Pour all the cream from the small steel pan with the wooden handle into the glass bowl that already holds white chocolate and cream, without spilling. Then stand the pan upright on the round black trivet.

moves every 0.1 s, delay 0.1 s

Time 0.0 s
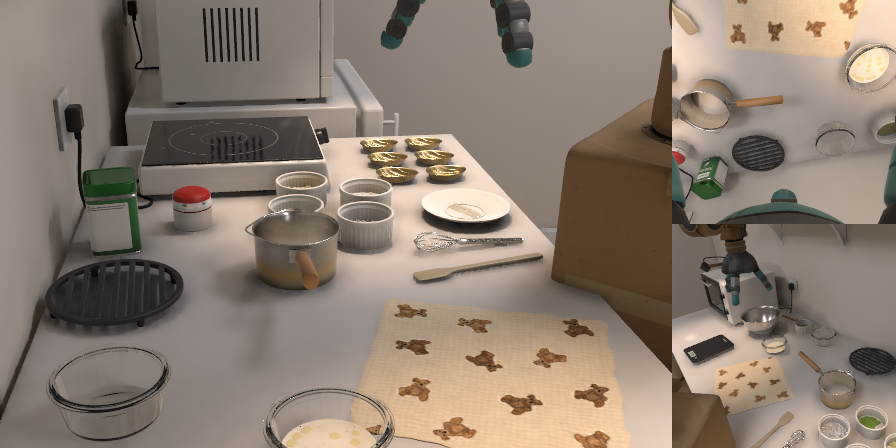C524 R536536451500600500440500420133t500420620i570540620m430540620e619447510

hold
R500501500t500504500i497498500m503498500
R499502501500501500500t500507500i494496500m506496500
R495507502501505502500t500510500i491495500m509495500
R491513503503508503500t500511499i491495499m509495499
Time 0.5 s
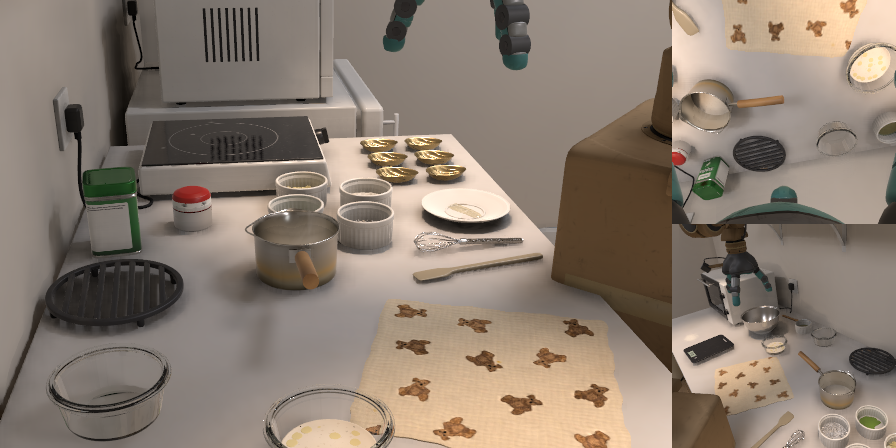C524 R535537452499600501438500422126t500426620i564537620m436537620e618447510

R486519503504511504500t500511499i491495499m509495499
R482524504505514505500t500511499i491495499m509495499
R481526505505516505500t500511500i491495500m509495500
R480527505505517505500t500511500i490494500m510494500
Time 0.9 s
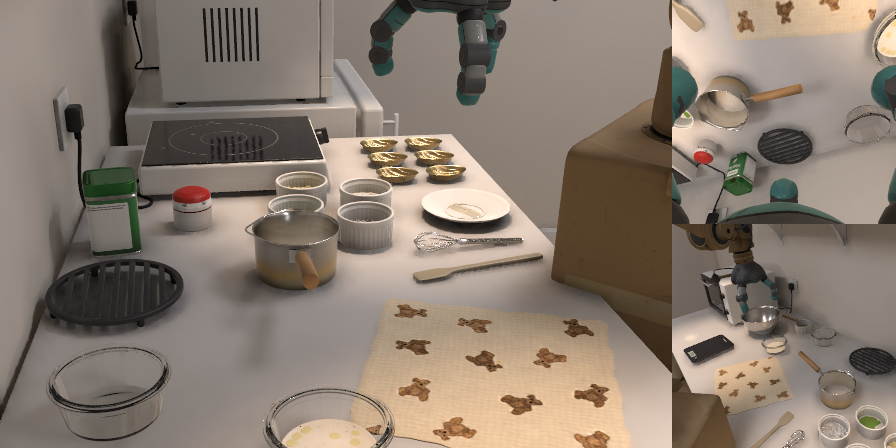C524 R529546453494600507426500433105t500438619i555532619m445532619e613449506

R479527505506516506500t500512500i489494500m511494500
R479528505506516506500t500512500i490494500m510494500
R479528505506517505500t500512500i490494500m510494500
R479527505505516505500t500510500i490494500m510494500
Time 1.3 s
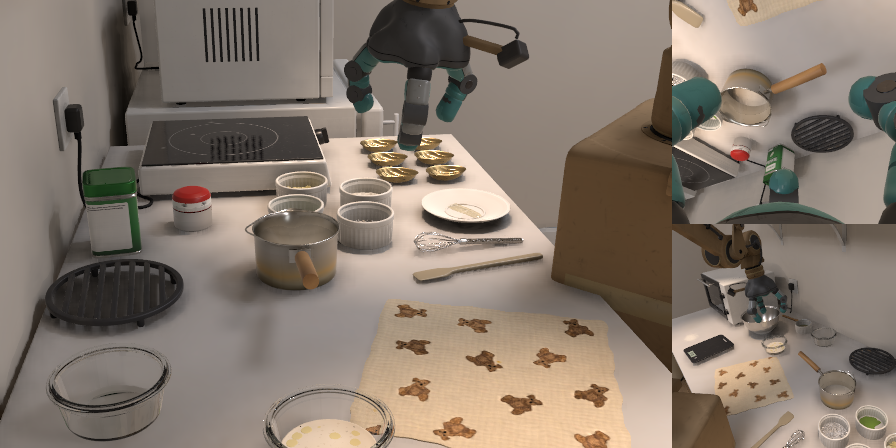C524 R519560456489598519410498457077t500453619i543525620m457525620e600455497

R479527504505516506500t500505499i493496499m507496499
R480527505506516506500t500501500i499500500m501500500
R480527505506516505500t500502500i499499500m501499500
R480527505505516506500i497498499m503498499
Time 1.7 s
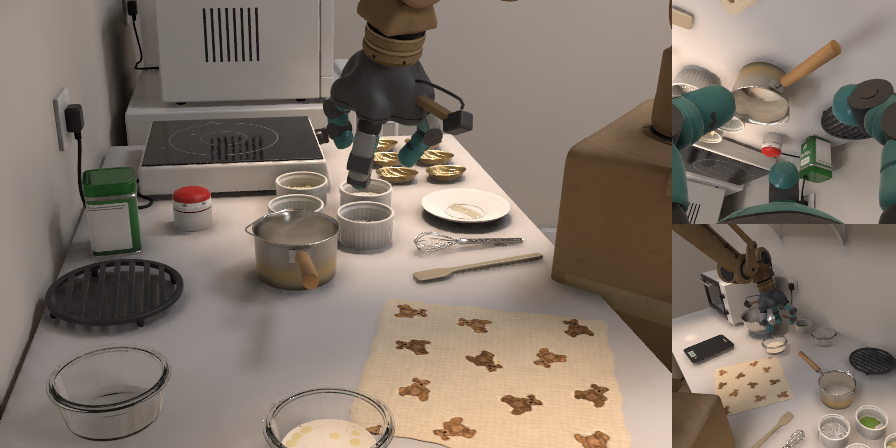C524 R510572458487595530402493480065t500457619i538522619m462522619e588463490

R481527506505517506500t500509498i488493496m512493496
R482527506505517505500t500501500i499500500m501499500
R483526506506516505500t500502500i498499500m502499500
R484526506506516506500t500497501i504502502m496502502
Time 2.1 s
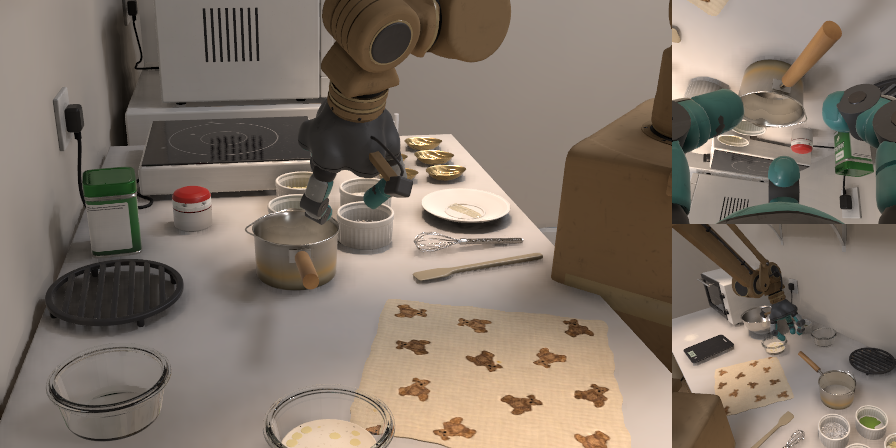C524 R501584460488591541401485504055t500462619i533519618m467519618e577473483

R485525506505516506500
R486523506505515505500
R489519506504513504500
R493515505503510503500
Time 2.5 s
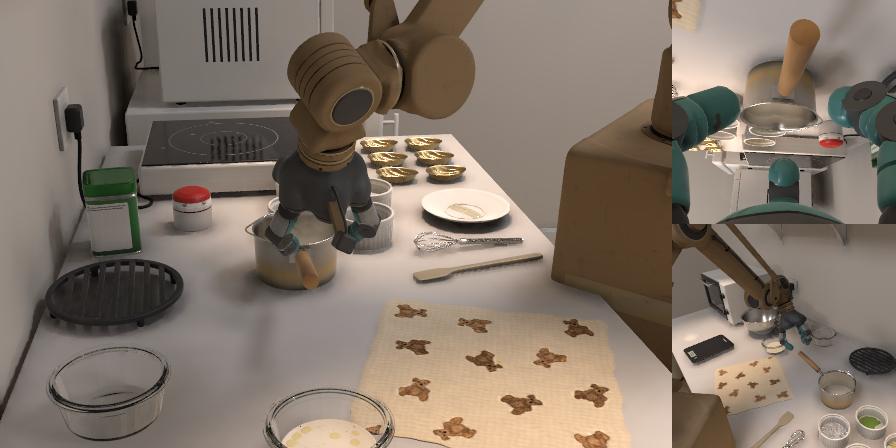C524 R495594463491587549406477524059t500460619i535520619m465520619e569484479

R496509504502507502500
R497504502501504502500
R499501500501501501500
R500500500
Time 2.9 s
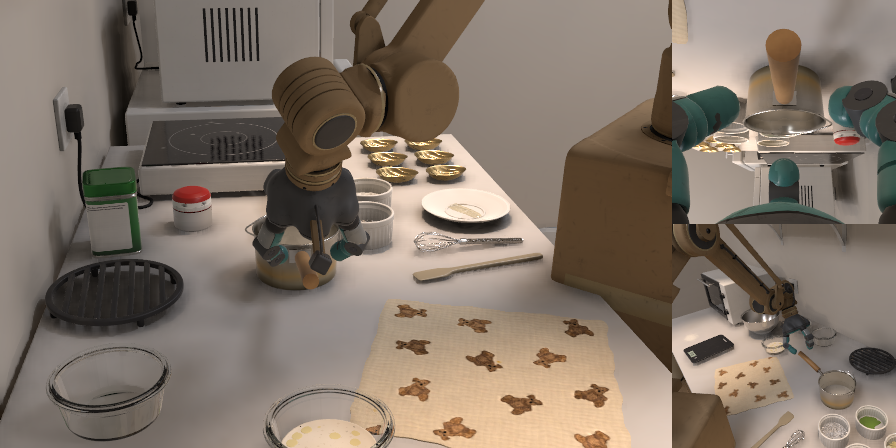C524 R494597464493585552408474530060t500460619i535520620m465520620e567488478

hold
hold
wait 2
R500501502
R500503505
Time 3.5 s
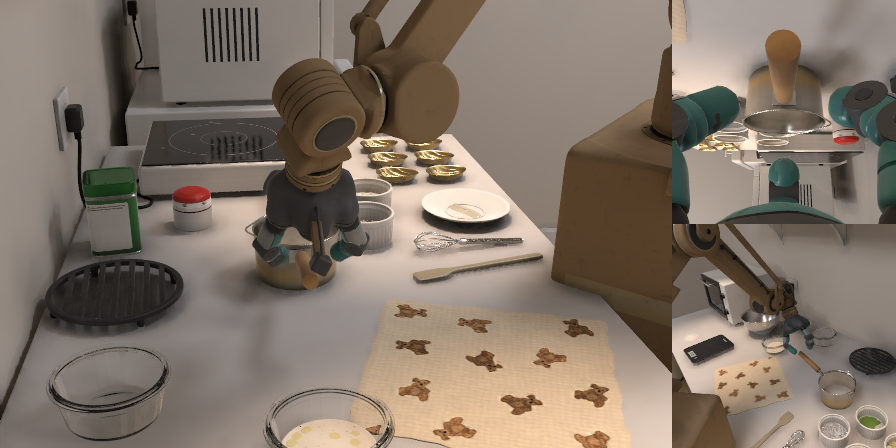C524 R494597464492585552408474530060t500460619i535520620m465520620e567488478

R499508511
R498513516
R497518518
R497521518
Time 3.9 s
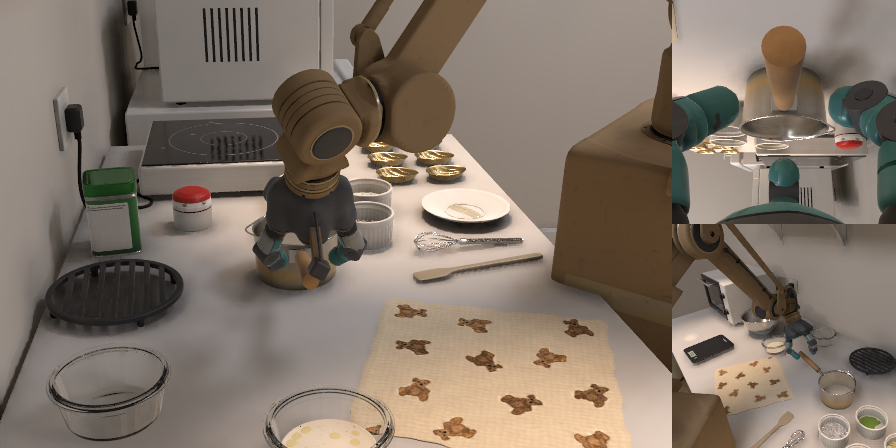C524 R493603470492585552408474530060t500460619i535520620m465520620e564490480

R498522514
R500521510
R500517506
R500513503
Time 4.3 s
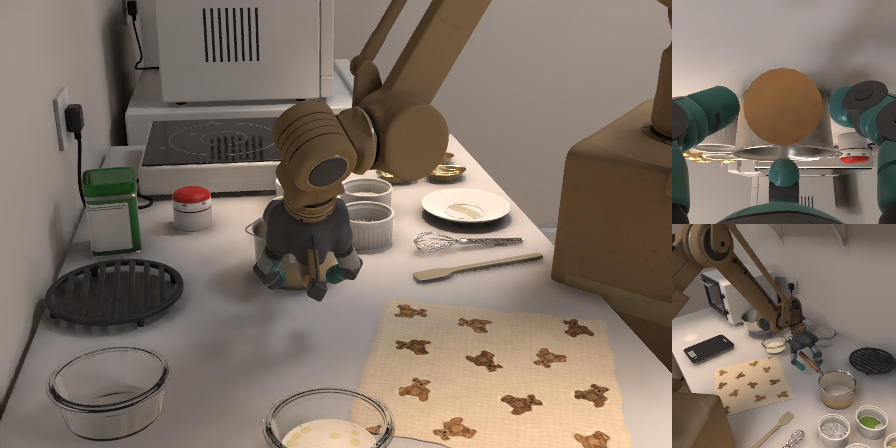C524 R492612475492585552408474530060t500460619i535520620m465520620e560496481

R500507502
R500503501
hold
hold
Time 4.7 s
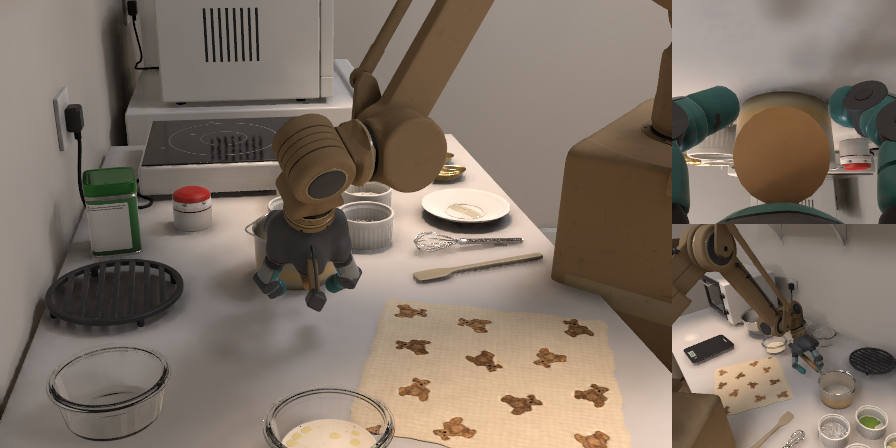C524 R492614475492585552408474530060t500460619i535520620m465520620e559497481

Rt500501500i499499500
Rt500504500i496498500
hold
Rt500504500i496498500
Rt500504500i496498500
Rt500504500i496498500
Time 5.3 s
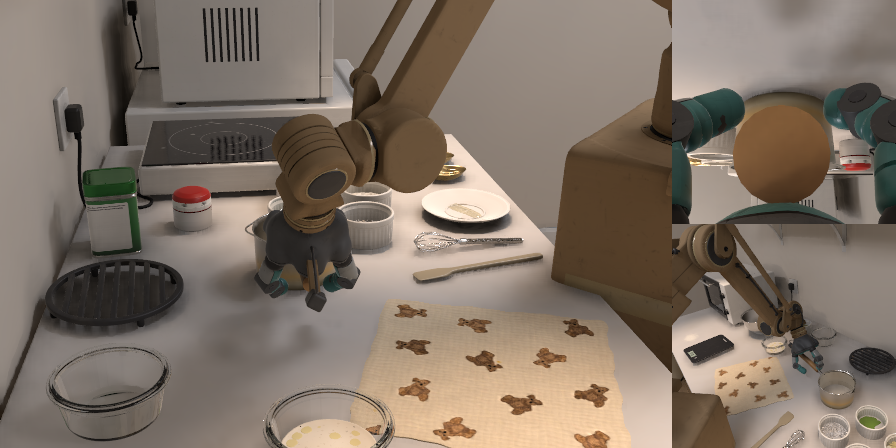C524 R492614475492585552408474530055t500464619i531518620m465520620e559497480

Rt500504500i496498500
Rt500504500i496497500
Rt500504500i496497500
Rt500504500i495497500
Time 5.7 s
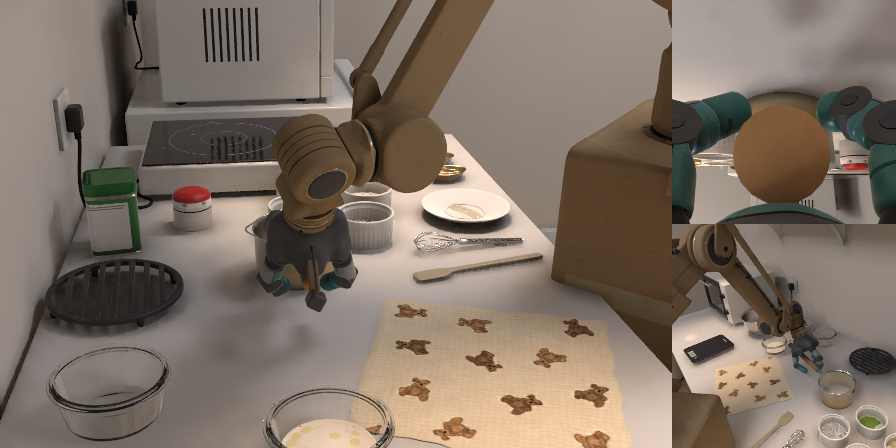C524 R492614475492585552408474530049t500468619i528516620m465520620e559497480

Rt500504500i495497500
Rt500504500i495497500
Rt500504500i495497500
Rt500505500i495497500
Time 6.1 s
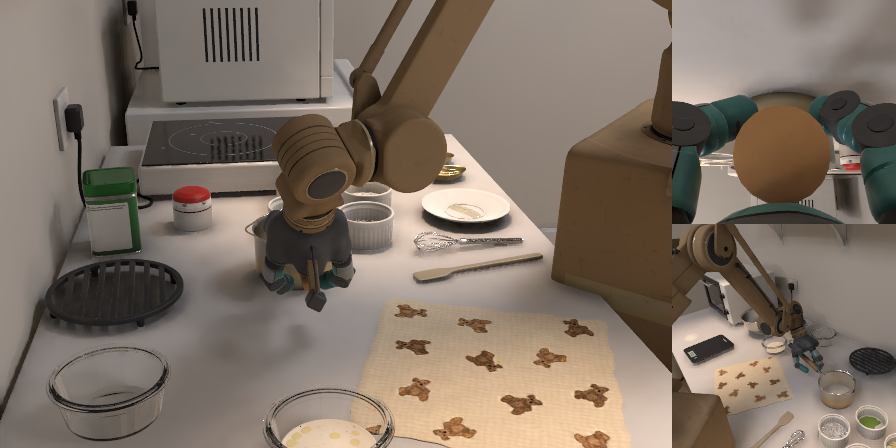C524 R492614475492585552408474530043t500472619i523513620m465520620e559497480

Rt500505500i494496502
Rt500505500i494496502
Rt500505500i493496501
Rt500505500
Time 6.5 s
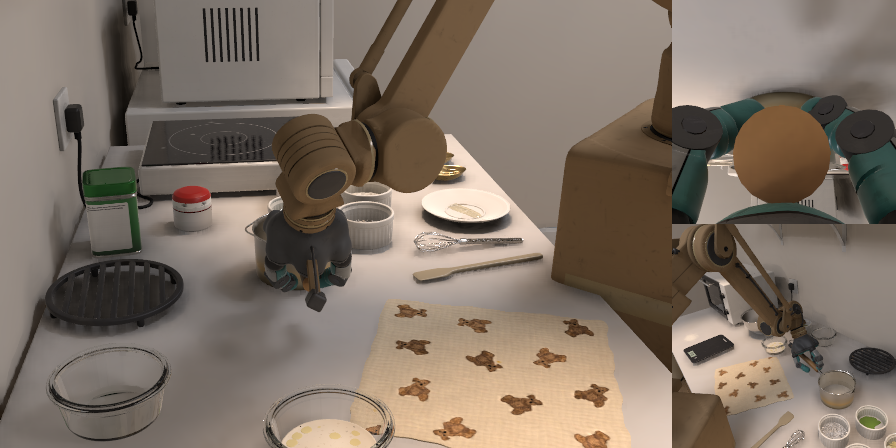C524 R492614475492585552408474530035t500478620i518510623m465520620e559497480

Rt500505500i495497498
Rt500505500i496497498
Rt500505500
Rt500505500i500500501
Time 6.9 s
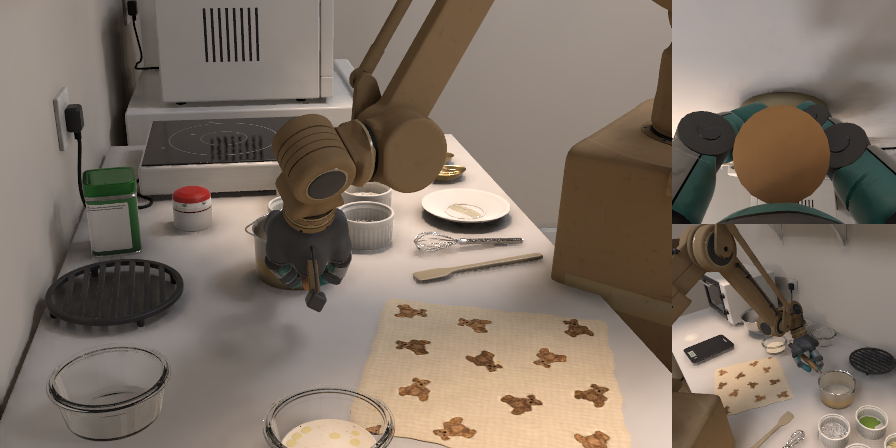C524 R492614475492585552408474530028t500483620i513508622m465520620e559497480

Rt500505500i502501501
Rt500506495i492495495m509495497
Rt500512490i481489486m517490492
Rt500516485i475486477m524487487
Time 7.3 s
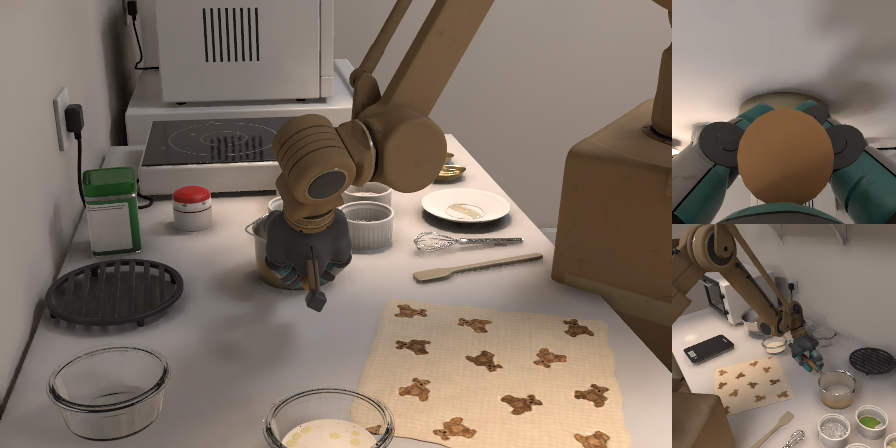C524 R492614475492585552408474530025t500487620i513507622m465520619e559497481

Ri477487479
Ri479489481
Ri481490483
Rt500514488
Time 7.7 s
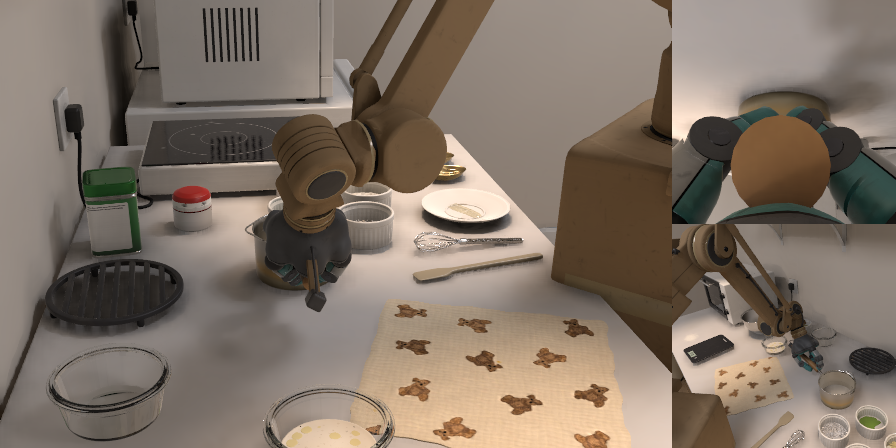C524 R492614475492585552408473530022t500487619i510506620m465520619e559497481

hold
hold
R500499500
R500497500
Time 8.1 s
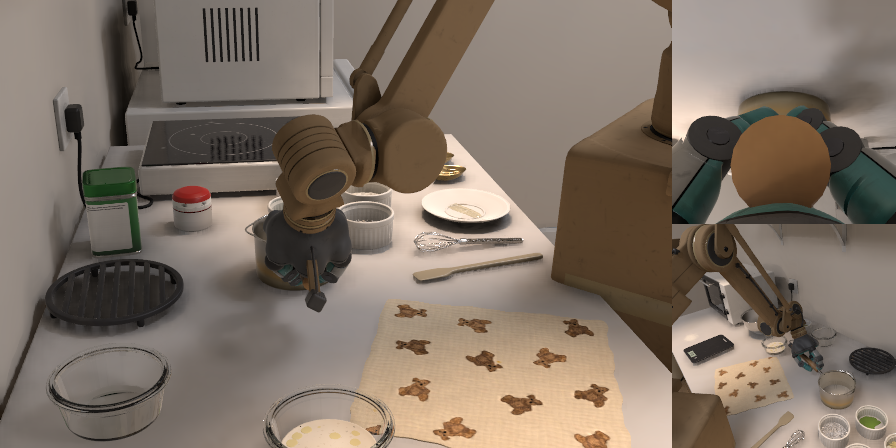C524 R492614475492585552408473530022t500487618i510506620m465520619e559497480

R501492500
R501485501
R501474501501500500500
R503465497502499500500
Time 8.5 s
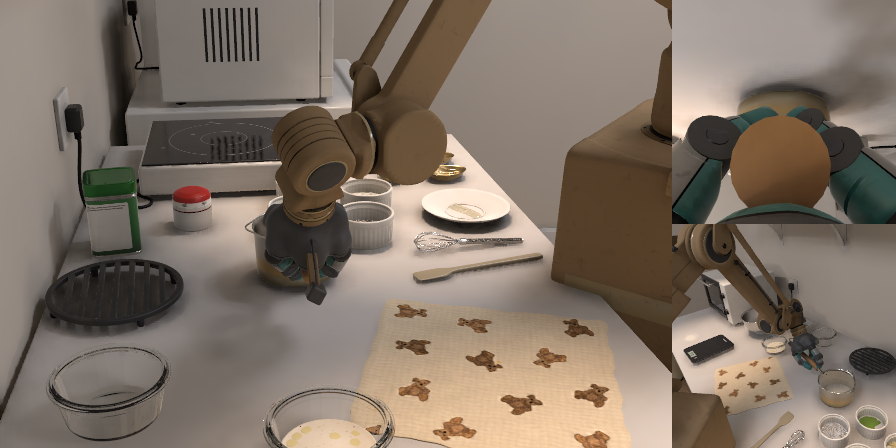C524 R492611475493585552408474530022t500487618i510506620m466520619e560495481

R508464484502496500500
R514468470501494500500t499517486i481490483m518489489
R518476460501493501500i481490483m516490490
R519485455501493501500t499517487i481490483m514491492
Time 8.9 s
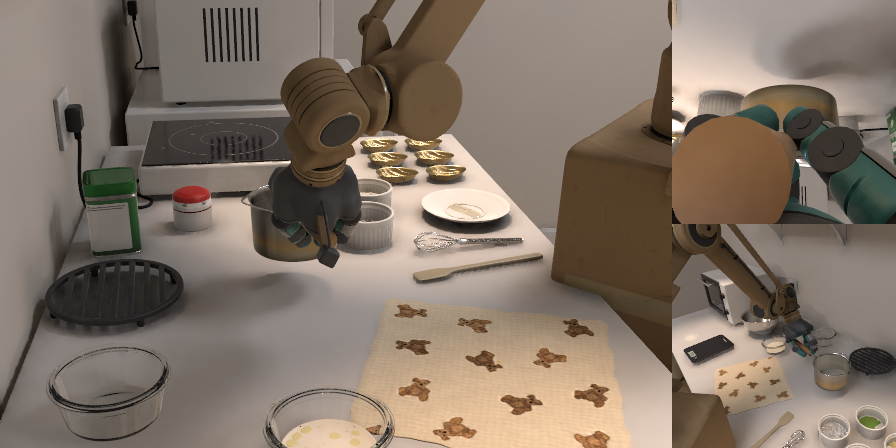C524 R495597469490585551407474525019t500485619i510506620m471517617e567485481

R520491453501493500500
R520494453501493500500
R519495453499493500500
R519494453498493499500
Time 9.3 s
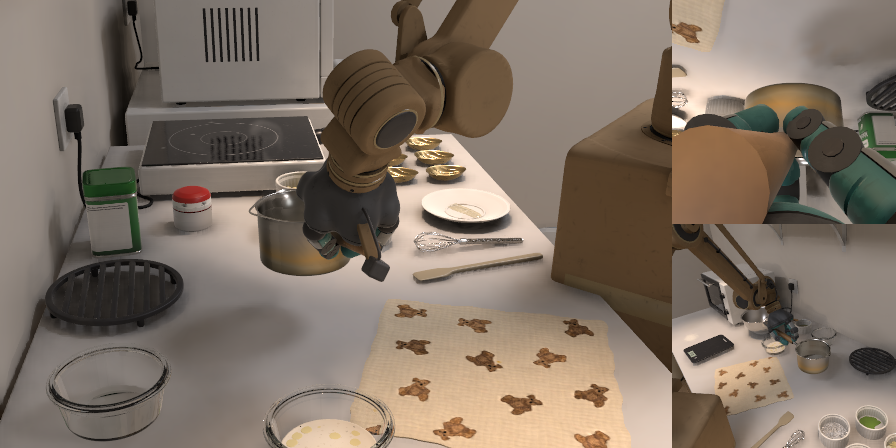C524 R504592449485585550405474515019t500485619i510506620m471517617e575483473

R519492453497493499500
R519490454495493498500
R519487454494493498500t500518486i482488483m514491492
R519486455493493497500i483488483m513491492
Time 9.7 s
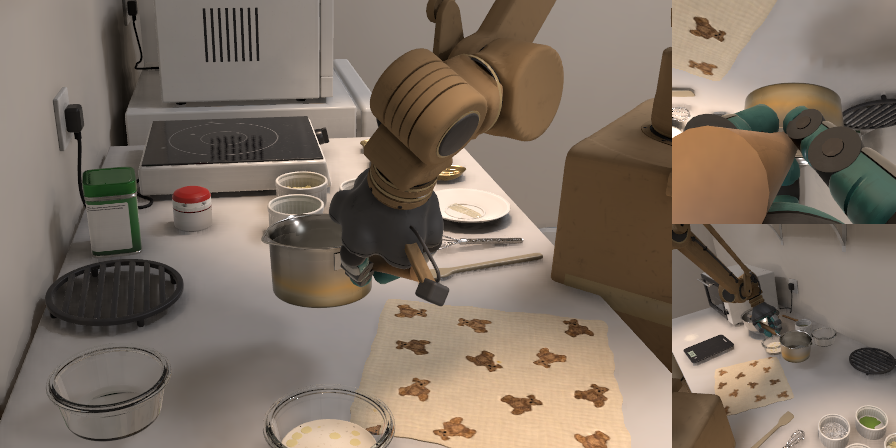C524 R513589426482589542403477505019t500485619i510506620m471517617e583482465

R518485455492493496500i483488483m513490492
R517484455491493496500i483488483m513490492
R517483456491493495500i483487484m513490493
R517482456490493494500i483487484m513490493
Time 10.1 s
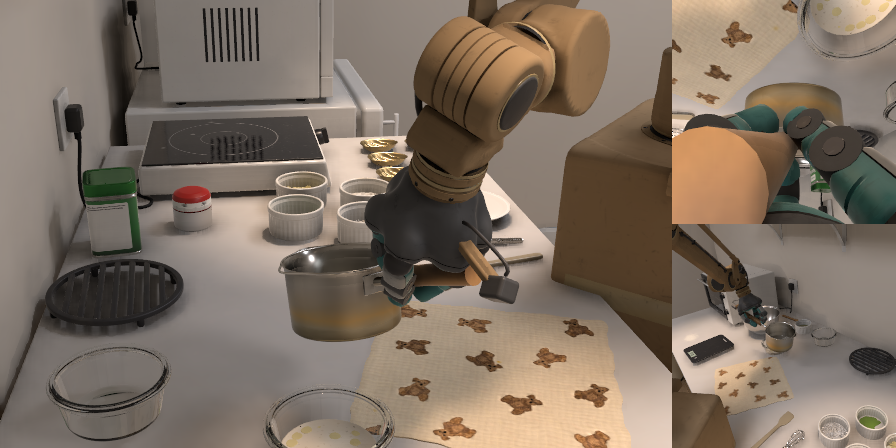C524 R521583406484594529401484497019t500485619i510506620m471517617e588481463

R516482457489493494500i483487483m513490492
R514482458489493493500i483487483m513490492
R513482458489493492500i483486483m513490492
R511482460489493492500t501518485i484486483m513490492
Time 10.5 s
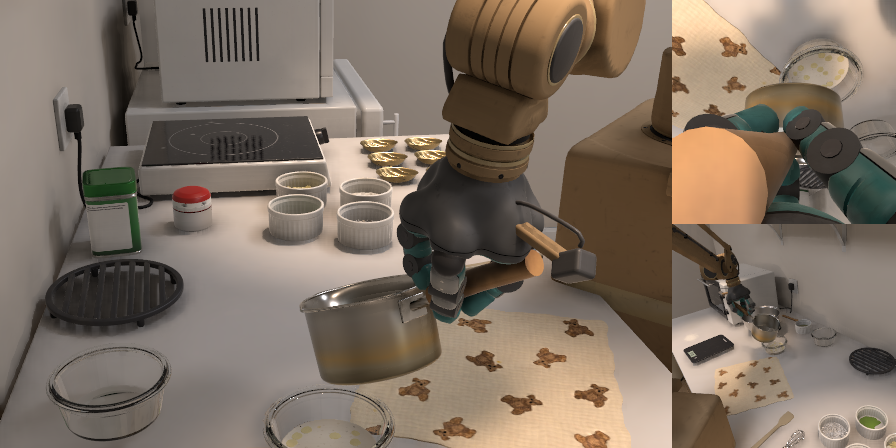C524 R527576389491599514401492490019t500485619i510506620m471517617e590481461

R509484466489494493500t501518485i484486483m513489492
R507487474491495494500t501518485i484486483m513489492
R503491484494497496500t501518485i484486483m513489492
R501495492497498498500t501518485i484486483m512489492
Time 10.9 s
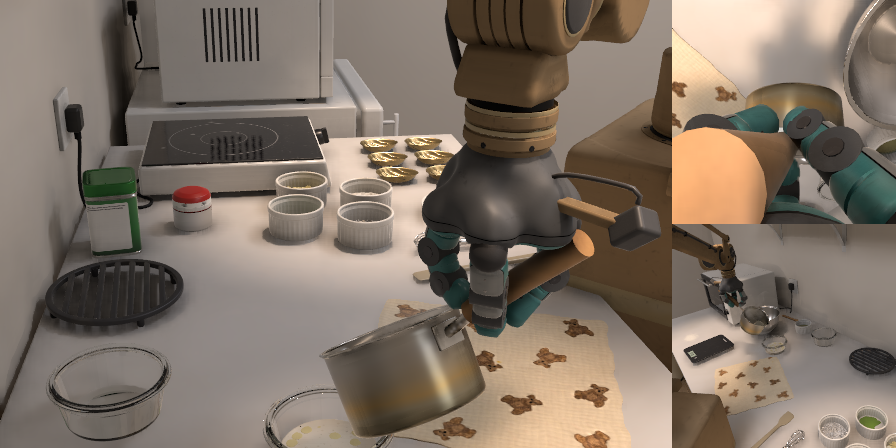C524 R532570373502600498402502481019t500485619i510506620m471517617e589483459

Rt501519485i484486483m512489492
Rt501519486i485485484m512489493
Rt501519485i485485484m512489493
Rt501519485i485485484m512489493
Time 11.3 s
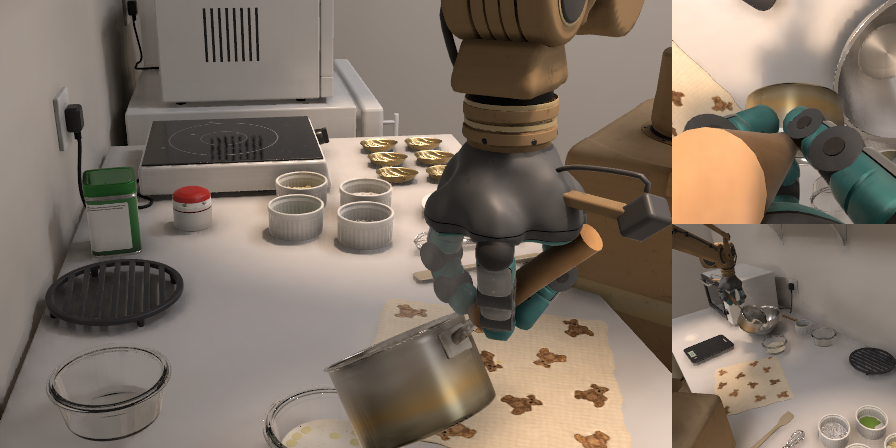C524 R532569372504600496402503480019t500485619i510506620m471517617e589484459

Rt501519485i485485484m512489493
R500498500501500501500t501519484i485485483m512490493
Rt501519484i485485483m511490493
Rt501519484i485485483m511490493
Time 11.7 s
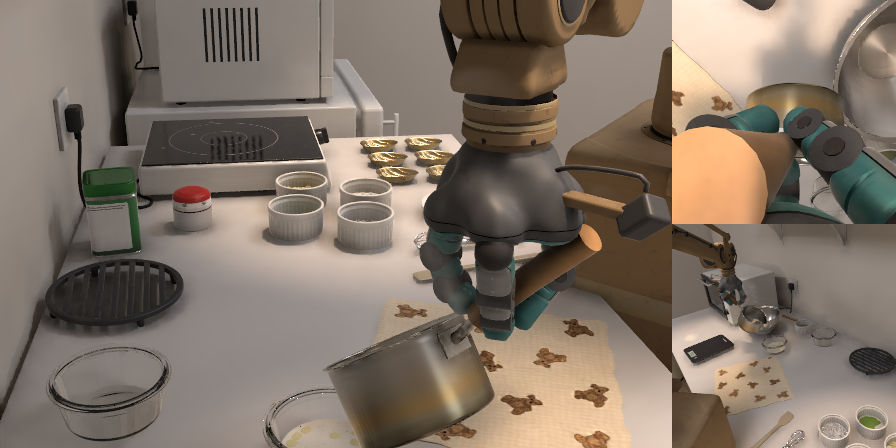C524 R532569372503600496402503480019t500485619i510506620m471517617e589484459

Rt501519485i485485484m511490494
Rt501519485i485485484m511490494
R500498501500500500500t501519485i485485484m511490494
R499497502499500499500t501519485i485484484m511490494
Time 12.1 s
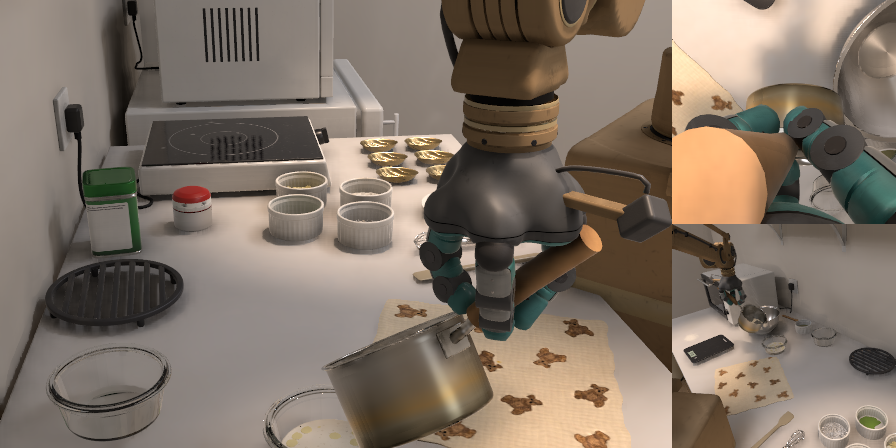C524 R532569372503600496402503480019t500485619i510506620m471517617e589484459

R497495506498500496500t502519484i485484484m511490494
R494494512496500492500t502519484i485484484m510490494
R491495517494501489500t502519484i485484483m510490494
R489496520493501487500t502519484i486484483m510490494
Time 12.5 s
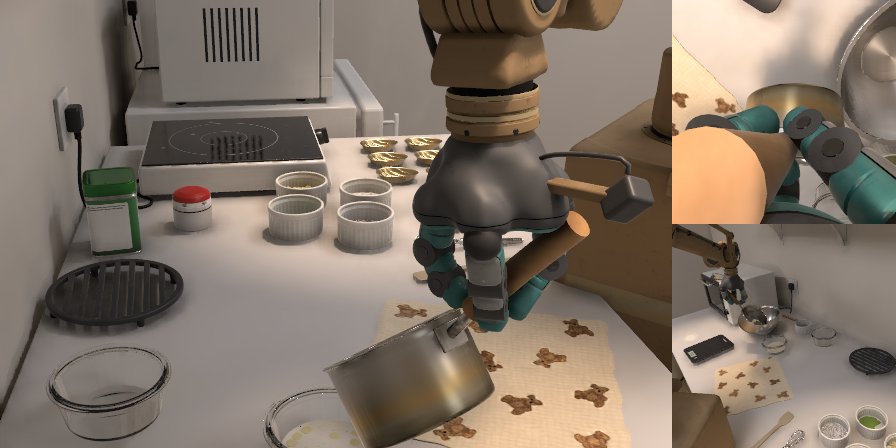C524 R530568375513599491403511479019t500485619i510506620m471517617e586483462

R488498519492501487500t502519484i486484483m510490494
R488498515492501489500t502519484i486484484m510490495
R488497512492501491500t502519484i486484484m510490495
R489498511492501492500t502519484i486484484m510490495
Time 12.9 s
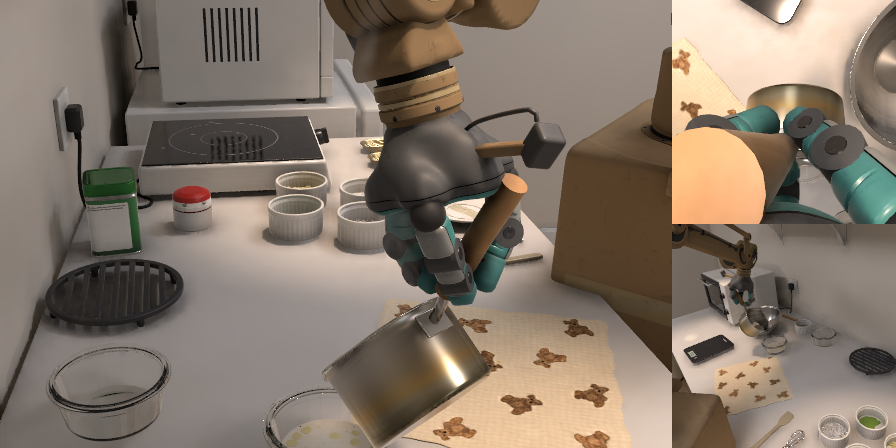C524 R525567382530593479406526479019t500486619i510506620m471517617e580483467

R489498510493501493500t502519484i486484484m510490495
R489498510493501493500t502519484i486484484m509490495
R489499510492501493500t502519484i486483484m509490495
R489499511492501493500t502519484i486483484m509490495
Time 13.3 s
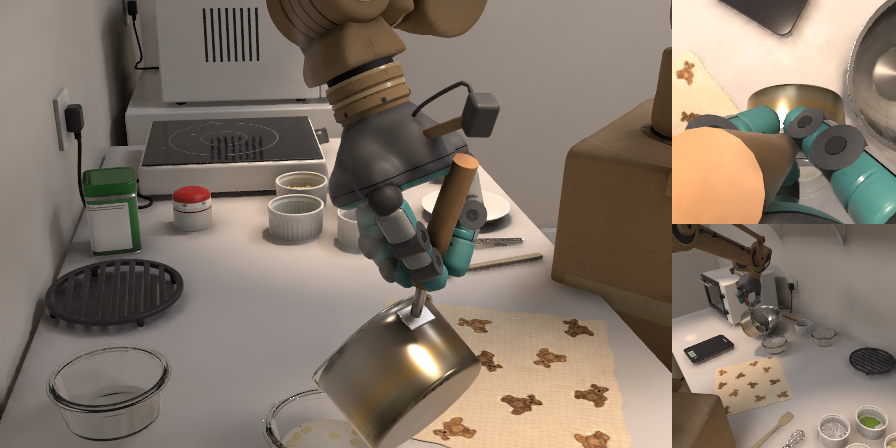C524 R521567386539587470408533477019t500486619i510506620m471517617e576485470

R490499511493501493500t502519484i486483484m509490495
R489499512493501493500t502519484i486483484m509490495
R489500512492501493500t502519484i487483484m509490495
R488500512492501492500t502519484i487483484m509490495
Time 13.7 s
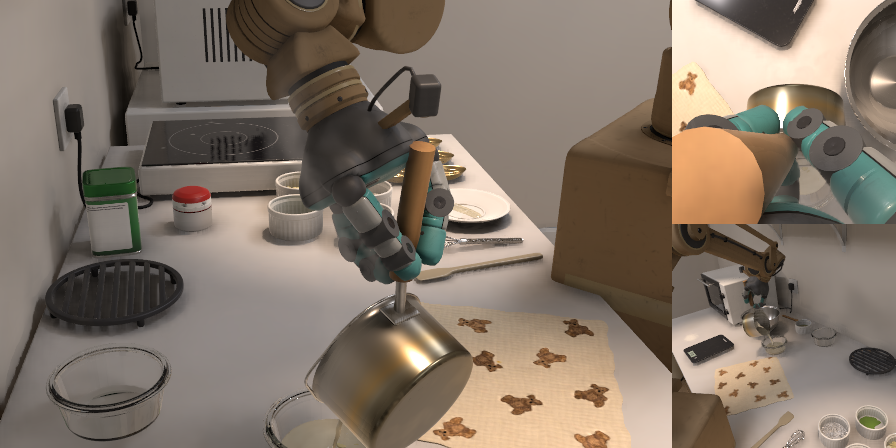C524 R515567391548577458412541474019t500486619i510506620m470517617e569488474

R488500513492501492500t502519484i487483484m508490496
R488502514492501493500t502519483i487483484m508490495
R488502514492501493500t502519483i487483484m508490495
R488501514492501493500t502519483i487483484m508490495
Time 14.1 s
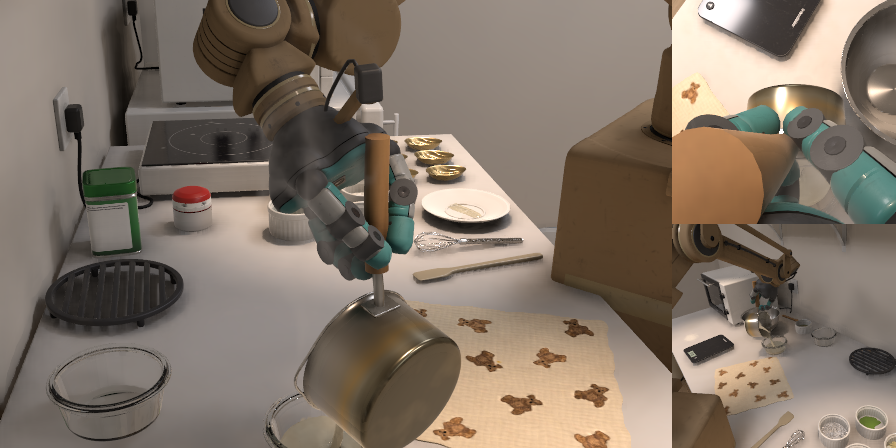C524 R510568396556565449417547470019t500486619i510506620m470517617e563494477

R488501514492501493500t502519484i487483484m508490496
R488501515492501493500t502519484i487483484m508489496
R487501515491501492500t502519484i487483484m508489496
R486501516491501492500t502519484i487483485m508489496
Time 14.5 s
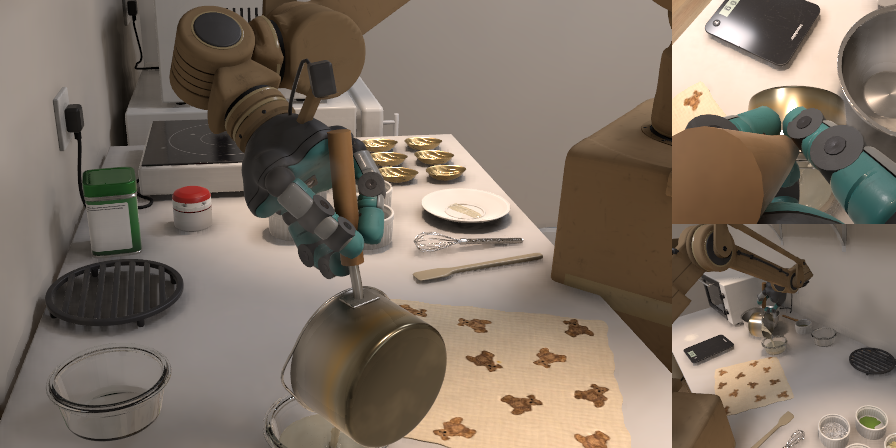C524 R505569402561552441422552465019t500486618i509505620m470517617e558500481

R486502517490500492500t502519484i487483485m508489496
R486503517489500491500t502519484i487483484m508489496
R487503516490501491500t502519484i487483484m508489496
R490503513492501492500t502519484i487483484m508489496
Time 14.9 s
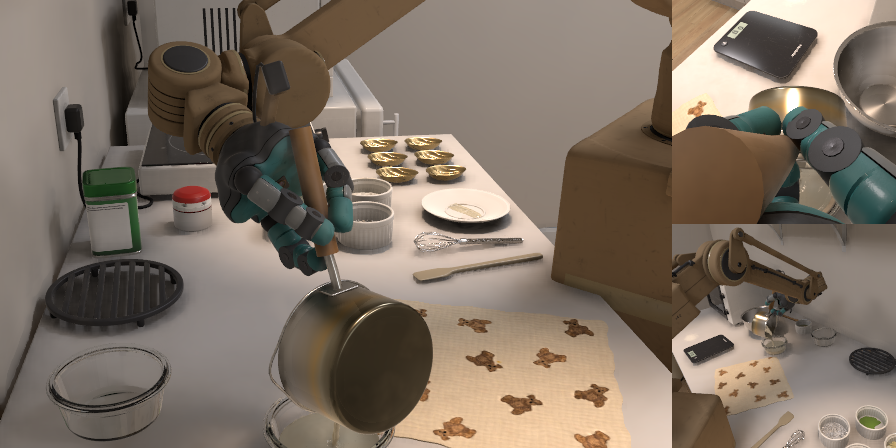C524 R498570409566535433428556458018t500487618i509505620m470518617e552510485

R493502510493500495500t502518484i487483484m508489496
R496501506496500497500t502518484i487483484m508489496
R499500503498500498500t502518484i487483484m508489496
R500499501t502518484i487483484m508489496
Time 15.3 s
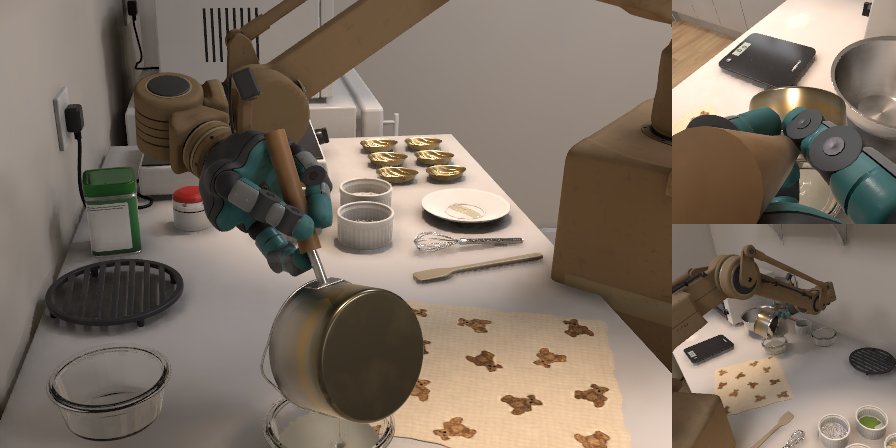C524 R495571413568525431432557454018t500487618i509505620m470518617e549515486

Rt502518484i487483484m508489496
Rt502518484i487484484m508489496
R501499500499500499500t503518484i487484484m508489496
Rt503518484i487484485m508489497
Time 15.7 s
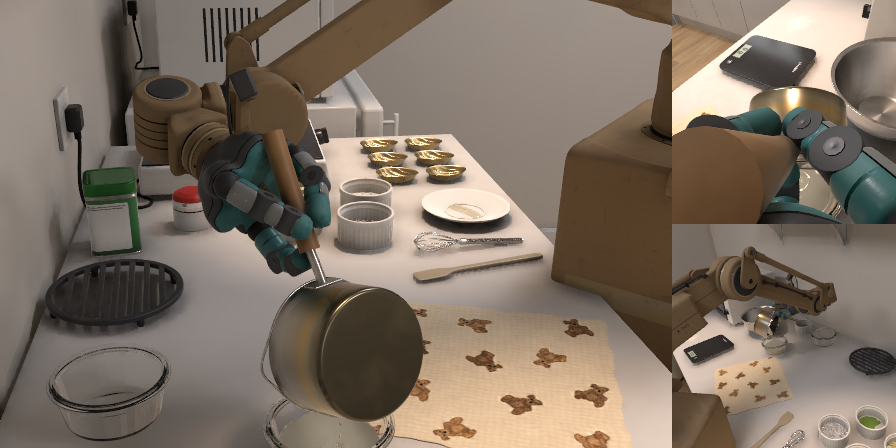C524 R495571413568524431432557454018t500487618i509505619m469518617e549516487

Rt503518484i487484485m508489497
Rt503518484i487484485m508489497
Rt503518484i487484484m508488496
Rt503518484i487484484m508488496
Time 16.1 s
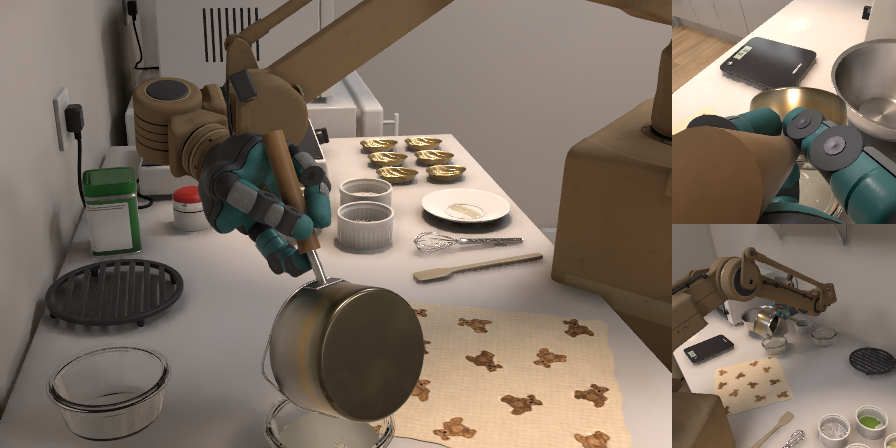C524 R495571413568524431433557453018t500487618i509505620m469518617e549516486

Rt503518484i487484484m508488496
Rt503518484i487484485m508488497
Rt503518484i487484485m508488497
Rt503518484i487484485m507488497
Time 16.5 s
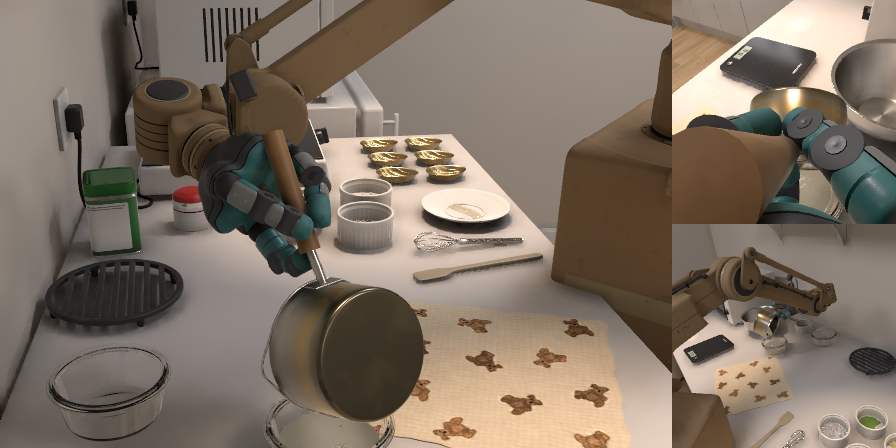C524 R495571413568524431433557453018t500487618i509505620m469518617e549516486

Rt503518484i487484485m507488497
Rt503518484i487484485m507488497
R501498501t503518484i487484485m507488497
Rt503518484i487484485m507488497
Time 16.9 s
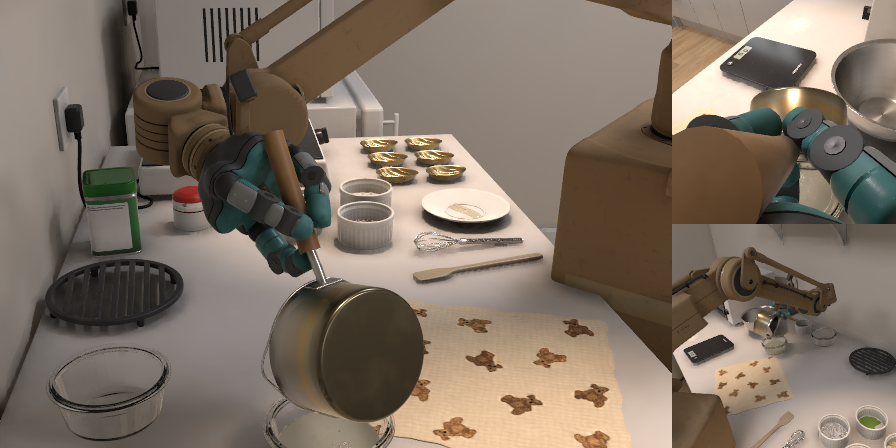C524 R495571413568524431433557453018t500487618i509505620m469518617e549516487

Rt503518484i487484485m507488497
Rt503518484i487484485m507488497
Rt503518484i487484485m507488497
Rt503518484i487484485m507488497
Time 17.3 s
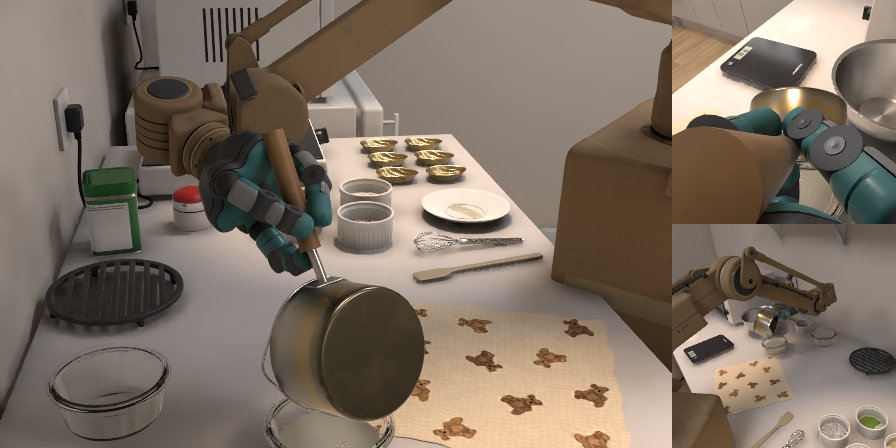C524 R496571413568524431433557453018t500487618i509505620m469518617e549516487

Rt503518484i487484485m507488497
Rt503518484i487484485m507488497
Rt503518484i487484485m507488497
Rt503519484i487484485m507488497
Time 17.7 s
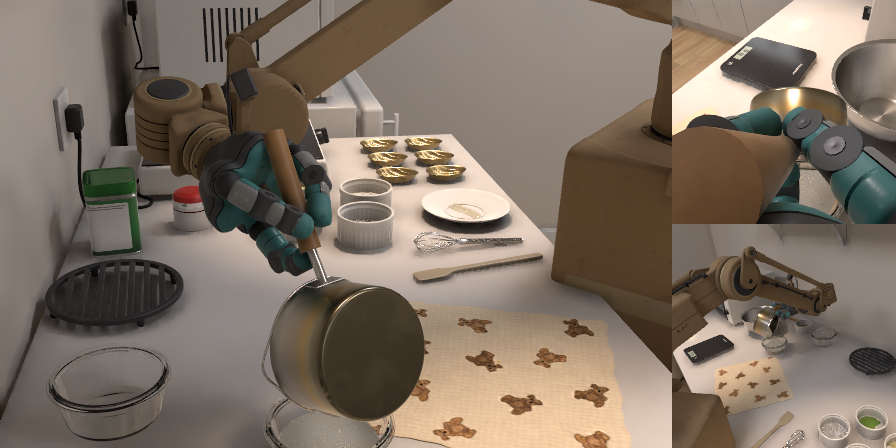C524 R496571413568524431433557453018t500487618i509505620m469518617e549516487

R501499499500500501500t503519484i487484485m507488497
R503498497501500502500t503519484i487484485m507488497
R508496492505500504500t503518483i487484484m507488496
R513494486509500507500t503518483i487484484m507488496
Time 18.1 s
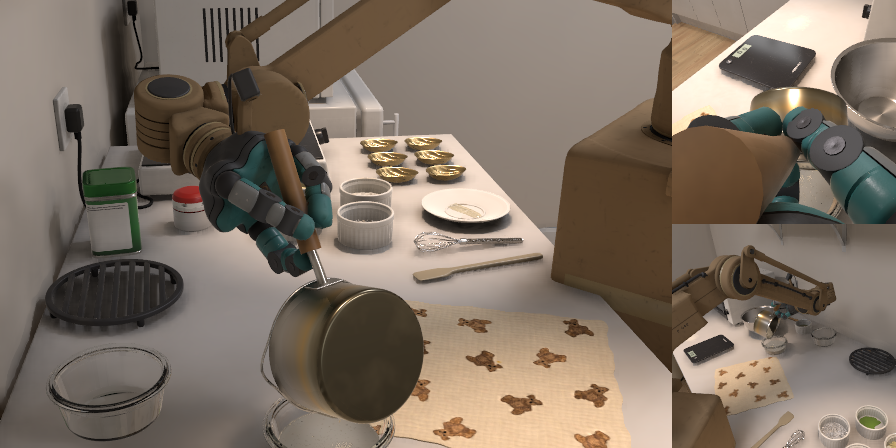C524 R496571412567527431431557455018t500487618i509505620m469518617e551512486

R518493481512499510500t503518483i487484484m507488496
R520493478514499512500t503518484i487484485m507488497
R521493476514498512500t503518484i487484485m507488497
R522492476514498512500t503518484i487484485m507488497
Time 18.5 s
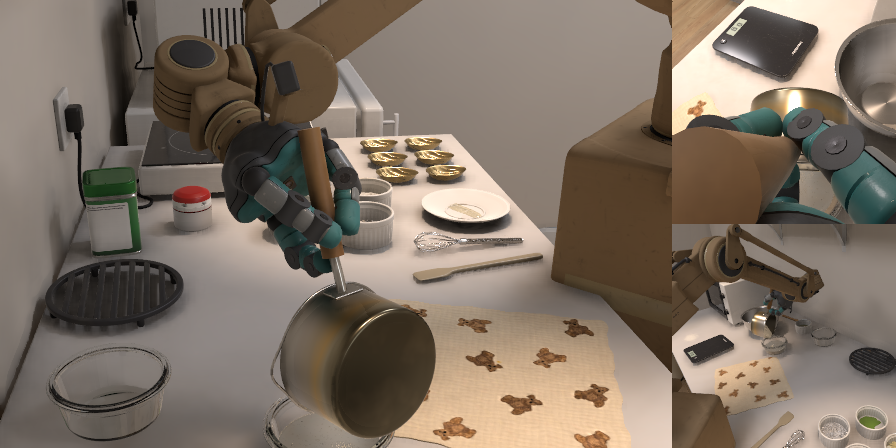C524 R503569405563546438424554463018t500487618i509505619m469518617e556502482

R523490477514497513500t503518484i487484485m507487497
R523488479513496513500t503518484i487484485m507487497
R523487481513496513500t503518484i487484485m507487497
R522487483513496513500t503518484i487484484m507487497
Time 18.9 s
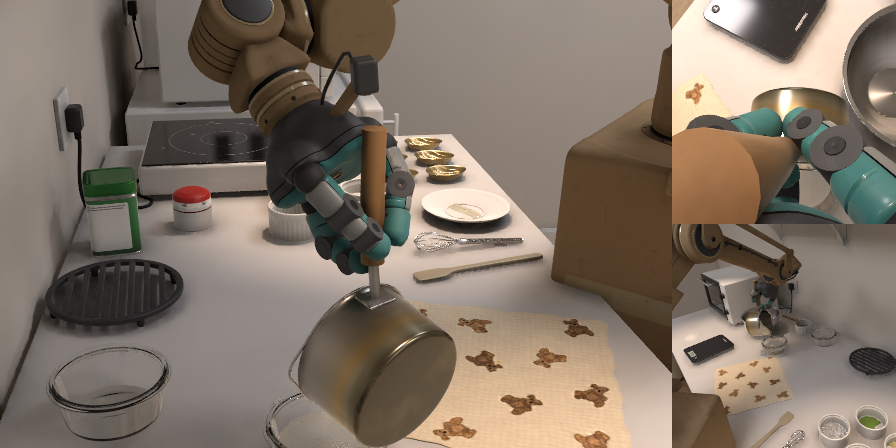C524 R512566395555569453416545469018t500487618i509505620m469518617e566491476

R517489489513495513500t503518484i487484484m506487497
R511490496512494513500t503518484i487484484m506487497
R504493505512494514500t503518484i487484485m506487497
R498496513512494514500t503518484i487484485m506487497
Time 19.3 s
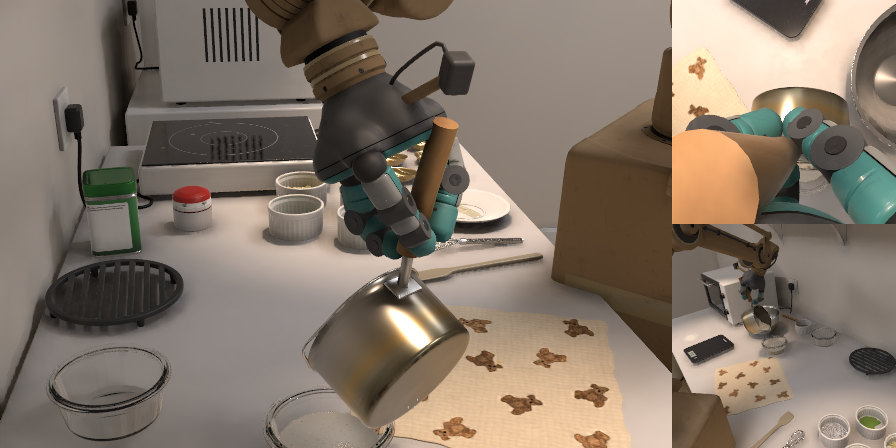C524 R520561390540588474410532470018t500487618i509505619m469518617e577482472

R492500521511493514500t503518484i487484485m506487497
R486504528511493514500t503518484i486484484m506487497
R481507534510493514500t503518484i486484484m506487497
R477509538510493514500t503518484i486484484m506487497
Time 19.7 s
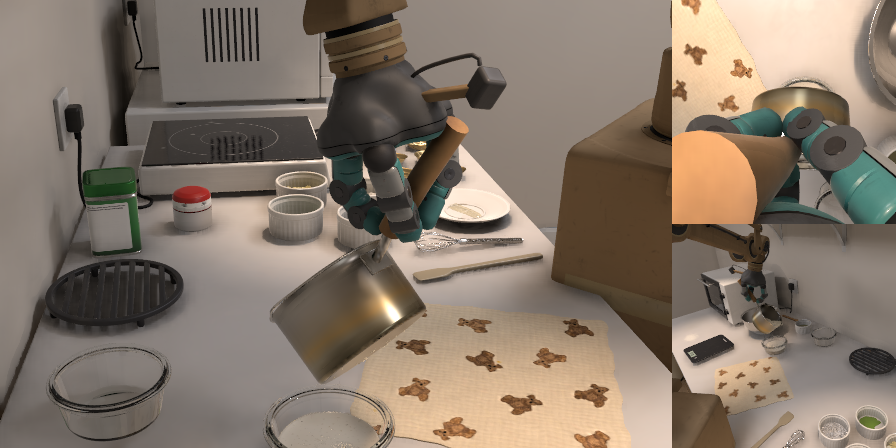C524 R515563400522597492408518465018t500487618i509505620m469518617e580478473

R473511542509494514500t503518484i486484484m506487497
R471512544509494513500t503518484i486484484m506487497
R471512544508494513500t503518484i486484484m506487497
R470512544507495513500t503518484i486484484m506487497
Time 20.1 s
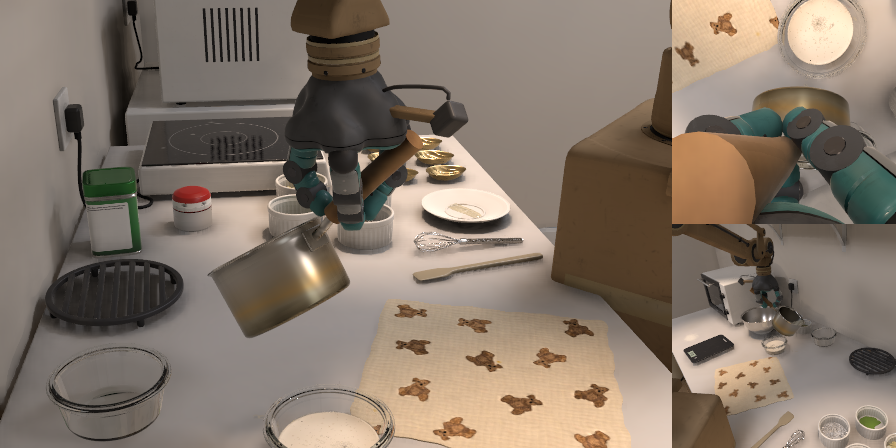C524 R503568418502600506410505457018t500487618i509505620m469518617e579475478

R469513544507495512500t503518484i486484484m506487497
R468513544506495511500t503518484i486484484m506487497
R468513544506495511500t503518484i486484484m506487497
R468513544506495512500t503518484i486484484m506487497
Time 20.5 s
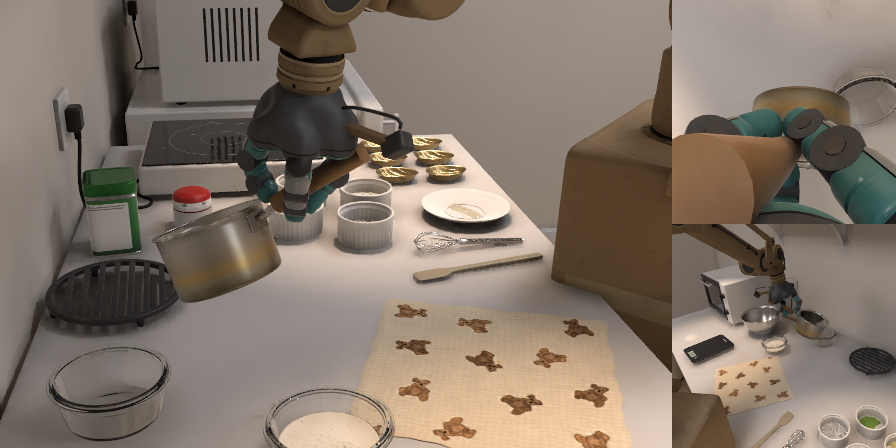C524 R491573434487598513413495451018t500487618i509505620m469518617e577475481

R468514543505495512500t503518484i486484484m506487497
R468515543505496511500t503518484i486484484m506487497
R468518542505496511500t503518484i486484484m506487497
R468521540504496512500t503518484i486484484m506487497
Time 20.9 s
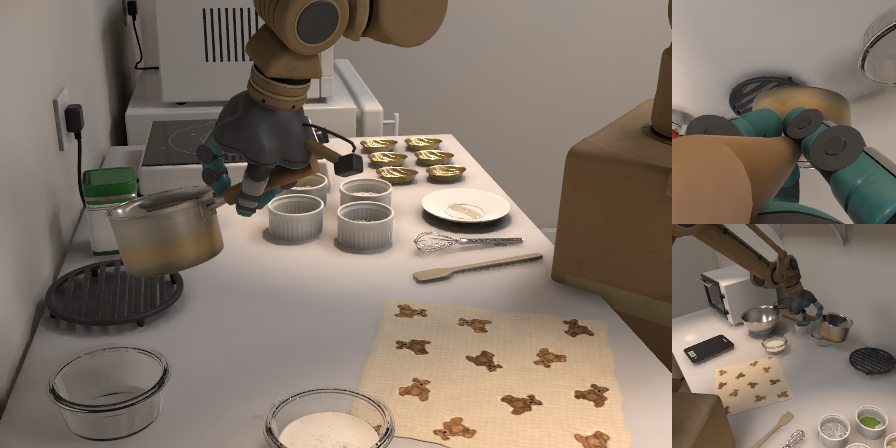C524 R475581454468593519419484444018t500487618i509505620m469518617e571477487

R470526538504496511500t503518484i486484484m506487497
R472530536504497511500t503518484i486484484m506487497
R474531533503497509500t504518484i486484484m506487496
R477530528502498506500t504518484i486484484m506487496
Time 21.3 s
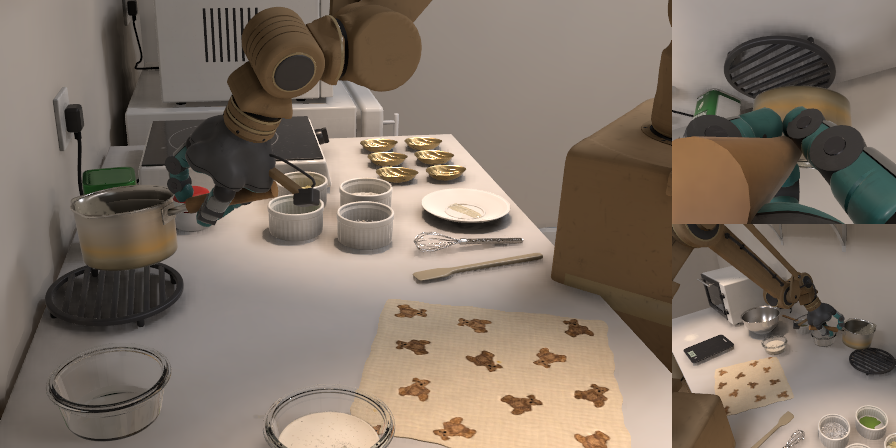C524 R462592470453586522426475438018t500487618i509505620m469518617e562486491

R483526522501498504500t504518484i486484484m505487496
R489521516t504518484i486484484m505487497
R494513509t504518484i486484484m505487497
R498506504t504518484i486484484m505487497
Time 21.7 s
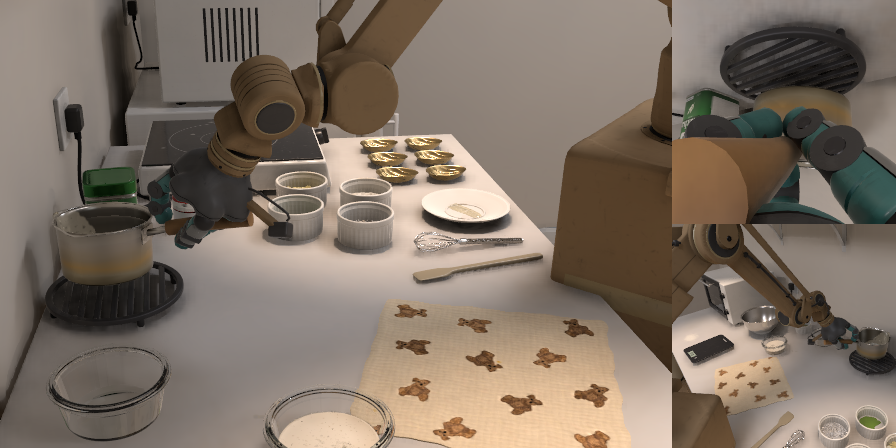C524 R455603478449584522428473436018t500488618i509505620m469518617e556493493

R501502501t504518484i486484484m505487497
R501500500t504518484i486484484m505487497
Rt504518485i486484484m505487497
Rt504518485i486484484m505487497
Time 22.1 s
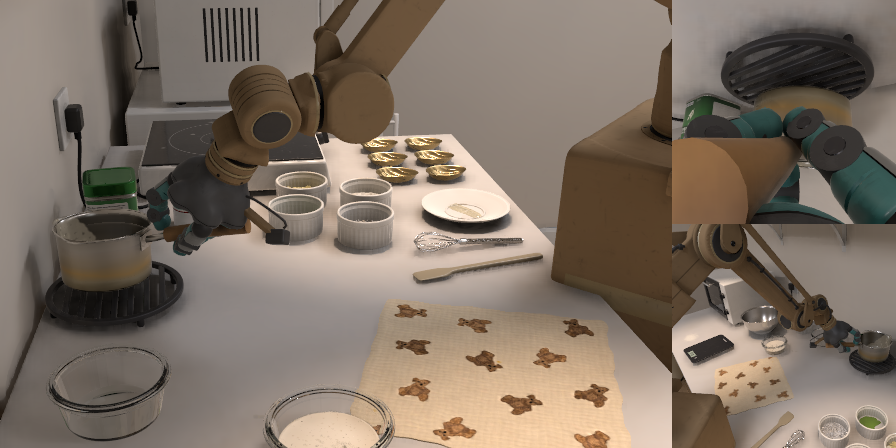C524 R454604478449584522428473436018t500488618i509505620m469518617e556494493

R501499500500500502500t504518485i486484484m505487497
Rt504518484i486484484m505487497
R501500500t504518484i486484484m505487497
R501503500501499501500t504518484i486484483m505486496
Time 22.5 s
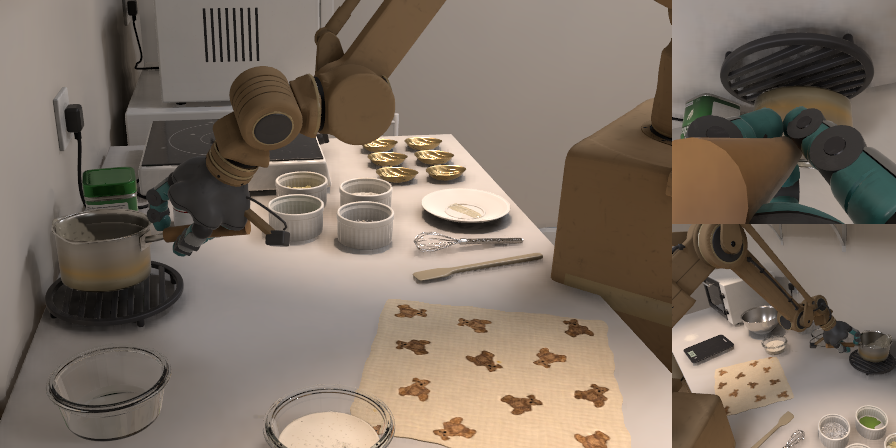C524 R454604478449583521428472436018t500488618i509505620m469518617e556494493

R501507500501499502500t504517484i486484483m505486496
R501508500t504517484i486484483m505486496
R501507500t504517485i486484484m505487497
R502506500t504517485i486484484m505487497
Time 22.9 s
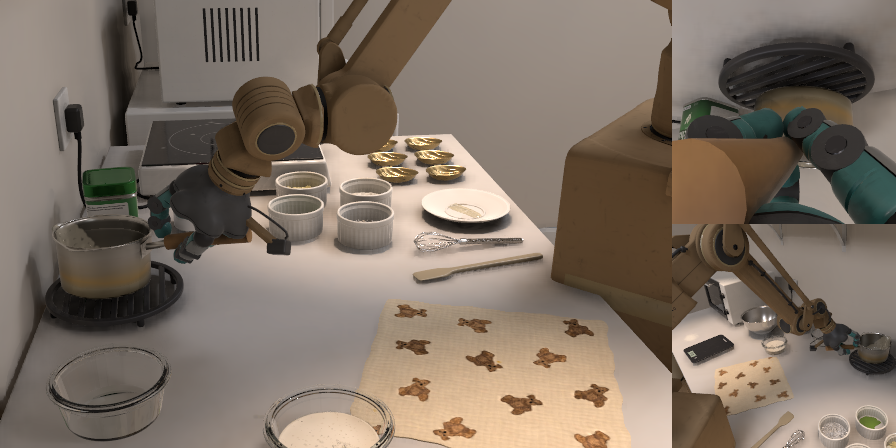C524 R455608478448582522429472435018t500488617i509505619m469518617e555496492

R501505500t504517484i486484484m505487497
R501503500500500501500t504516484i487485485m505487497
R500501500t504515485i486485484m502489498
Rt504515486i486484484m501489498
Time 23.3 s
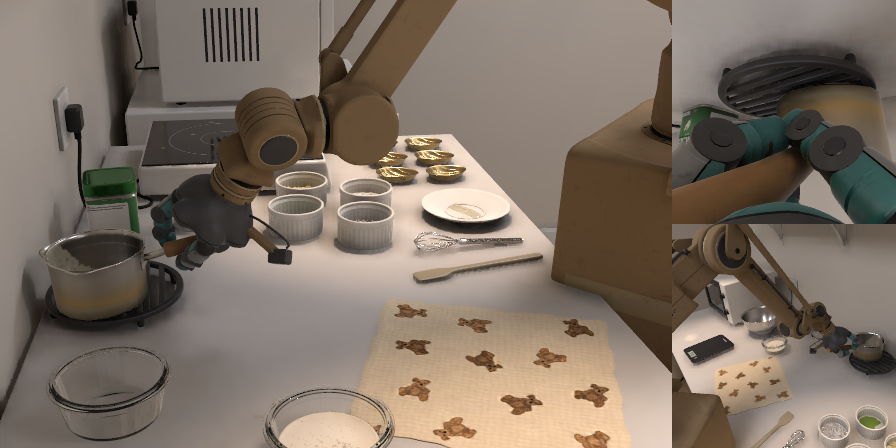C524 R455610478447582522430471435010t500493614i508505619m474515617e554498492

Rt504514486i485484483m501490498
Rt505514486i485484483m501490498
Rt505514486i484484482m501490497
R500500500500500499500t503513488i484486483m503493498
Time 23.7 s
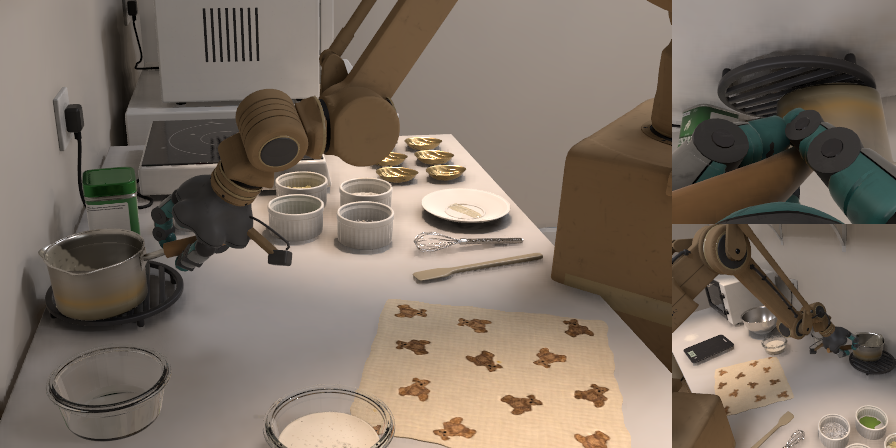C524 R455610478447582522430471435010t500494614i508505619m474515617e554498492

R501500500t502506495i493493494m501497499
Rt500500499i500500499m500500501
R502499500t500499500i501500499m499500500
Ri501501496
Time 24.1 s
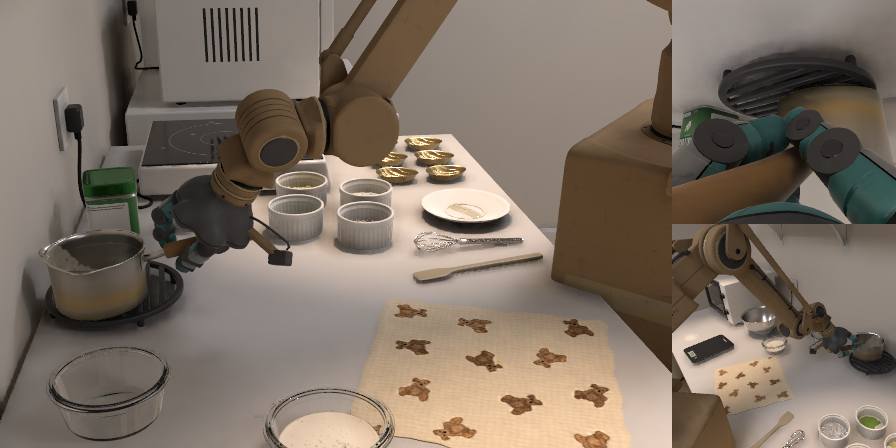C524 R455610478447582522429472435013t500492615i510506620m473516617e554498492

R502498500t500499500i502501496m499501500
R503498499t500498500i504502498m498501500
R503498499t500491502i509505499m494503500
R503499500t500484504i516509500m490506502
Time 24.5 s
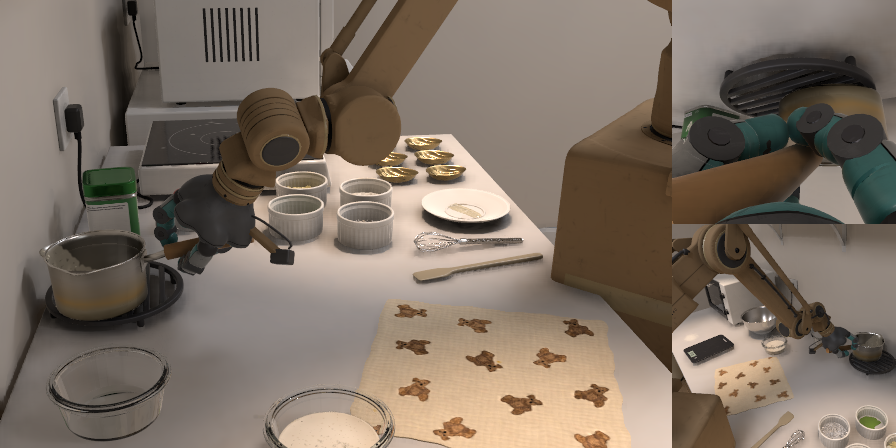C524 R456610478447582522429472435017t500491615i513508617m472516617e555497491

R502498500t500478504i520512499m487508502
R502497499t500479503i520511500m486508502
R504494498t500481502i514508502m486508501
R508489497500500499500i506504503m494503501
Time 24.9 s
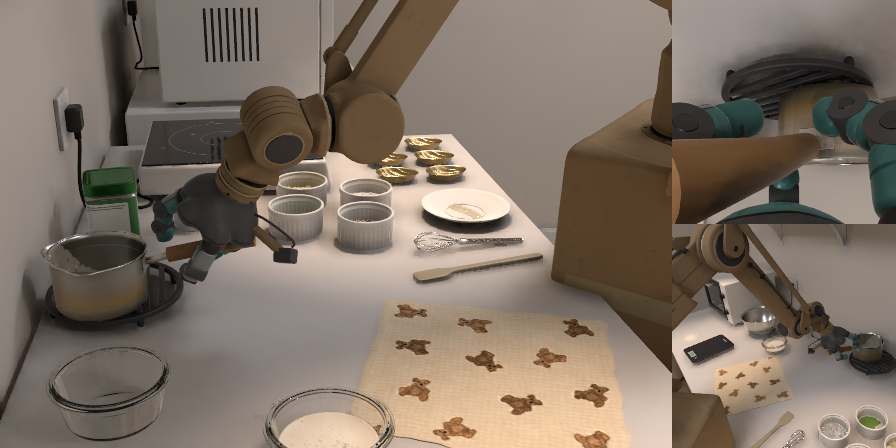C524 R457609478447582522429472435055t500469619i531518617m460523619e555496491

R512481496499500498500t500494500m495503500
R514474494499500497500t500494500i502501501m495503500
R515470494t500492500i505503500m492505500
R515468494t500490500i508505500m490506500
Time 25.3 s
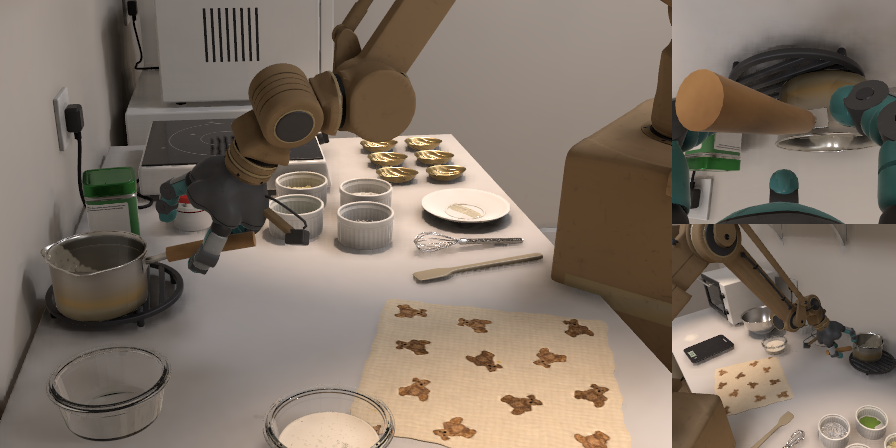C524 R461602476450584521428473435069t500460619i536521620m454527620e559489492

R514467494t500488500i510506500m489506500
R513466495t500488500i511506500m489506500
R510470496t500488500i511507500m489506500
R507475497t500488500i512507500m489506500
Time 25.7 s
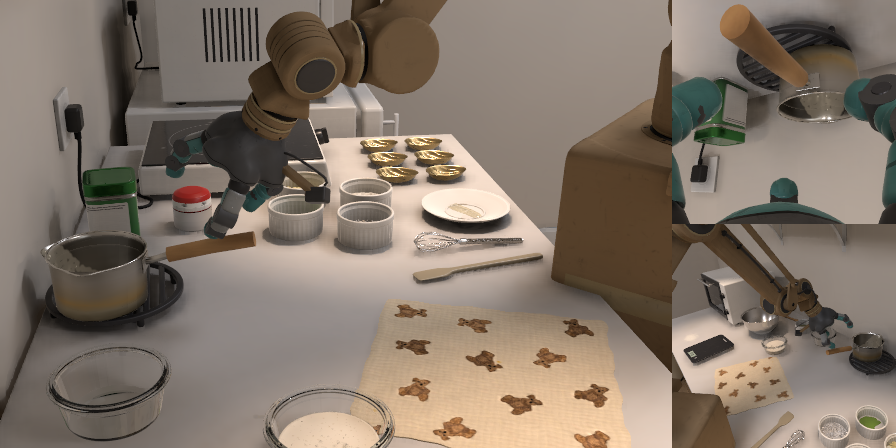C524 R467587474450584521428474435092t500448620i544526620m442533620e568478493

R505483498t500490500
R503490499t500494500
Rm501500500
R500499500
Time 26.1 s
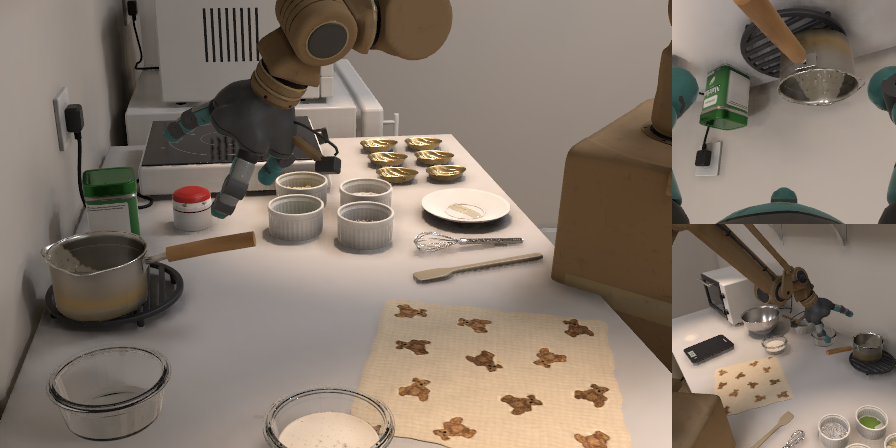C524 R470580473450584521428474435117t500436620i555532620m432540620e572473494

Rm503498500
hold
Rm502499499
Rt500503500i498499500
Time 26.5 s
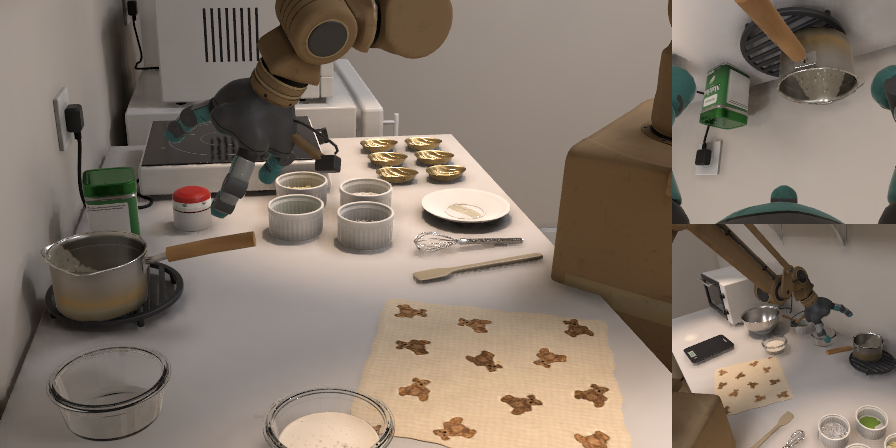C524 R470579473450584521428474435116t500435620i556532620m435538620e573472494

R500500501500499500500t500506500i495497500m503498500
R501502502500496500500t500510500i492495500m506497500
R501505504500493500500t500511500i490494500m508495500
R501509505499489500500t500512500i490494500m510494500
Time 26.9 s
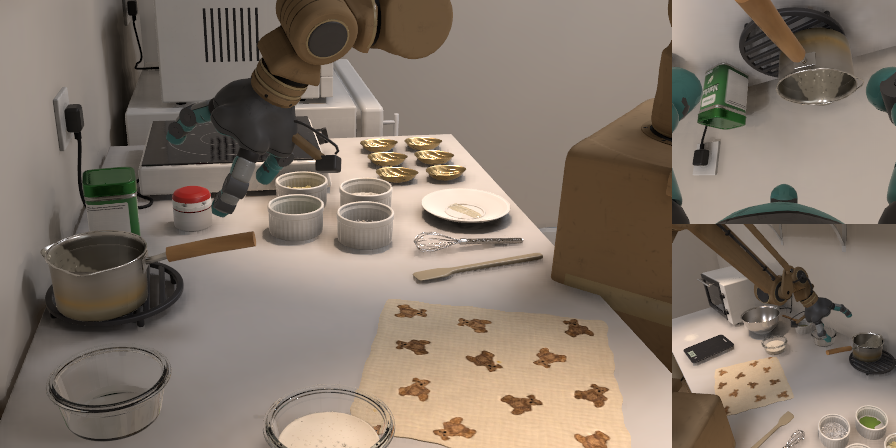C524 R470580473449584519431474433104t500442620i551530620m439535620e572472495

R500513506499486499500t500512500i490494500m510494500
R499515507500485499500t500512500i490494500m510494500
R498517507500485499500t500505500i491495500m510494500
R498516506499486499500t500505500i495497500m510494500
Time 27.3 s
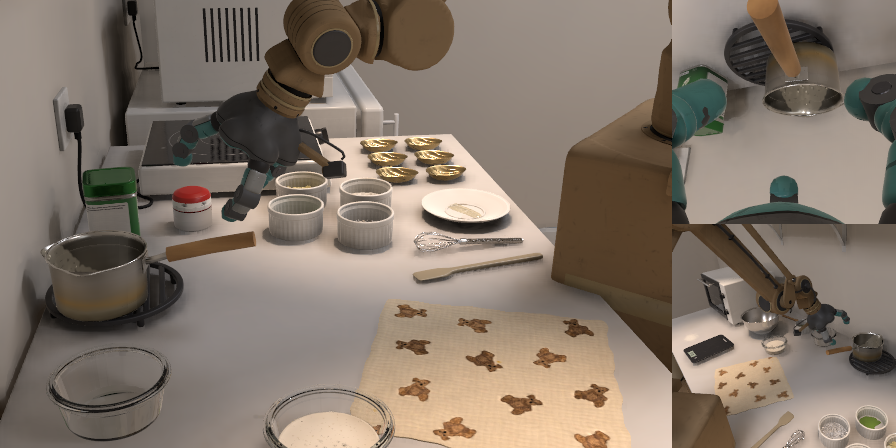C524 R469586476447585508446474420079t500455620i541523620m450529620e569474497

R498514505499489500500t500504500i496498500m510494500
R499510503500493500500m510494500
R499505502500496499500t500503499i497498499m502499499
R500502501t500508498i490494497m508496498
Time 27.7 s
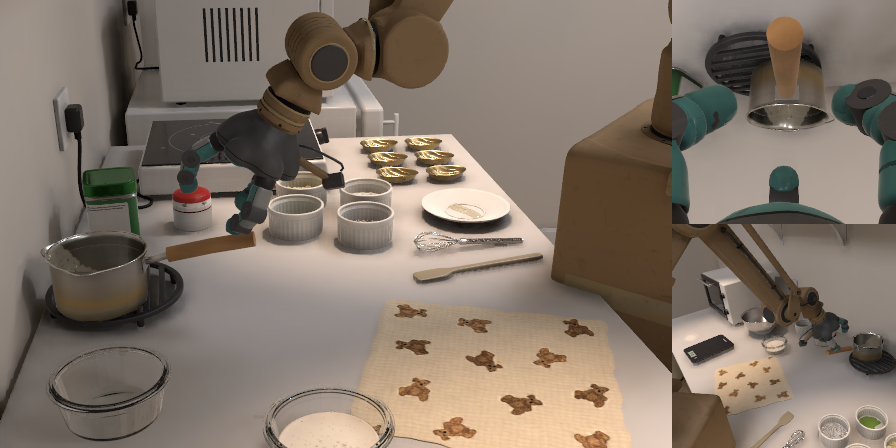C524 R468592477447585500458474413065t500459620i536521620m460523620e566476499

R500500500500499500500t500500499i499500500m502499500
Rt500499500m504498500
Rt500496501
hold
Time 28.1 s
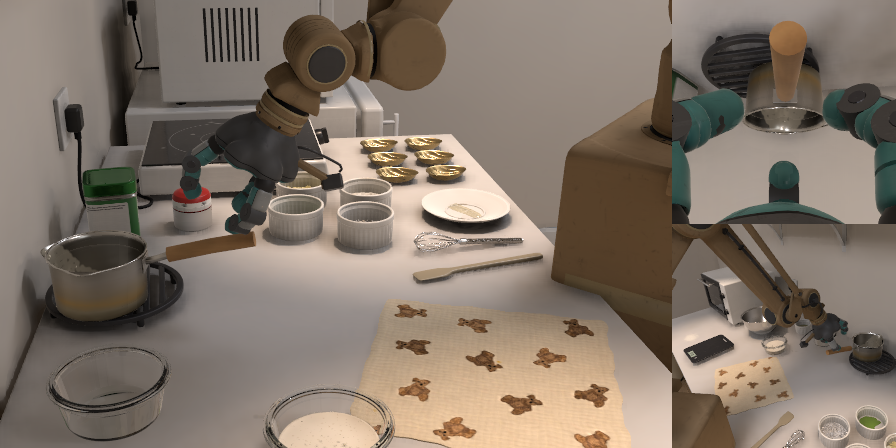C524 R468592477447585499459474412059t500461619i533519619m463521619e566477499

R500501500
R498502500
R495505500
R490511500
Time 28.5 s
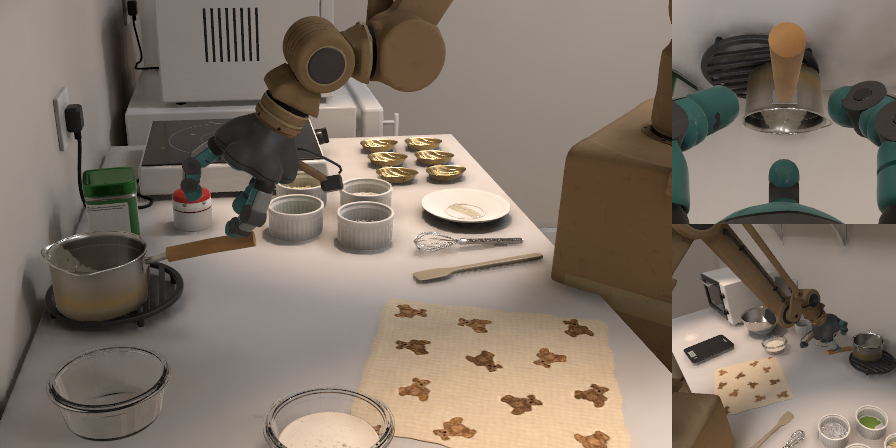C524 R468593477447585499459474413060t500460620i535520620m465520619e565478499

R486517500
R485520500
R487521500500501500500
R491521500
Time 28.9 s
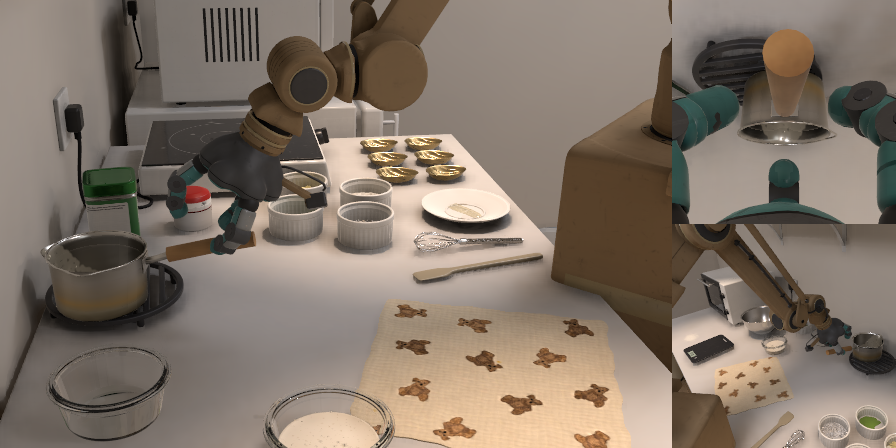C524 R462601477447585499459474413060t500460620i535520620m465520619e559486498

R494519500
R497514500
R498509501
R499505501
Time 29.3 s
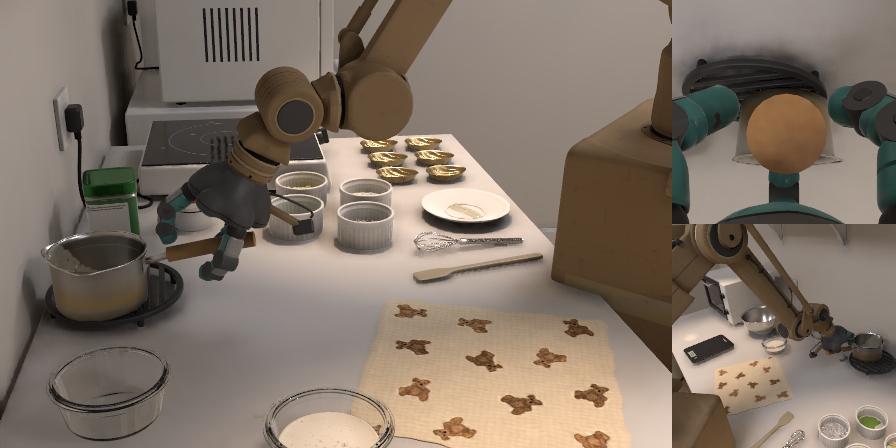C524 R459608477447585500458474413060t500460620i535520620m465520619e556492497

R500502500
hold
Rt500501500i499499500m499500500
Rt500505500i496497500
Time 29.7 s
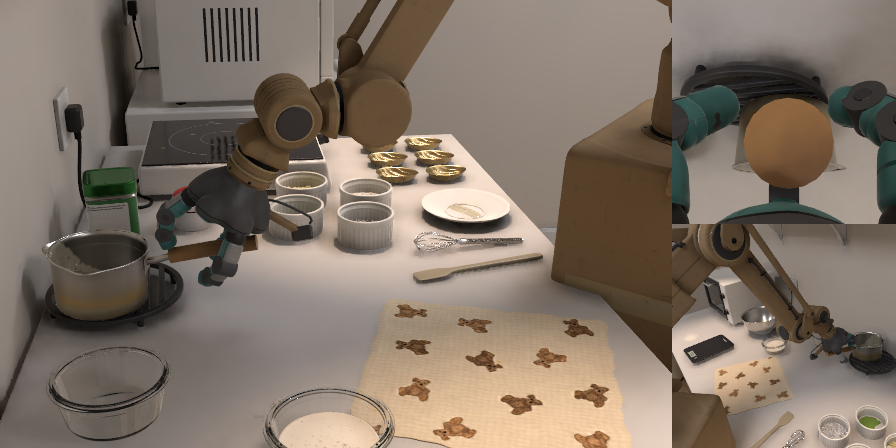C524 R459609477447585500458474413060t500460620i535520620m464521619e555492497

hold
Rt500505500i495497500
Rt500505500i495497500
Rt500505500i495497500
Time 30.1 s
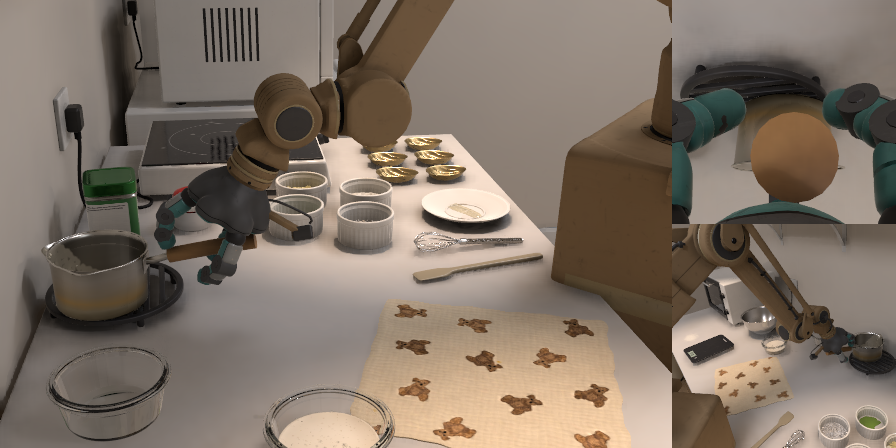C524 R459609477447585500458474413055t500465620i531518620m463521619e555492497

Rt500505500i495497500
Rt500505500i495497500
Rt500505500i495497500
Rt500505500i495497500
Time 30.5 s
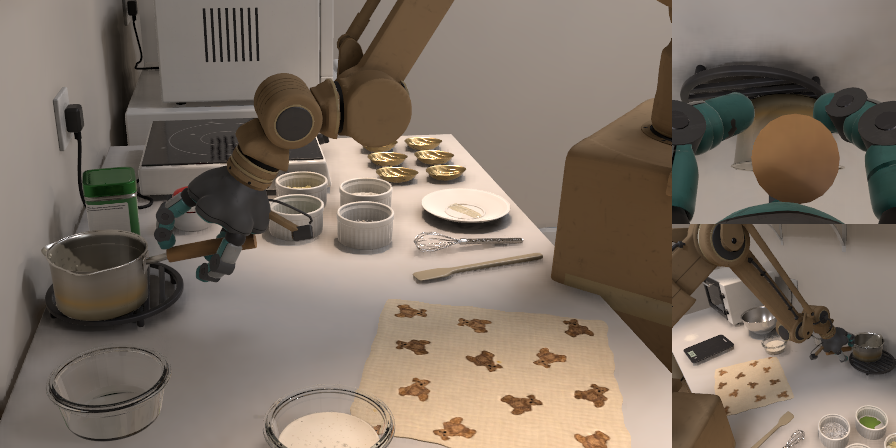C524 R459609477447585500458474413047t500470620i526515620m463521619e555492497

Rt500505500i495497500
Rt500505500i495497499
Rt500505500i494496501
Rt500505500i494496503
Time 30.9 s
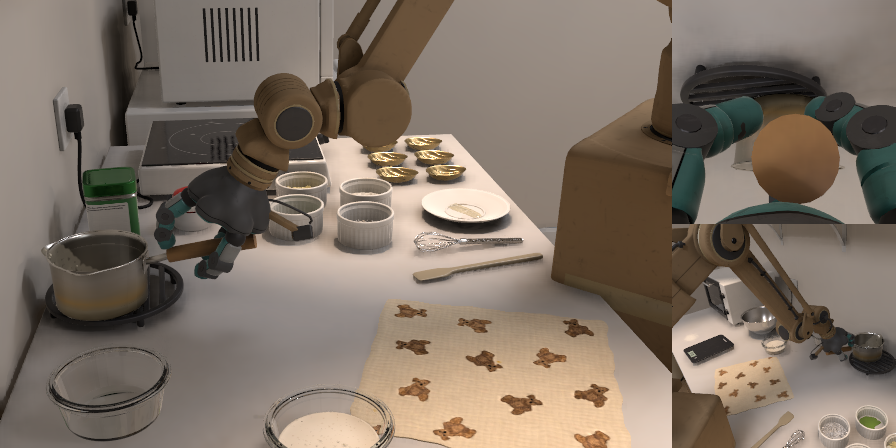C524 R459609477447585500458474413041t500475620i521512620m463521619e555492497

Rt500505500i494496502
Rt500505500i493496499
Rt500506500
Rt500506500i495497497
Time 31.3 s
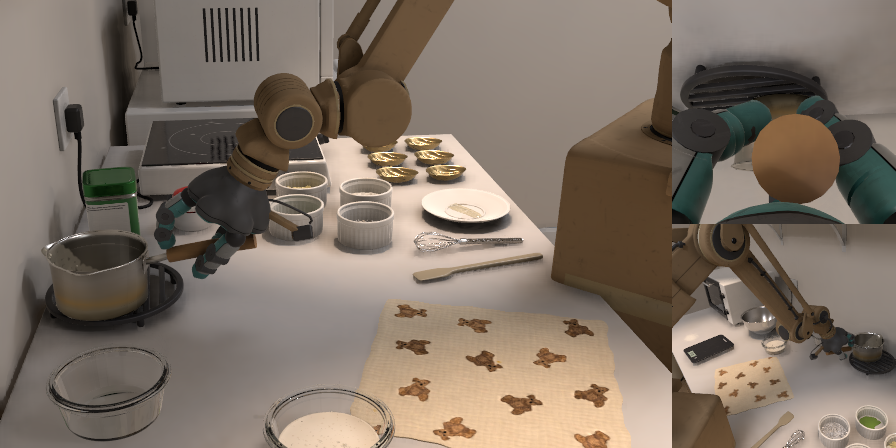C524 R459609477447585500458474413033t500481620i517510624m463521619e555492497

Rt500506500i501501501m500500501
Ri501500500m501500500
Rt500507494i491495494m509495497
Rt500512489i481489485m518489492
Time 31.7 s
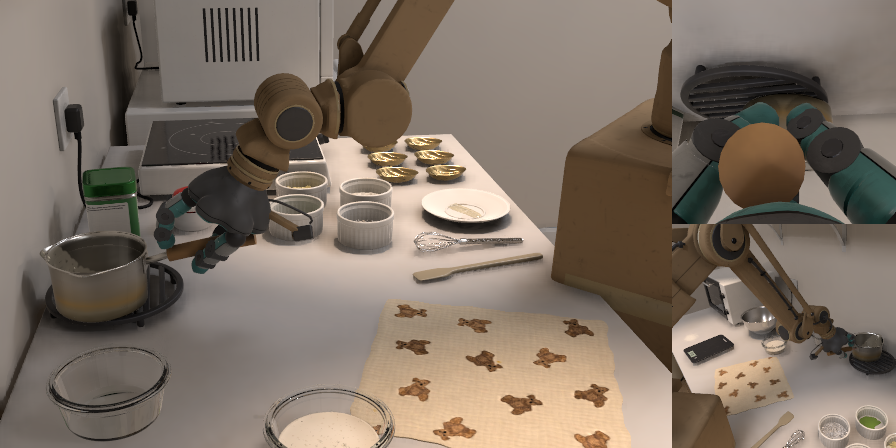C524 R459609477447585500458474413027t500485621i512507621m462522620e555492497

Rt500517485i476486477m525486487
Rt500515487i478488479m525486487
Rt500514489i481489482
Ri481490482
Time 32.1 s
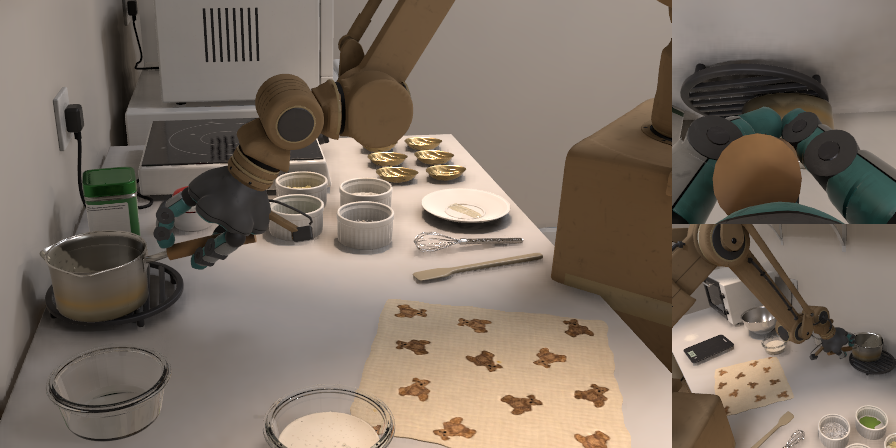C524 R459609477446584500459473413022t500487618i508504619m462522620e555492497

Ri481490483
hold
R500499500
R500497500t499514489i481490482
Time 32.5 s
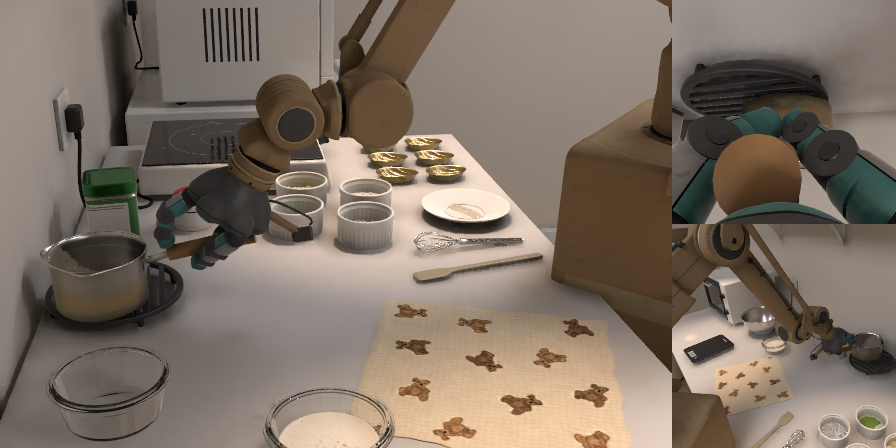C524 R459609477446584500458473413022t500487618i508505619m462522620e555492497

R501493502t499514489i481491482m525486486
R501489504t499514489i481491482
R500489509500502500500t499514489i481491483
R500491512500504501500t499514489i481491483m524486487
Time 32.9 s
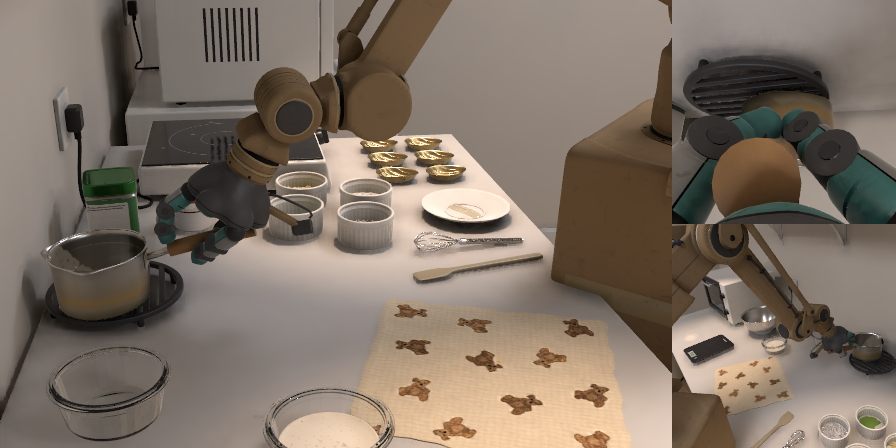C524 R459606478448585500458474413022t500487618i508505619m464521619e557490498

R500495512500506501500t499514489i481491483
R500498511500506501500t499515488i480491482m522487488
R501499507500505501500t499515488i480491482m520488489
R501499503t499515488i480491482
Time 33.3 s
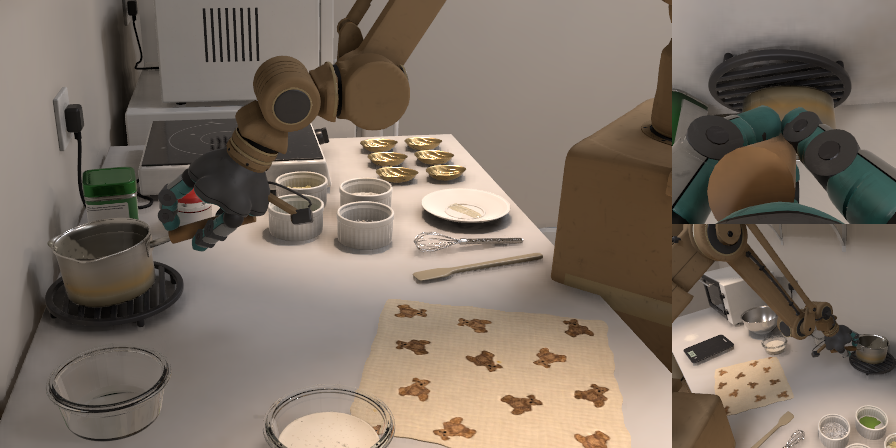C524 R459605483448585504451474417021t500486619i508505619m466519619e557489499

R501499501500501502500t499515488i480491482
Rt499515488i480491482
Rt499515488i480491482
Rt499515488i480491482
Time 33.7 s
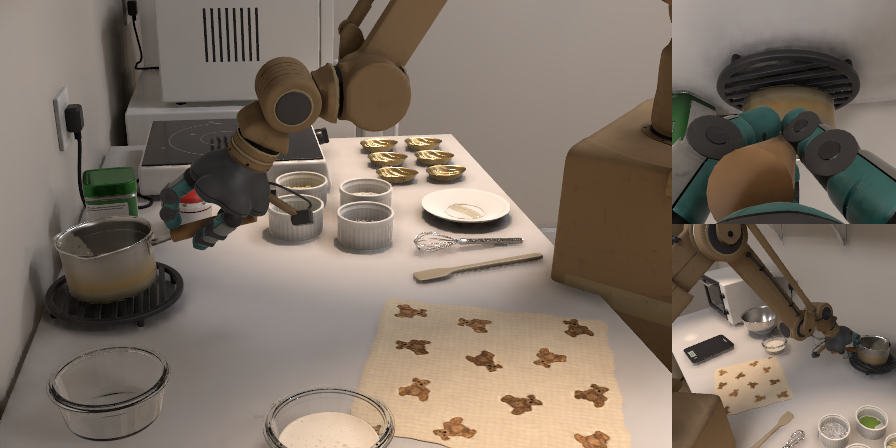C524 R459605484447585505450474418021t500486619i508505619m466519619e557489499

Rt499515488i480491482
R501500500t499515487i480491482
R502500500500500502500t499515488i481490483
R502502499501500505500t499515488i481490483
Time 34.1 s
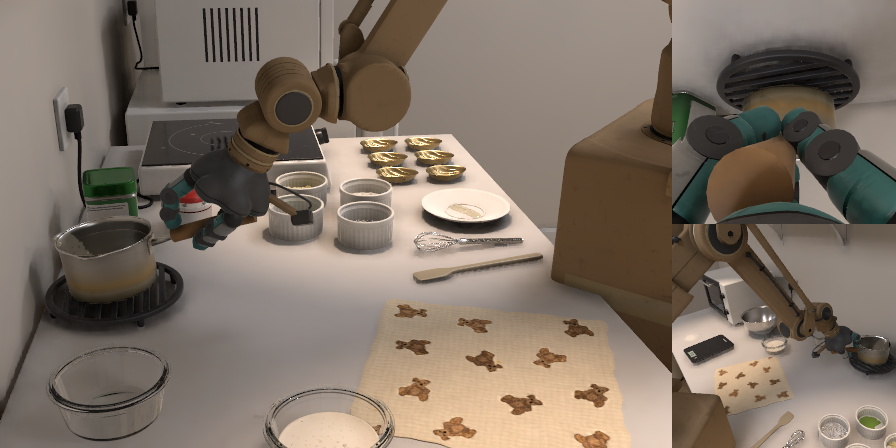C524 R459605484447585505450474418021t500486619i508505619m466519619e557489499

R503504499502500508500t499515488i481490483
R503505499502499506500t499516488i481490483
R503504500501499504500t499516488i481490483m519488489
R502503500501500502500
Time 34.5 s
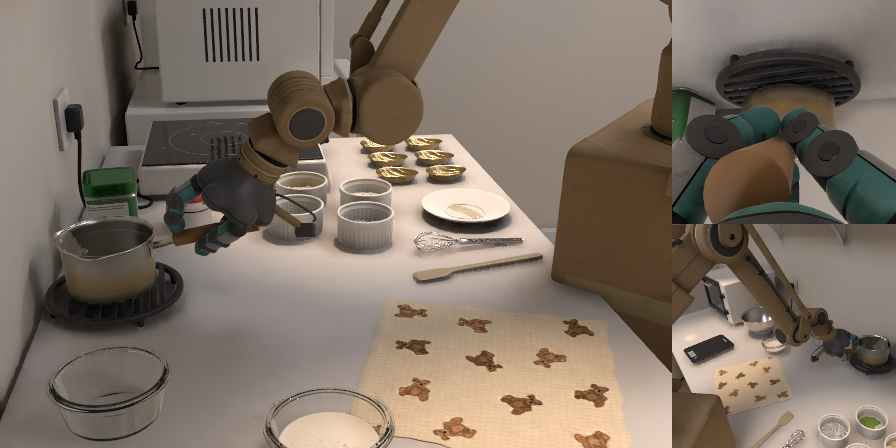C524 R460608484441580506452472417020t500486619i508505619m467519619e556491498

R501502500
R501502500
hold
hold
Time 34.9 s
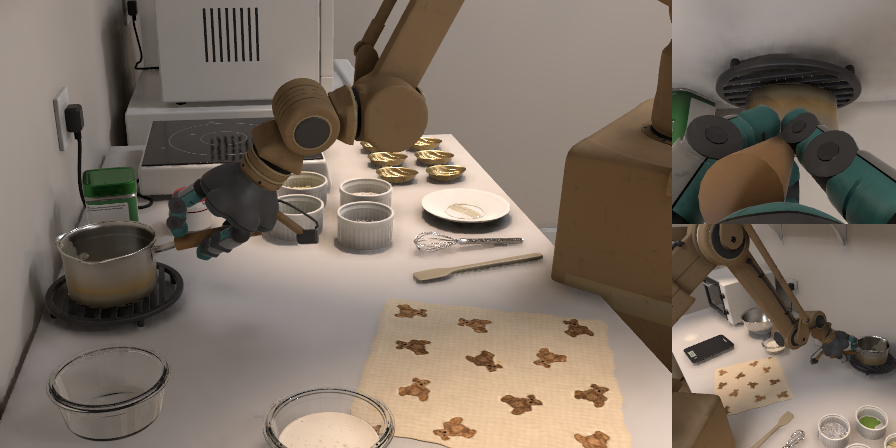C524 R460609484440579507453471417020t500486619i508505619m467519618e556492498

R500500500
hold
hold
R500500500500500499500t500510493i489494492m510493495
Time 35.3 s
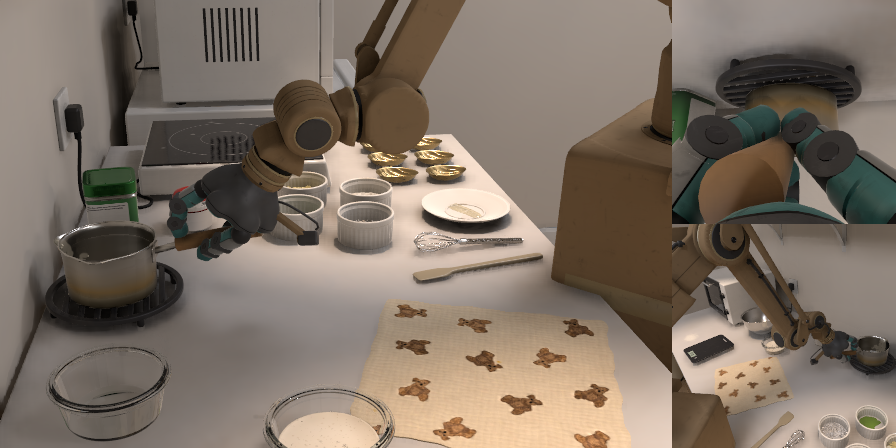C524 R460609484439579507453471417020t500486619i508505619m467519618e556492498

Rt500501500i499499500m501499500
Rt500499500i501500500m499500500
R500500500500500499500
Rt500500499i501500500m499501500
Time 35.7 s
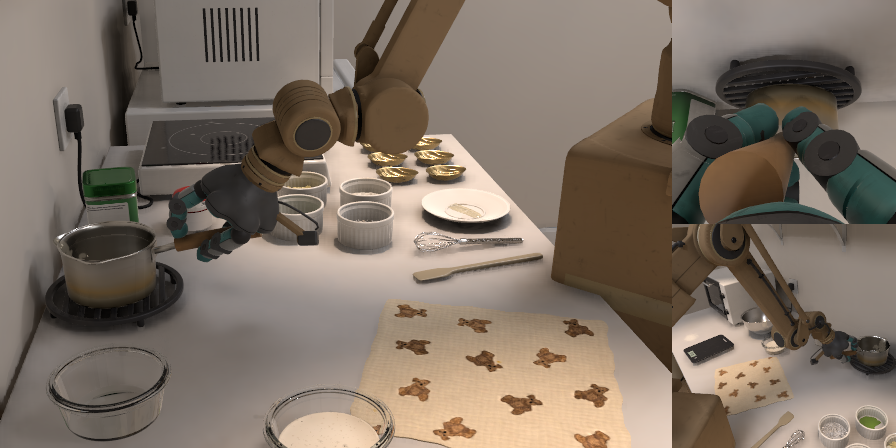C524 R460609484440580507453471417023t500484620i509505620m467519618e556492498

Rt500500499m499501500
Rt500496499i504502502m496502500
Rt500488499i509505503m491505501
Rt500482499i521512499m489506501
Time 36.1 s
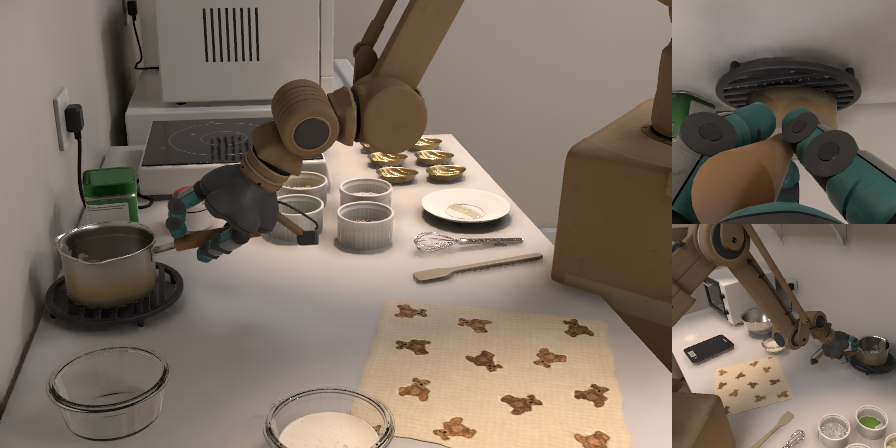C524 R460609484440580507452472417024t500482620i509505620m465520618e555492498

Ri524514498m488507501
Rt500485500i521512498m488507500
Rt500488501i519511499m488507500
Rt500489501i514508500m490506500
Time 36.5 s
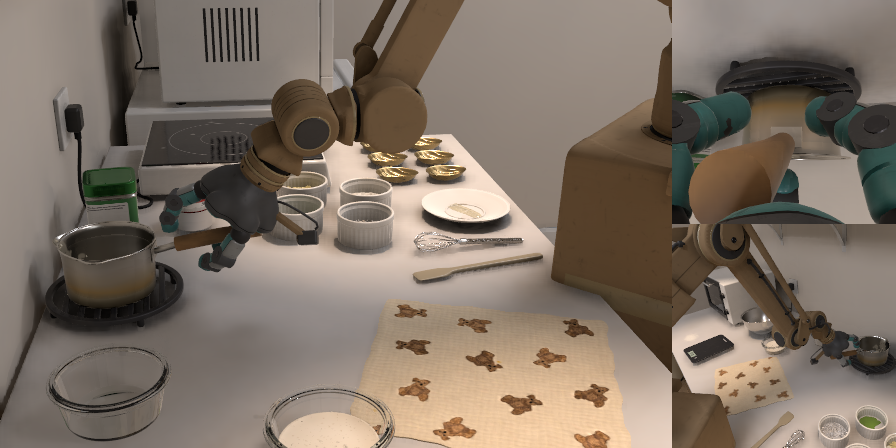C524 R460609484440580507452472417062t500463619i528516619m452528620e555492498

hold
Rm497501500
Rm501500500
hold
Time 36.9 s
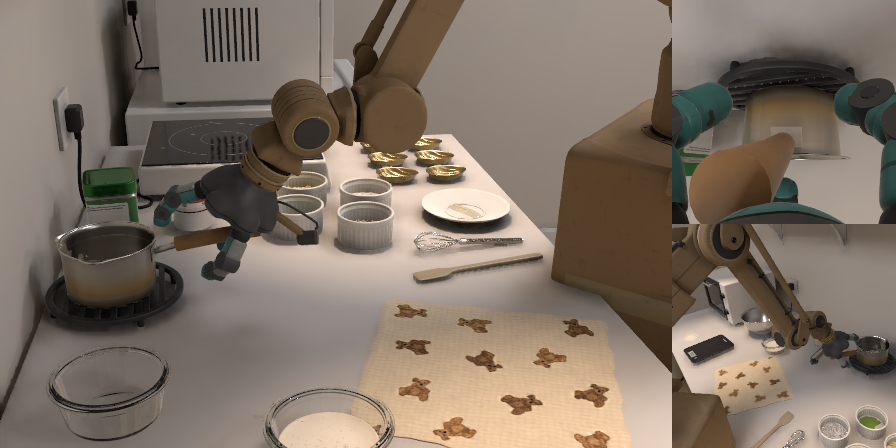C524 R460609484440580507452472417081t500455620i539522619m445532620e555492498

R500499500m502499500
Rm503498500
hold
Rm503498500
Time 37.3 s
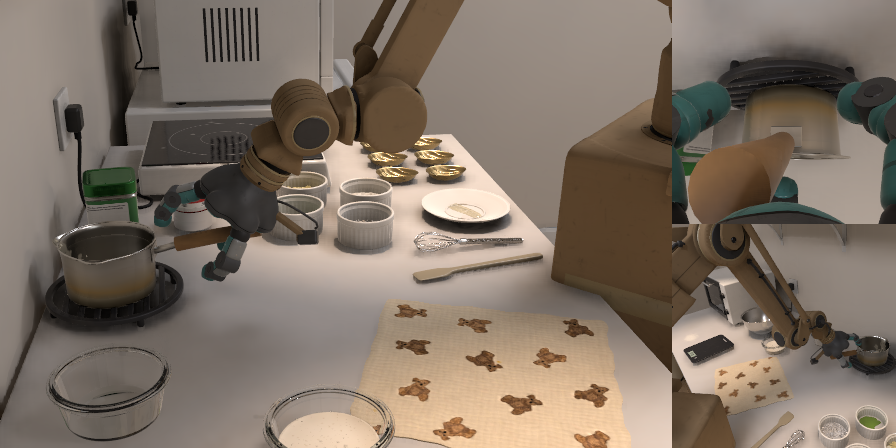C524 R460609484440580507452472417081t500455620i539523619m447531620e556492498

R501498500m503498500
R504495500m503498500
R508490499500500499500m503498500
R512484499500500498500t500494500i506503500m497502500
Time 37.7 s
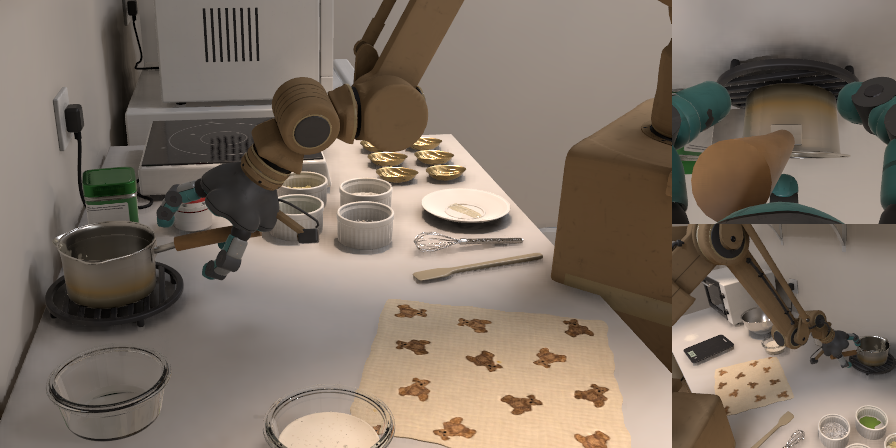C524 R461607483440580507452472417078t500455620i539523619m450529620e557489498

R515477499500500497500t500490500i509505500m493504500
R517472498t500487500i511506500m490506500
R517469498t500487500i511507500m489506500
R516467498t500488500i511506500m489506500
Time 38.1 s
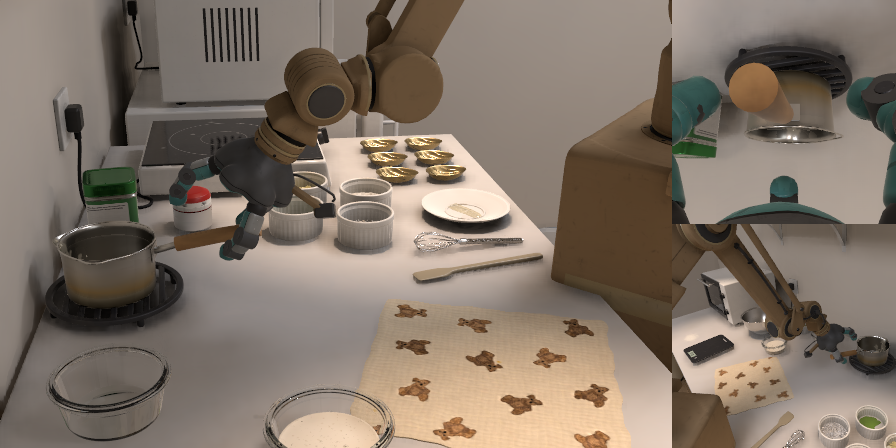C524 R468597483443582507451473417096t500445620i547527620m444532620e565479499

R515467498m493504500
R513469498m497502500
R510473499m501500500
R506480500m502499500
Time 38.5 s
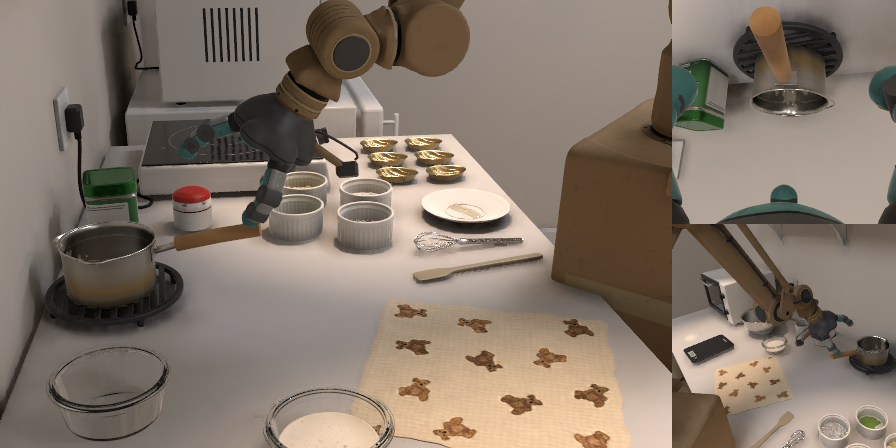C524 R474583482443582507451473417115t500435620i556532620m435537620e574469501

R503488500m503498500
R501495500
R500498500m503498500
R500499500
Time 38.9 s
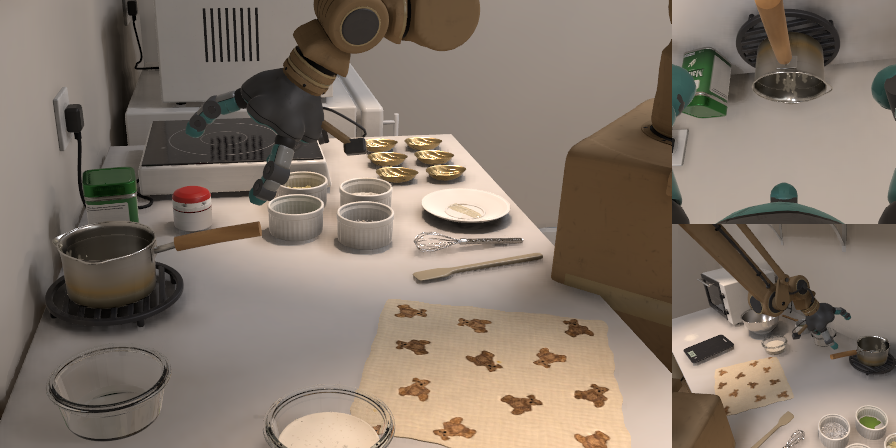C524 R475579482443582507451473417113t500435620i556532620m438536620e577467501

Rm503499500
hold
Rm503498500
hold
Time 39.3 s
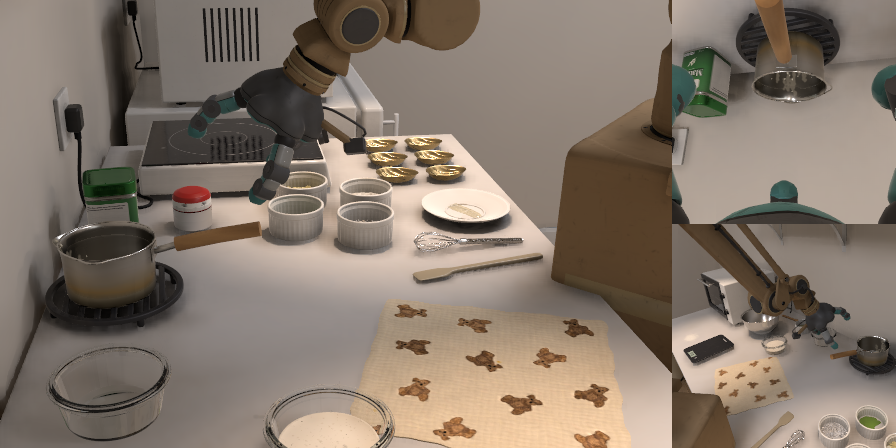C524 R475579482443582507451473417111t500435620i556532620m441534620e577466501

hold
hold
hold
hold
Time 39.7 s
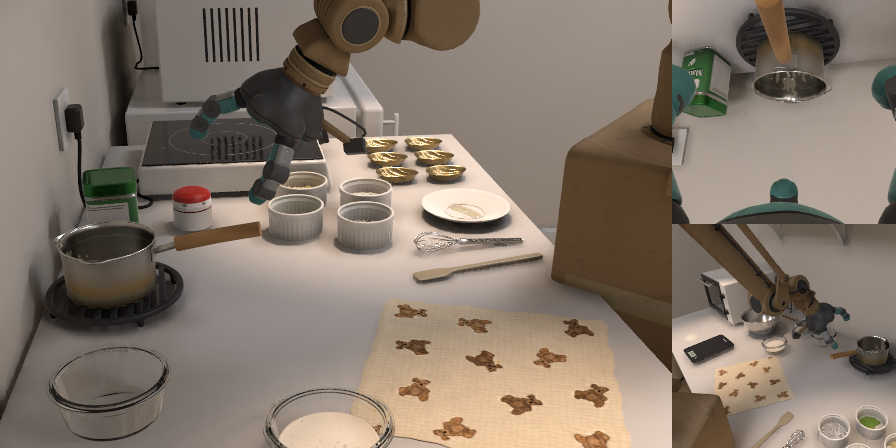C524 R475579482443582507451473417110t500435620i556532620m443533620e577467501

hold
hold
hold
hold
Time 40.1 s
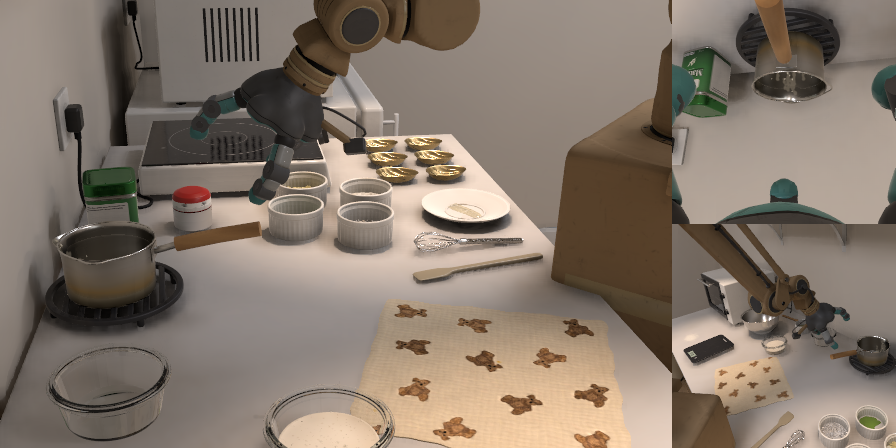C524 R475579482443582507451473417110t500435620i556532620m443533620e577467501

hold
hold
hold
hold
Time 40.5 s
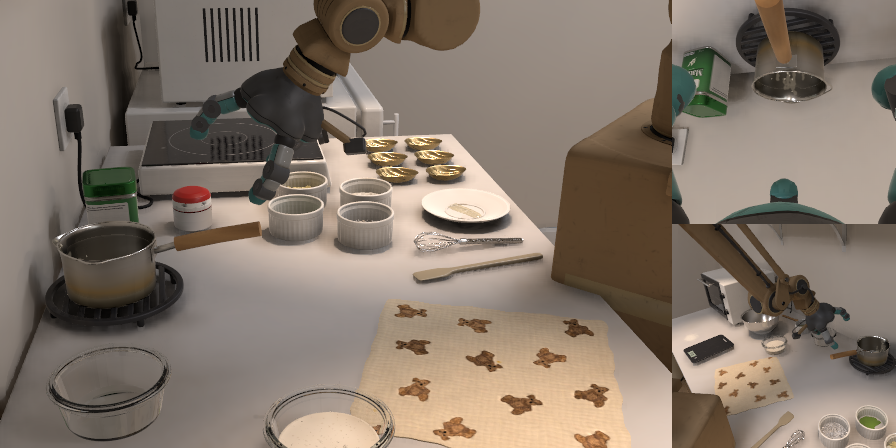C524 R475579482443582507451473417110t500435620i556532620m443533620e577467501

done
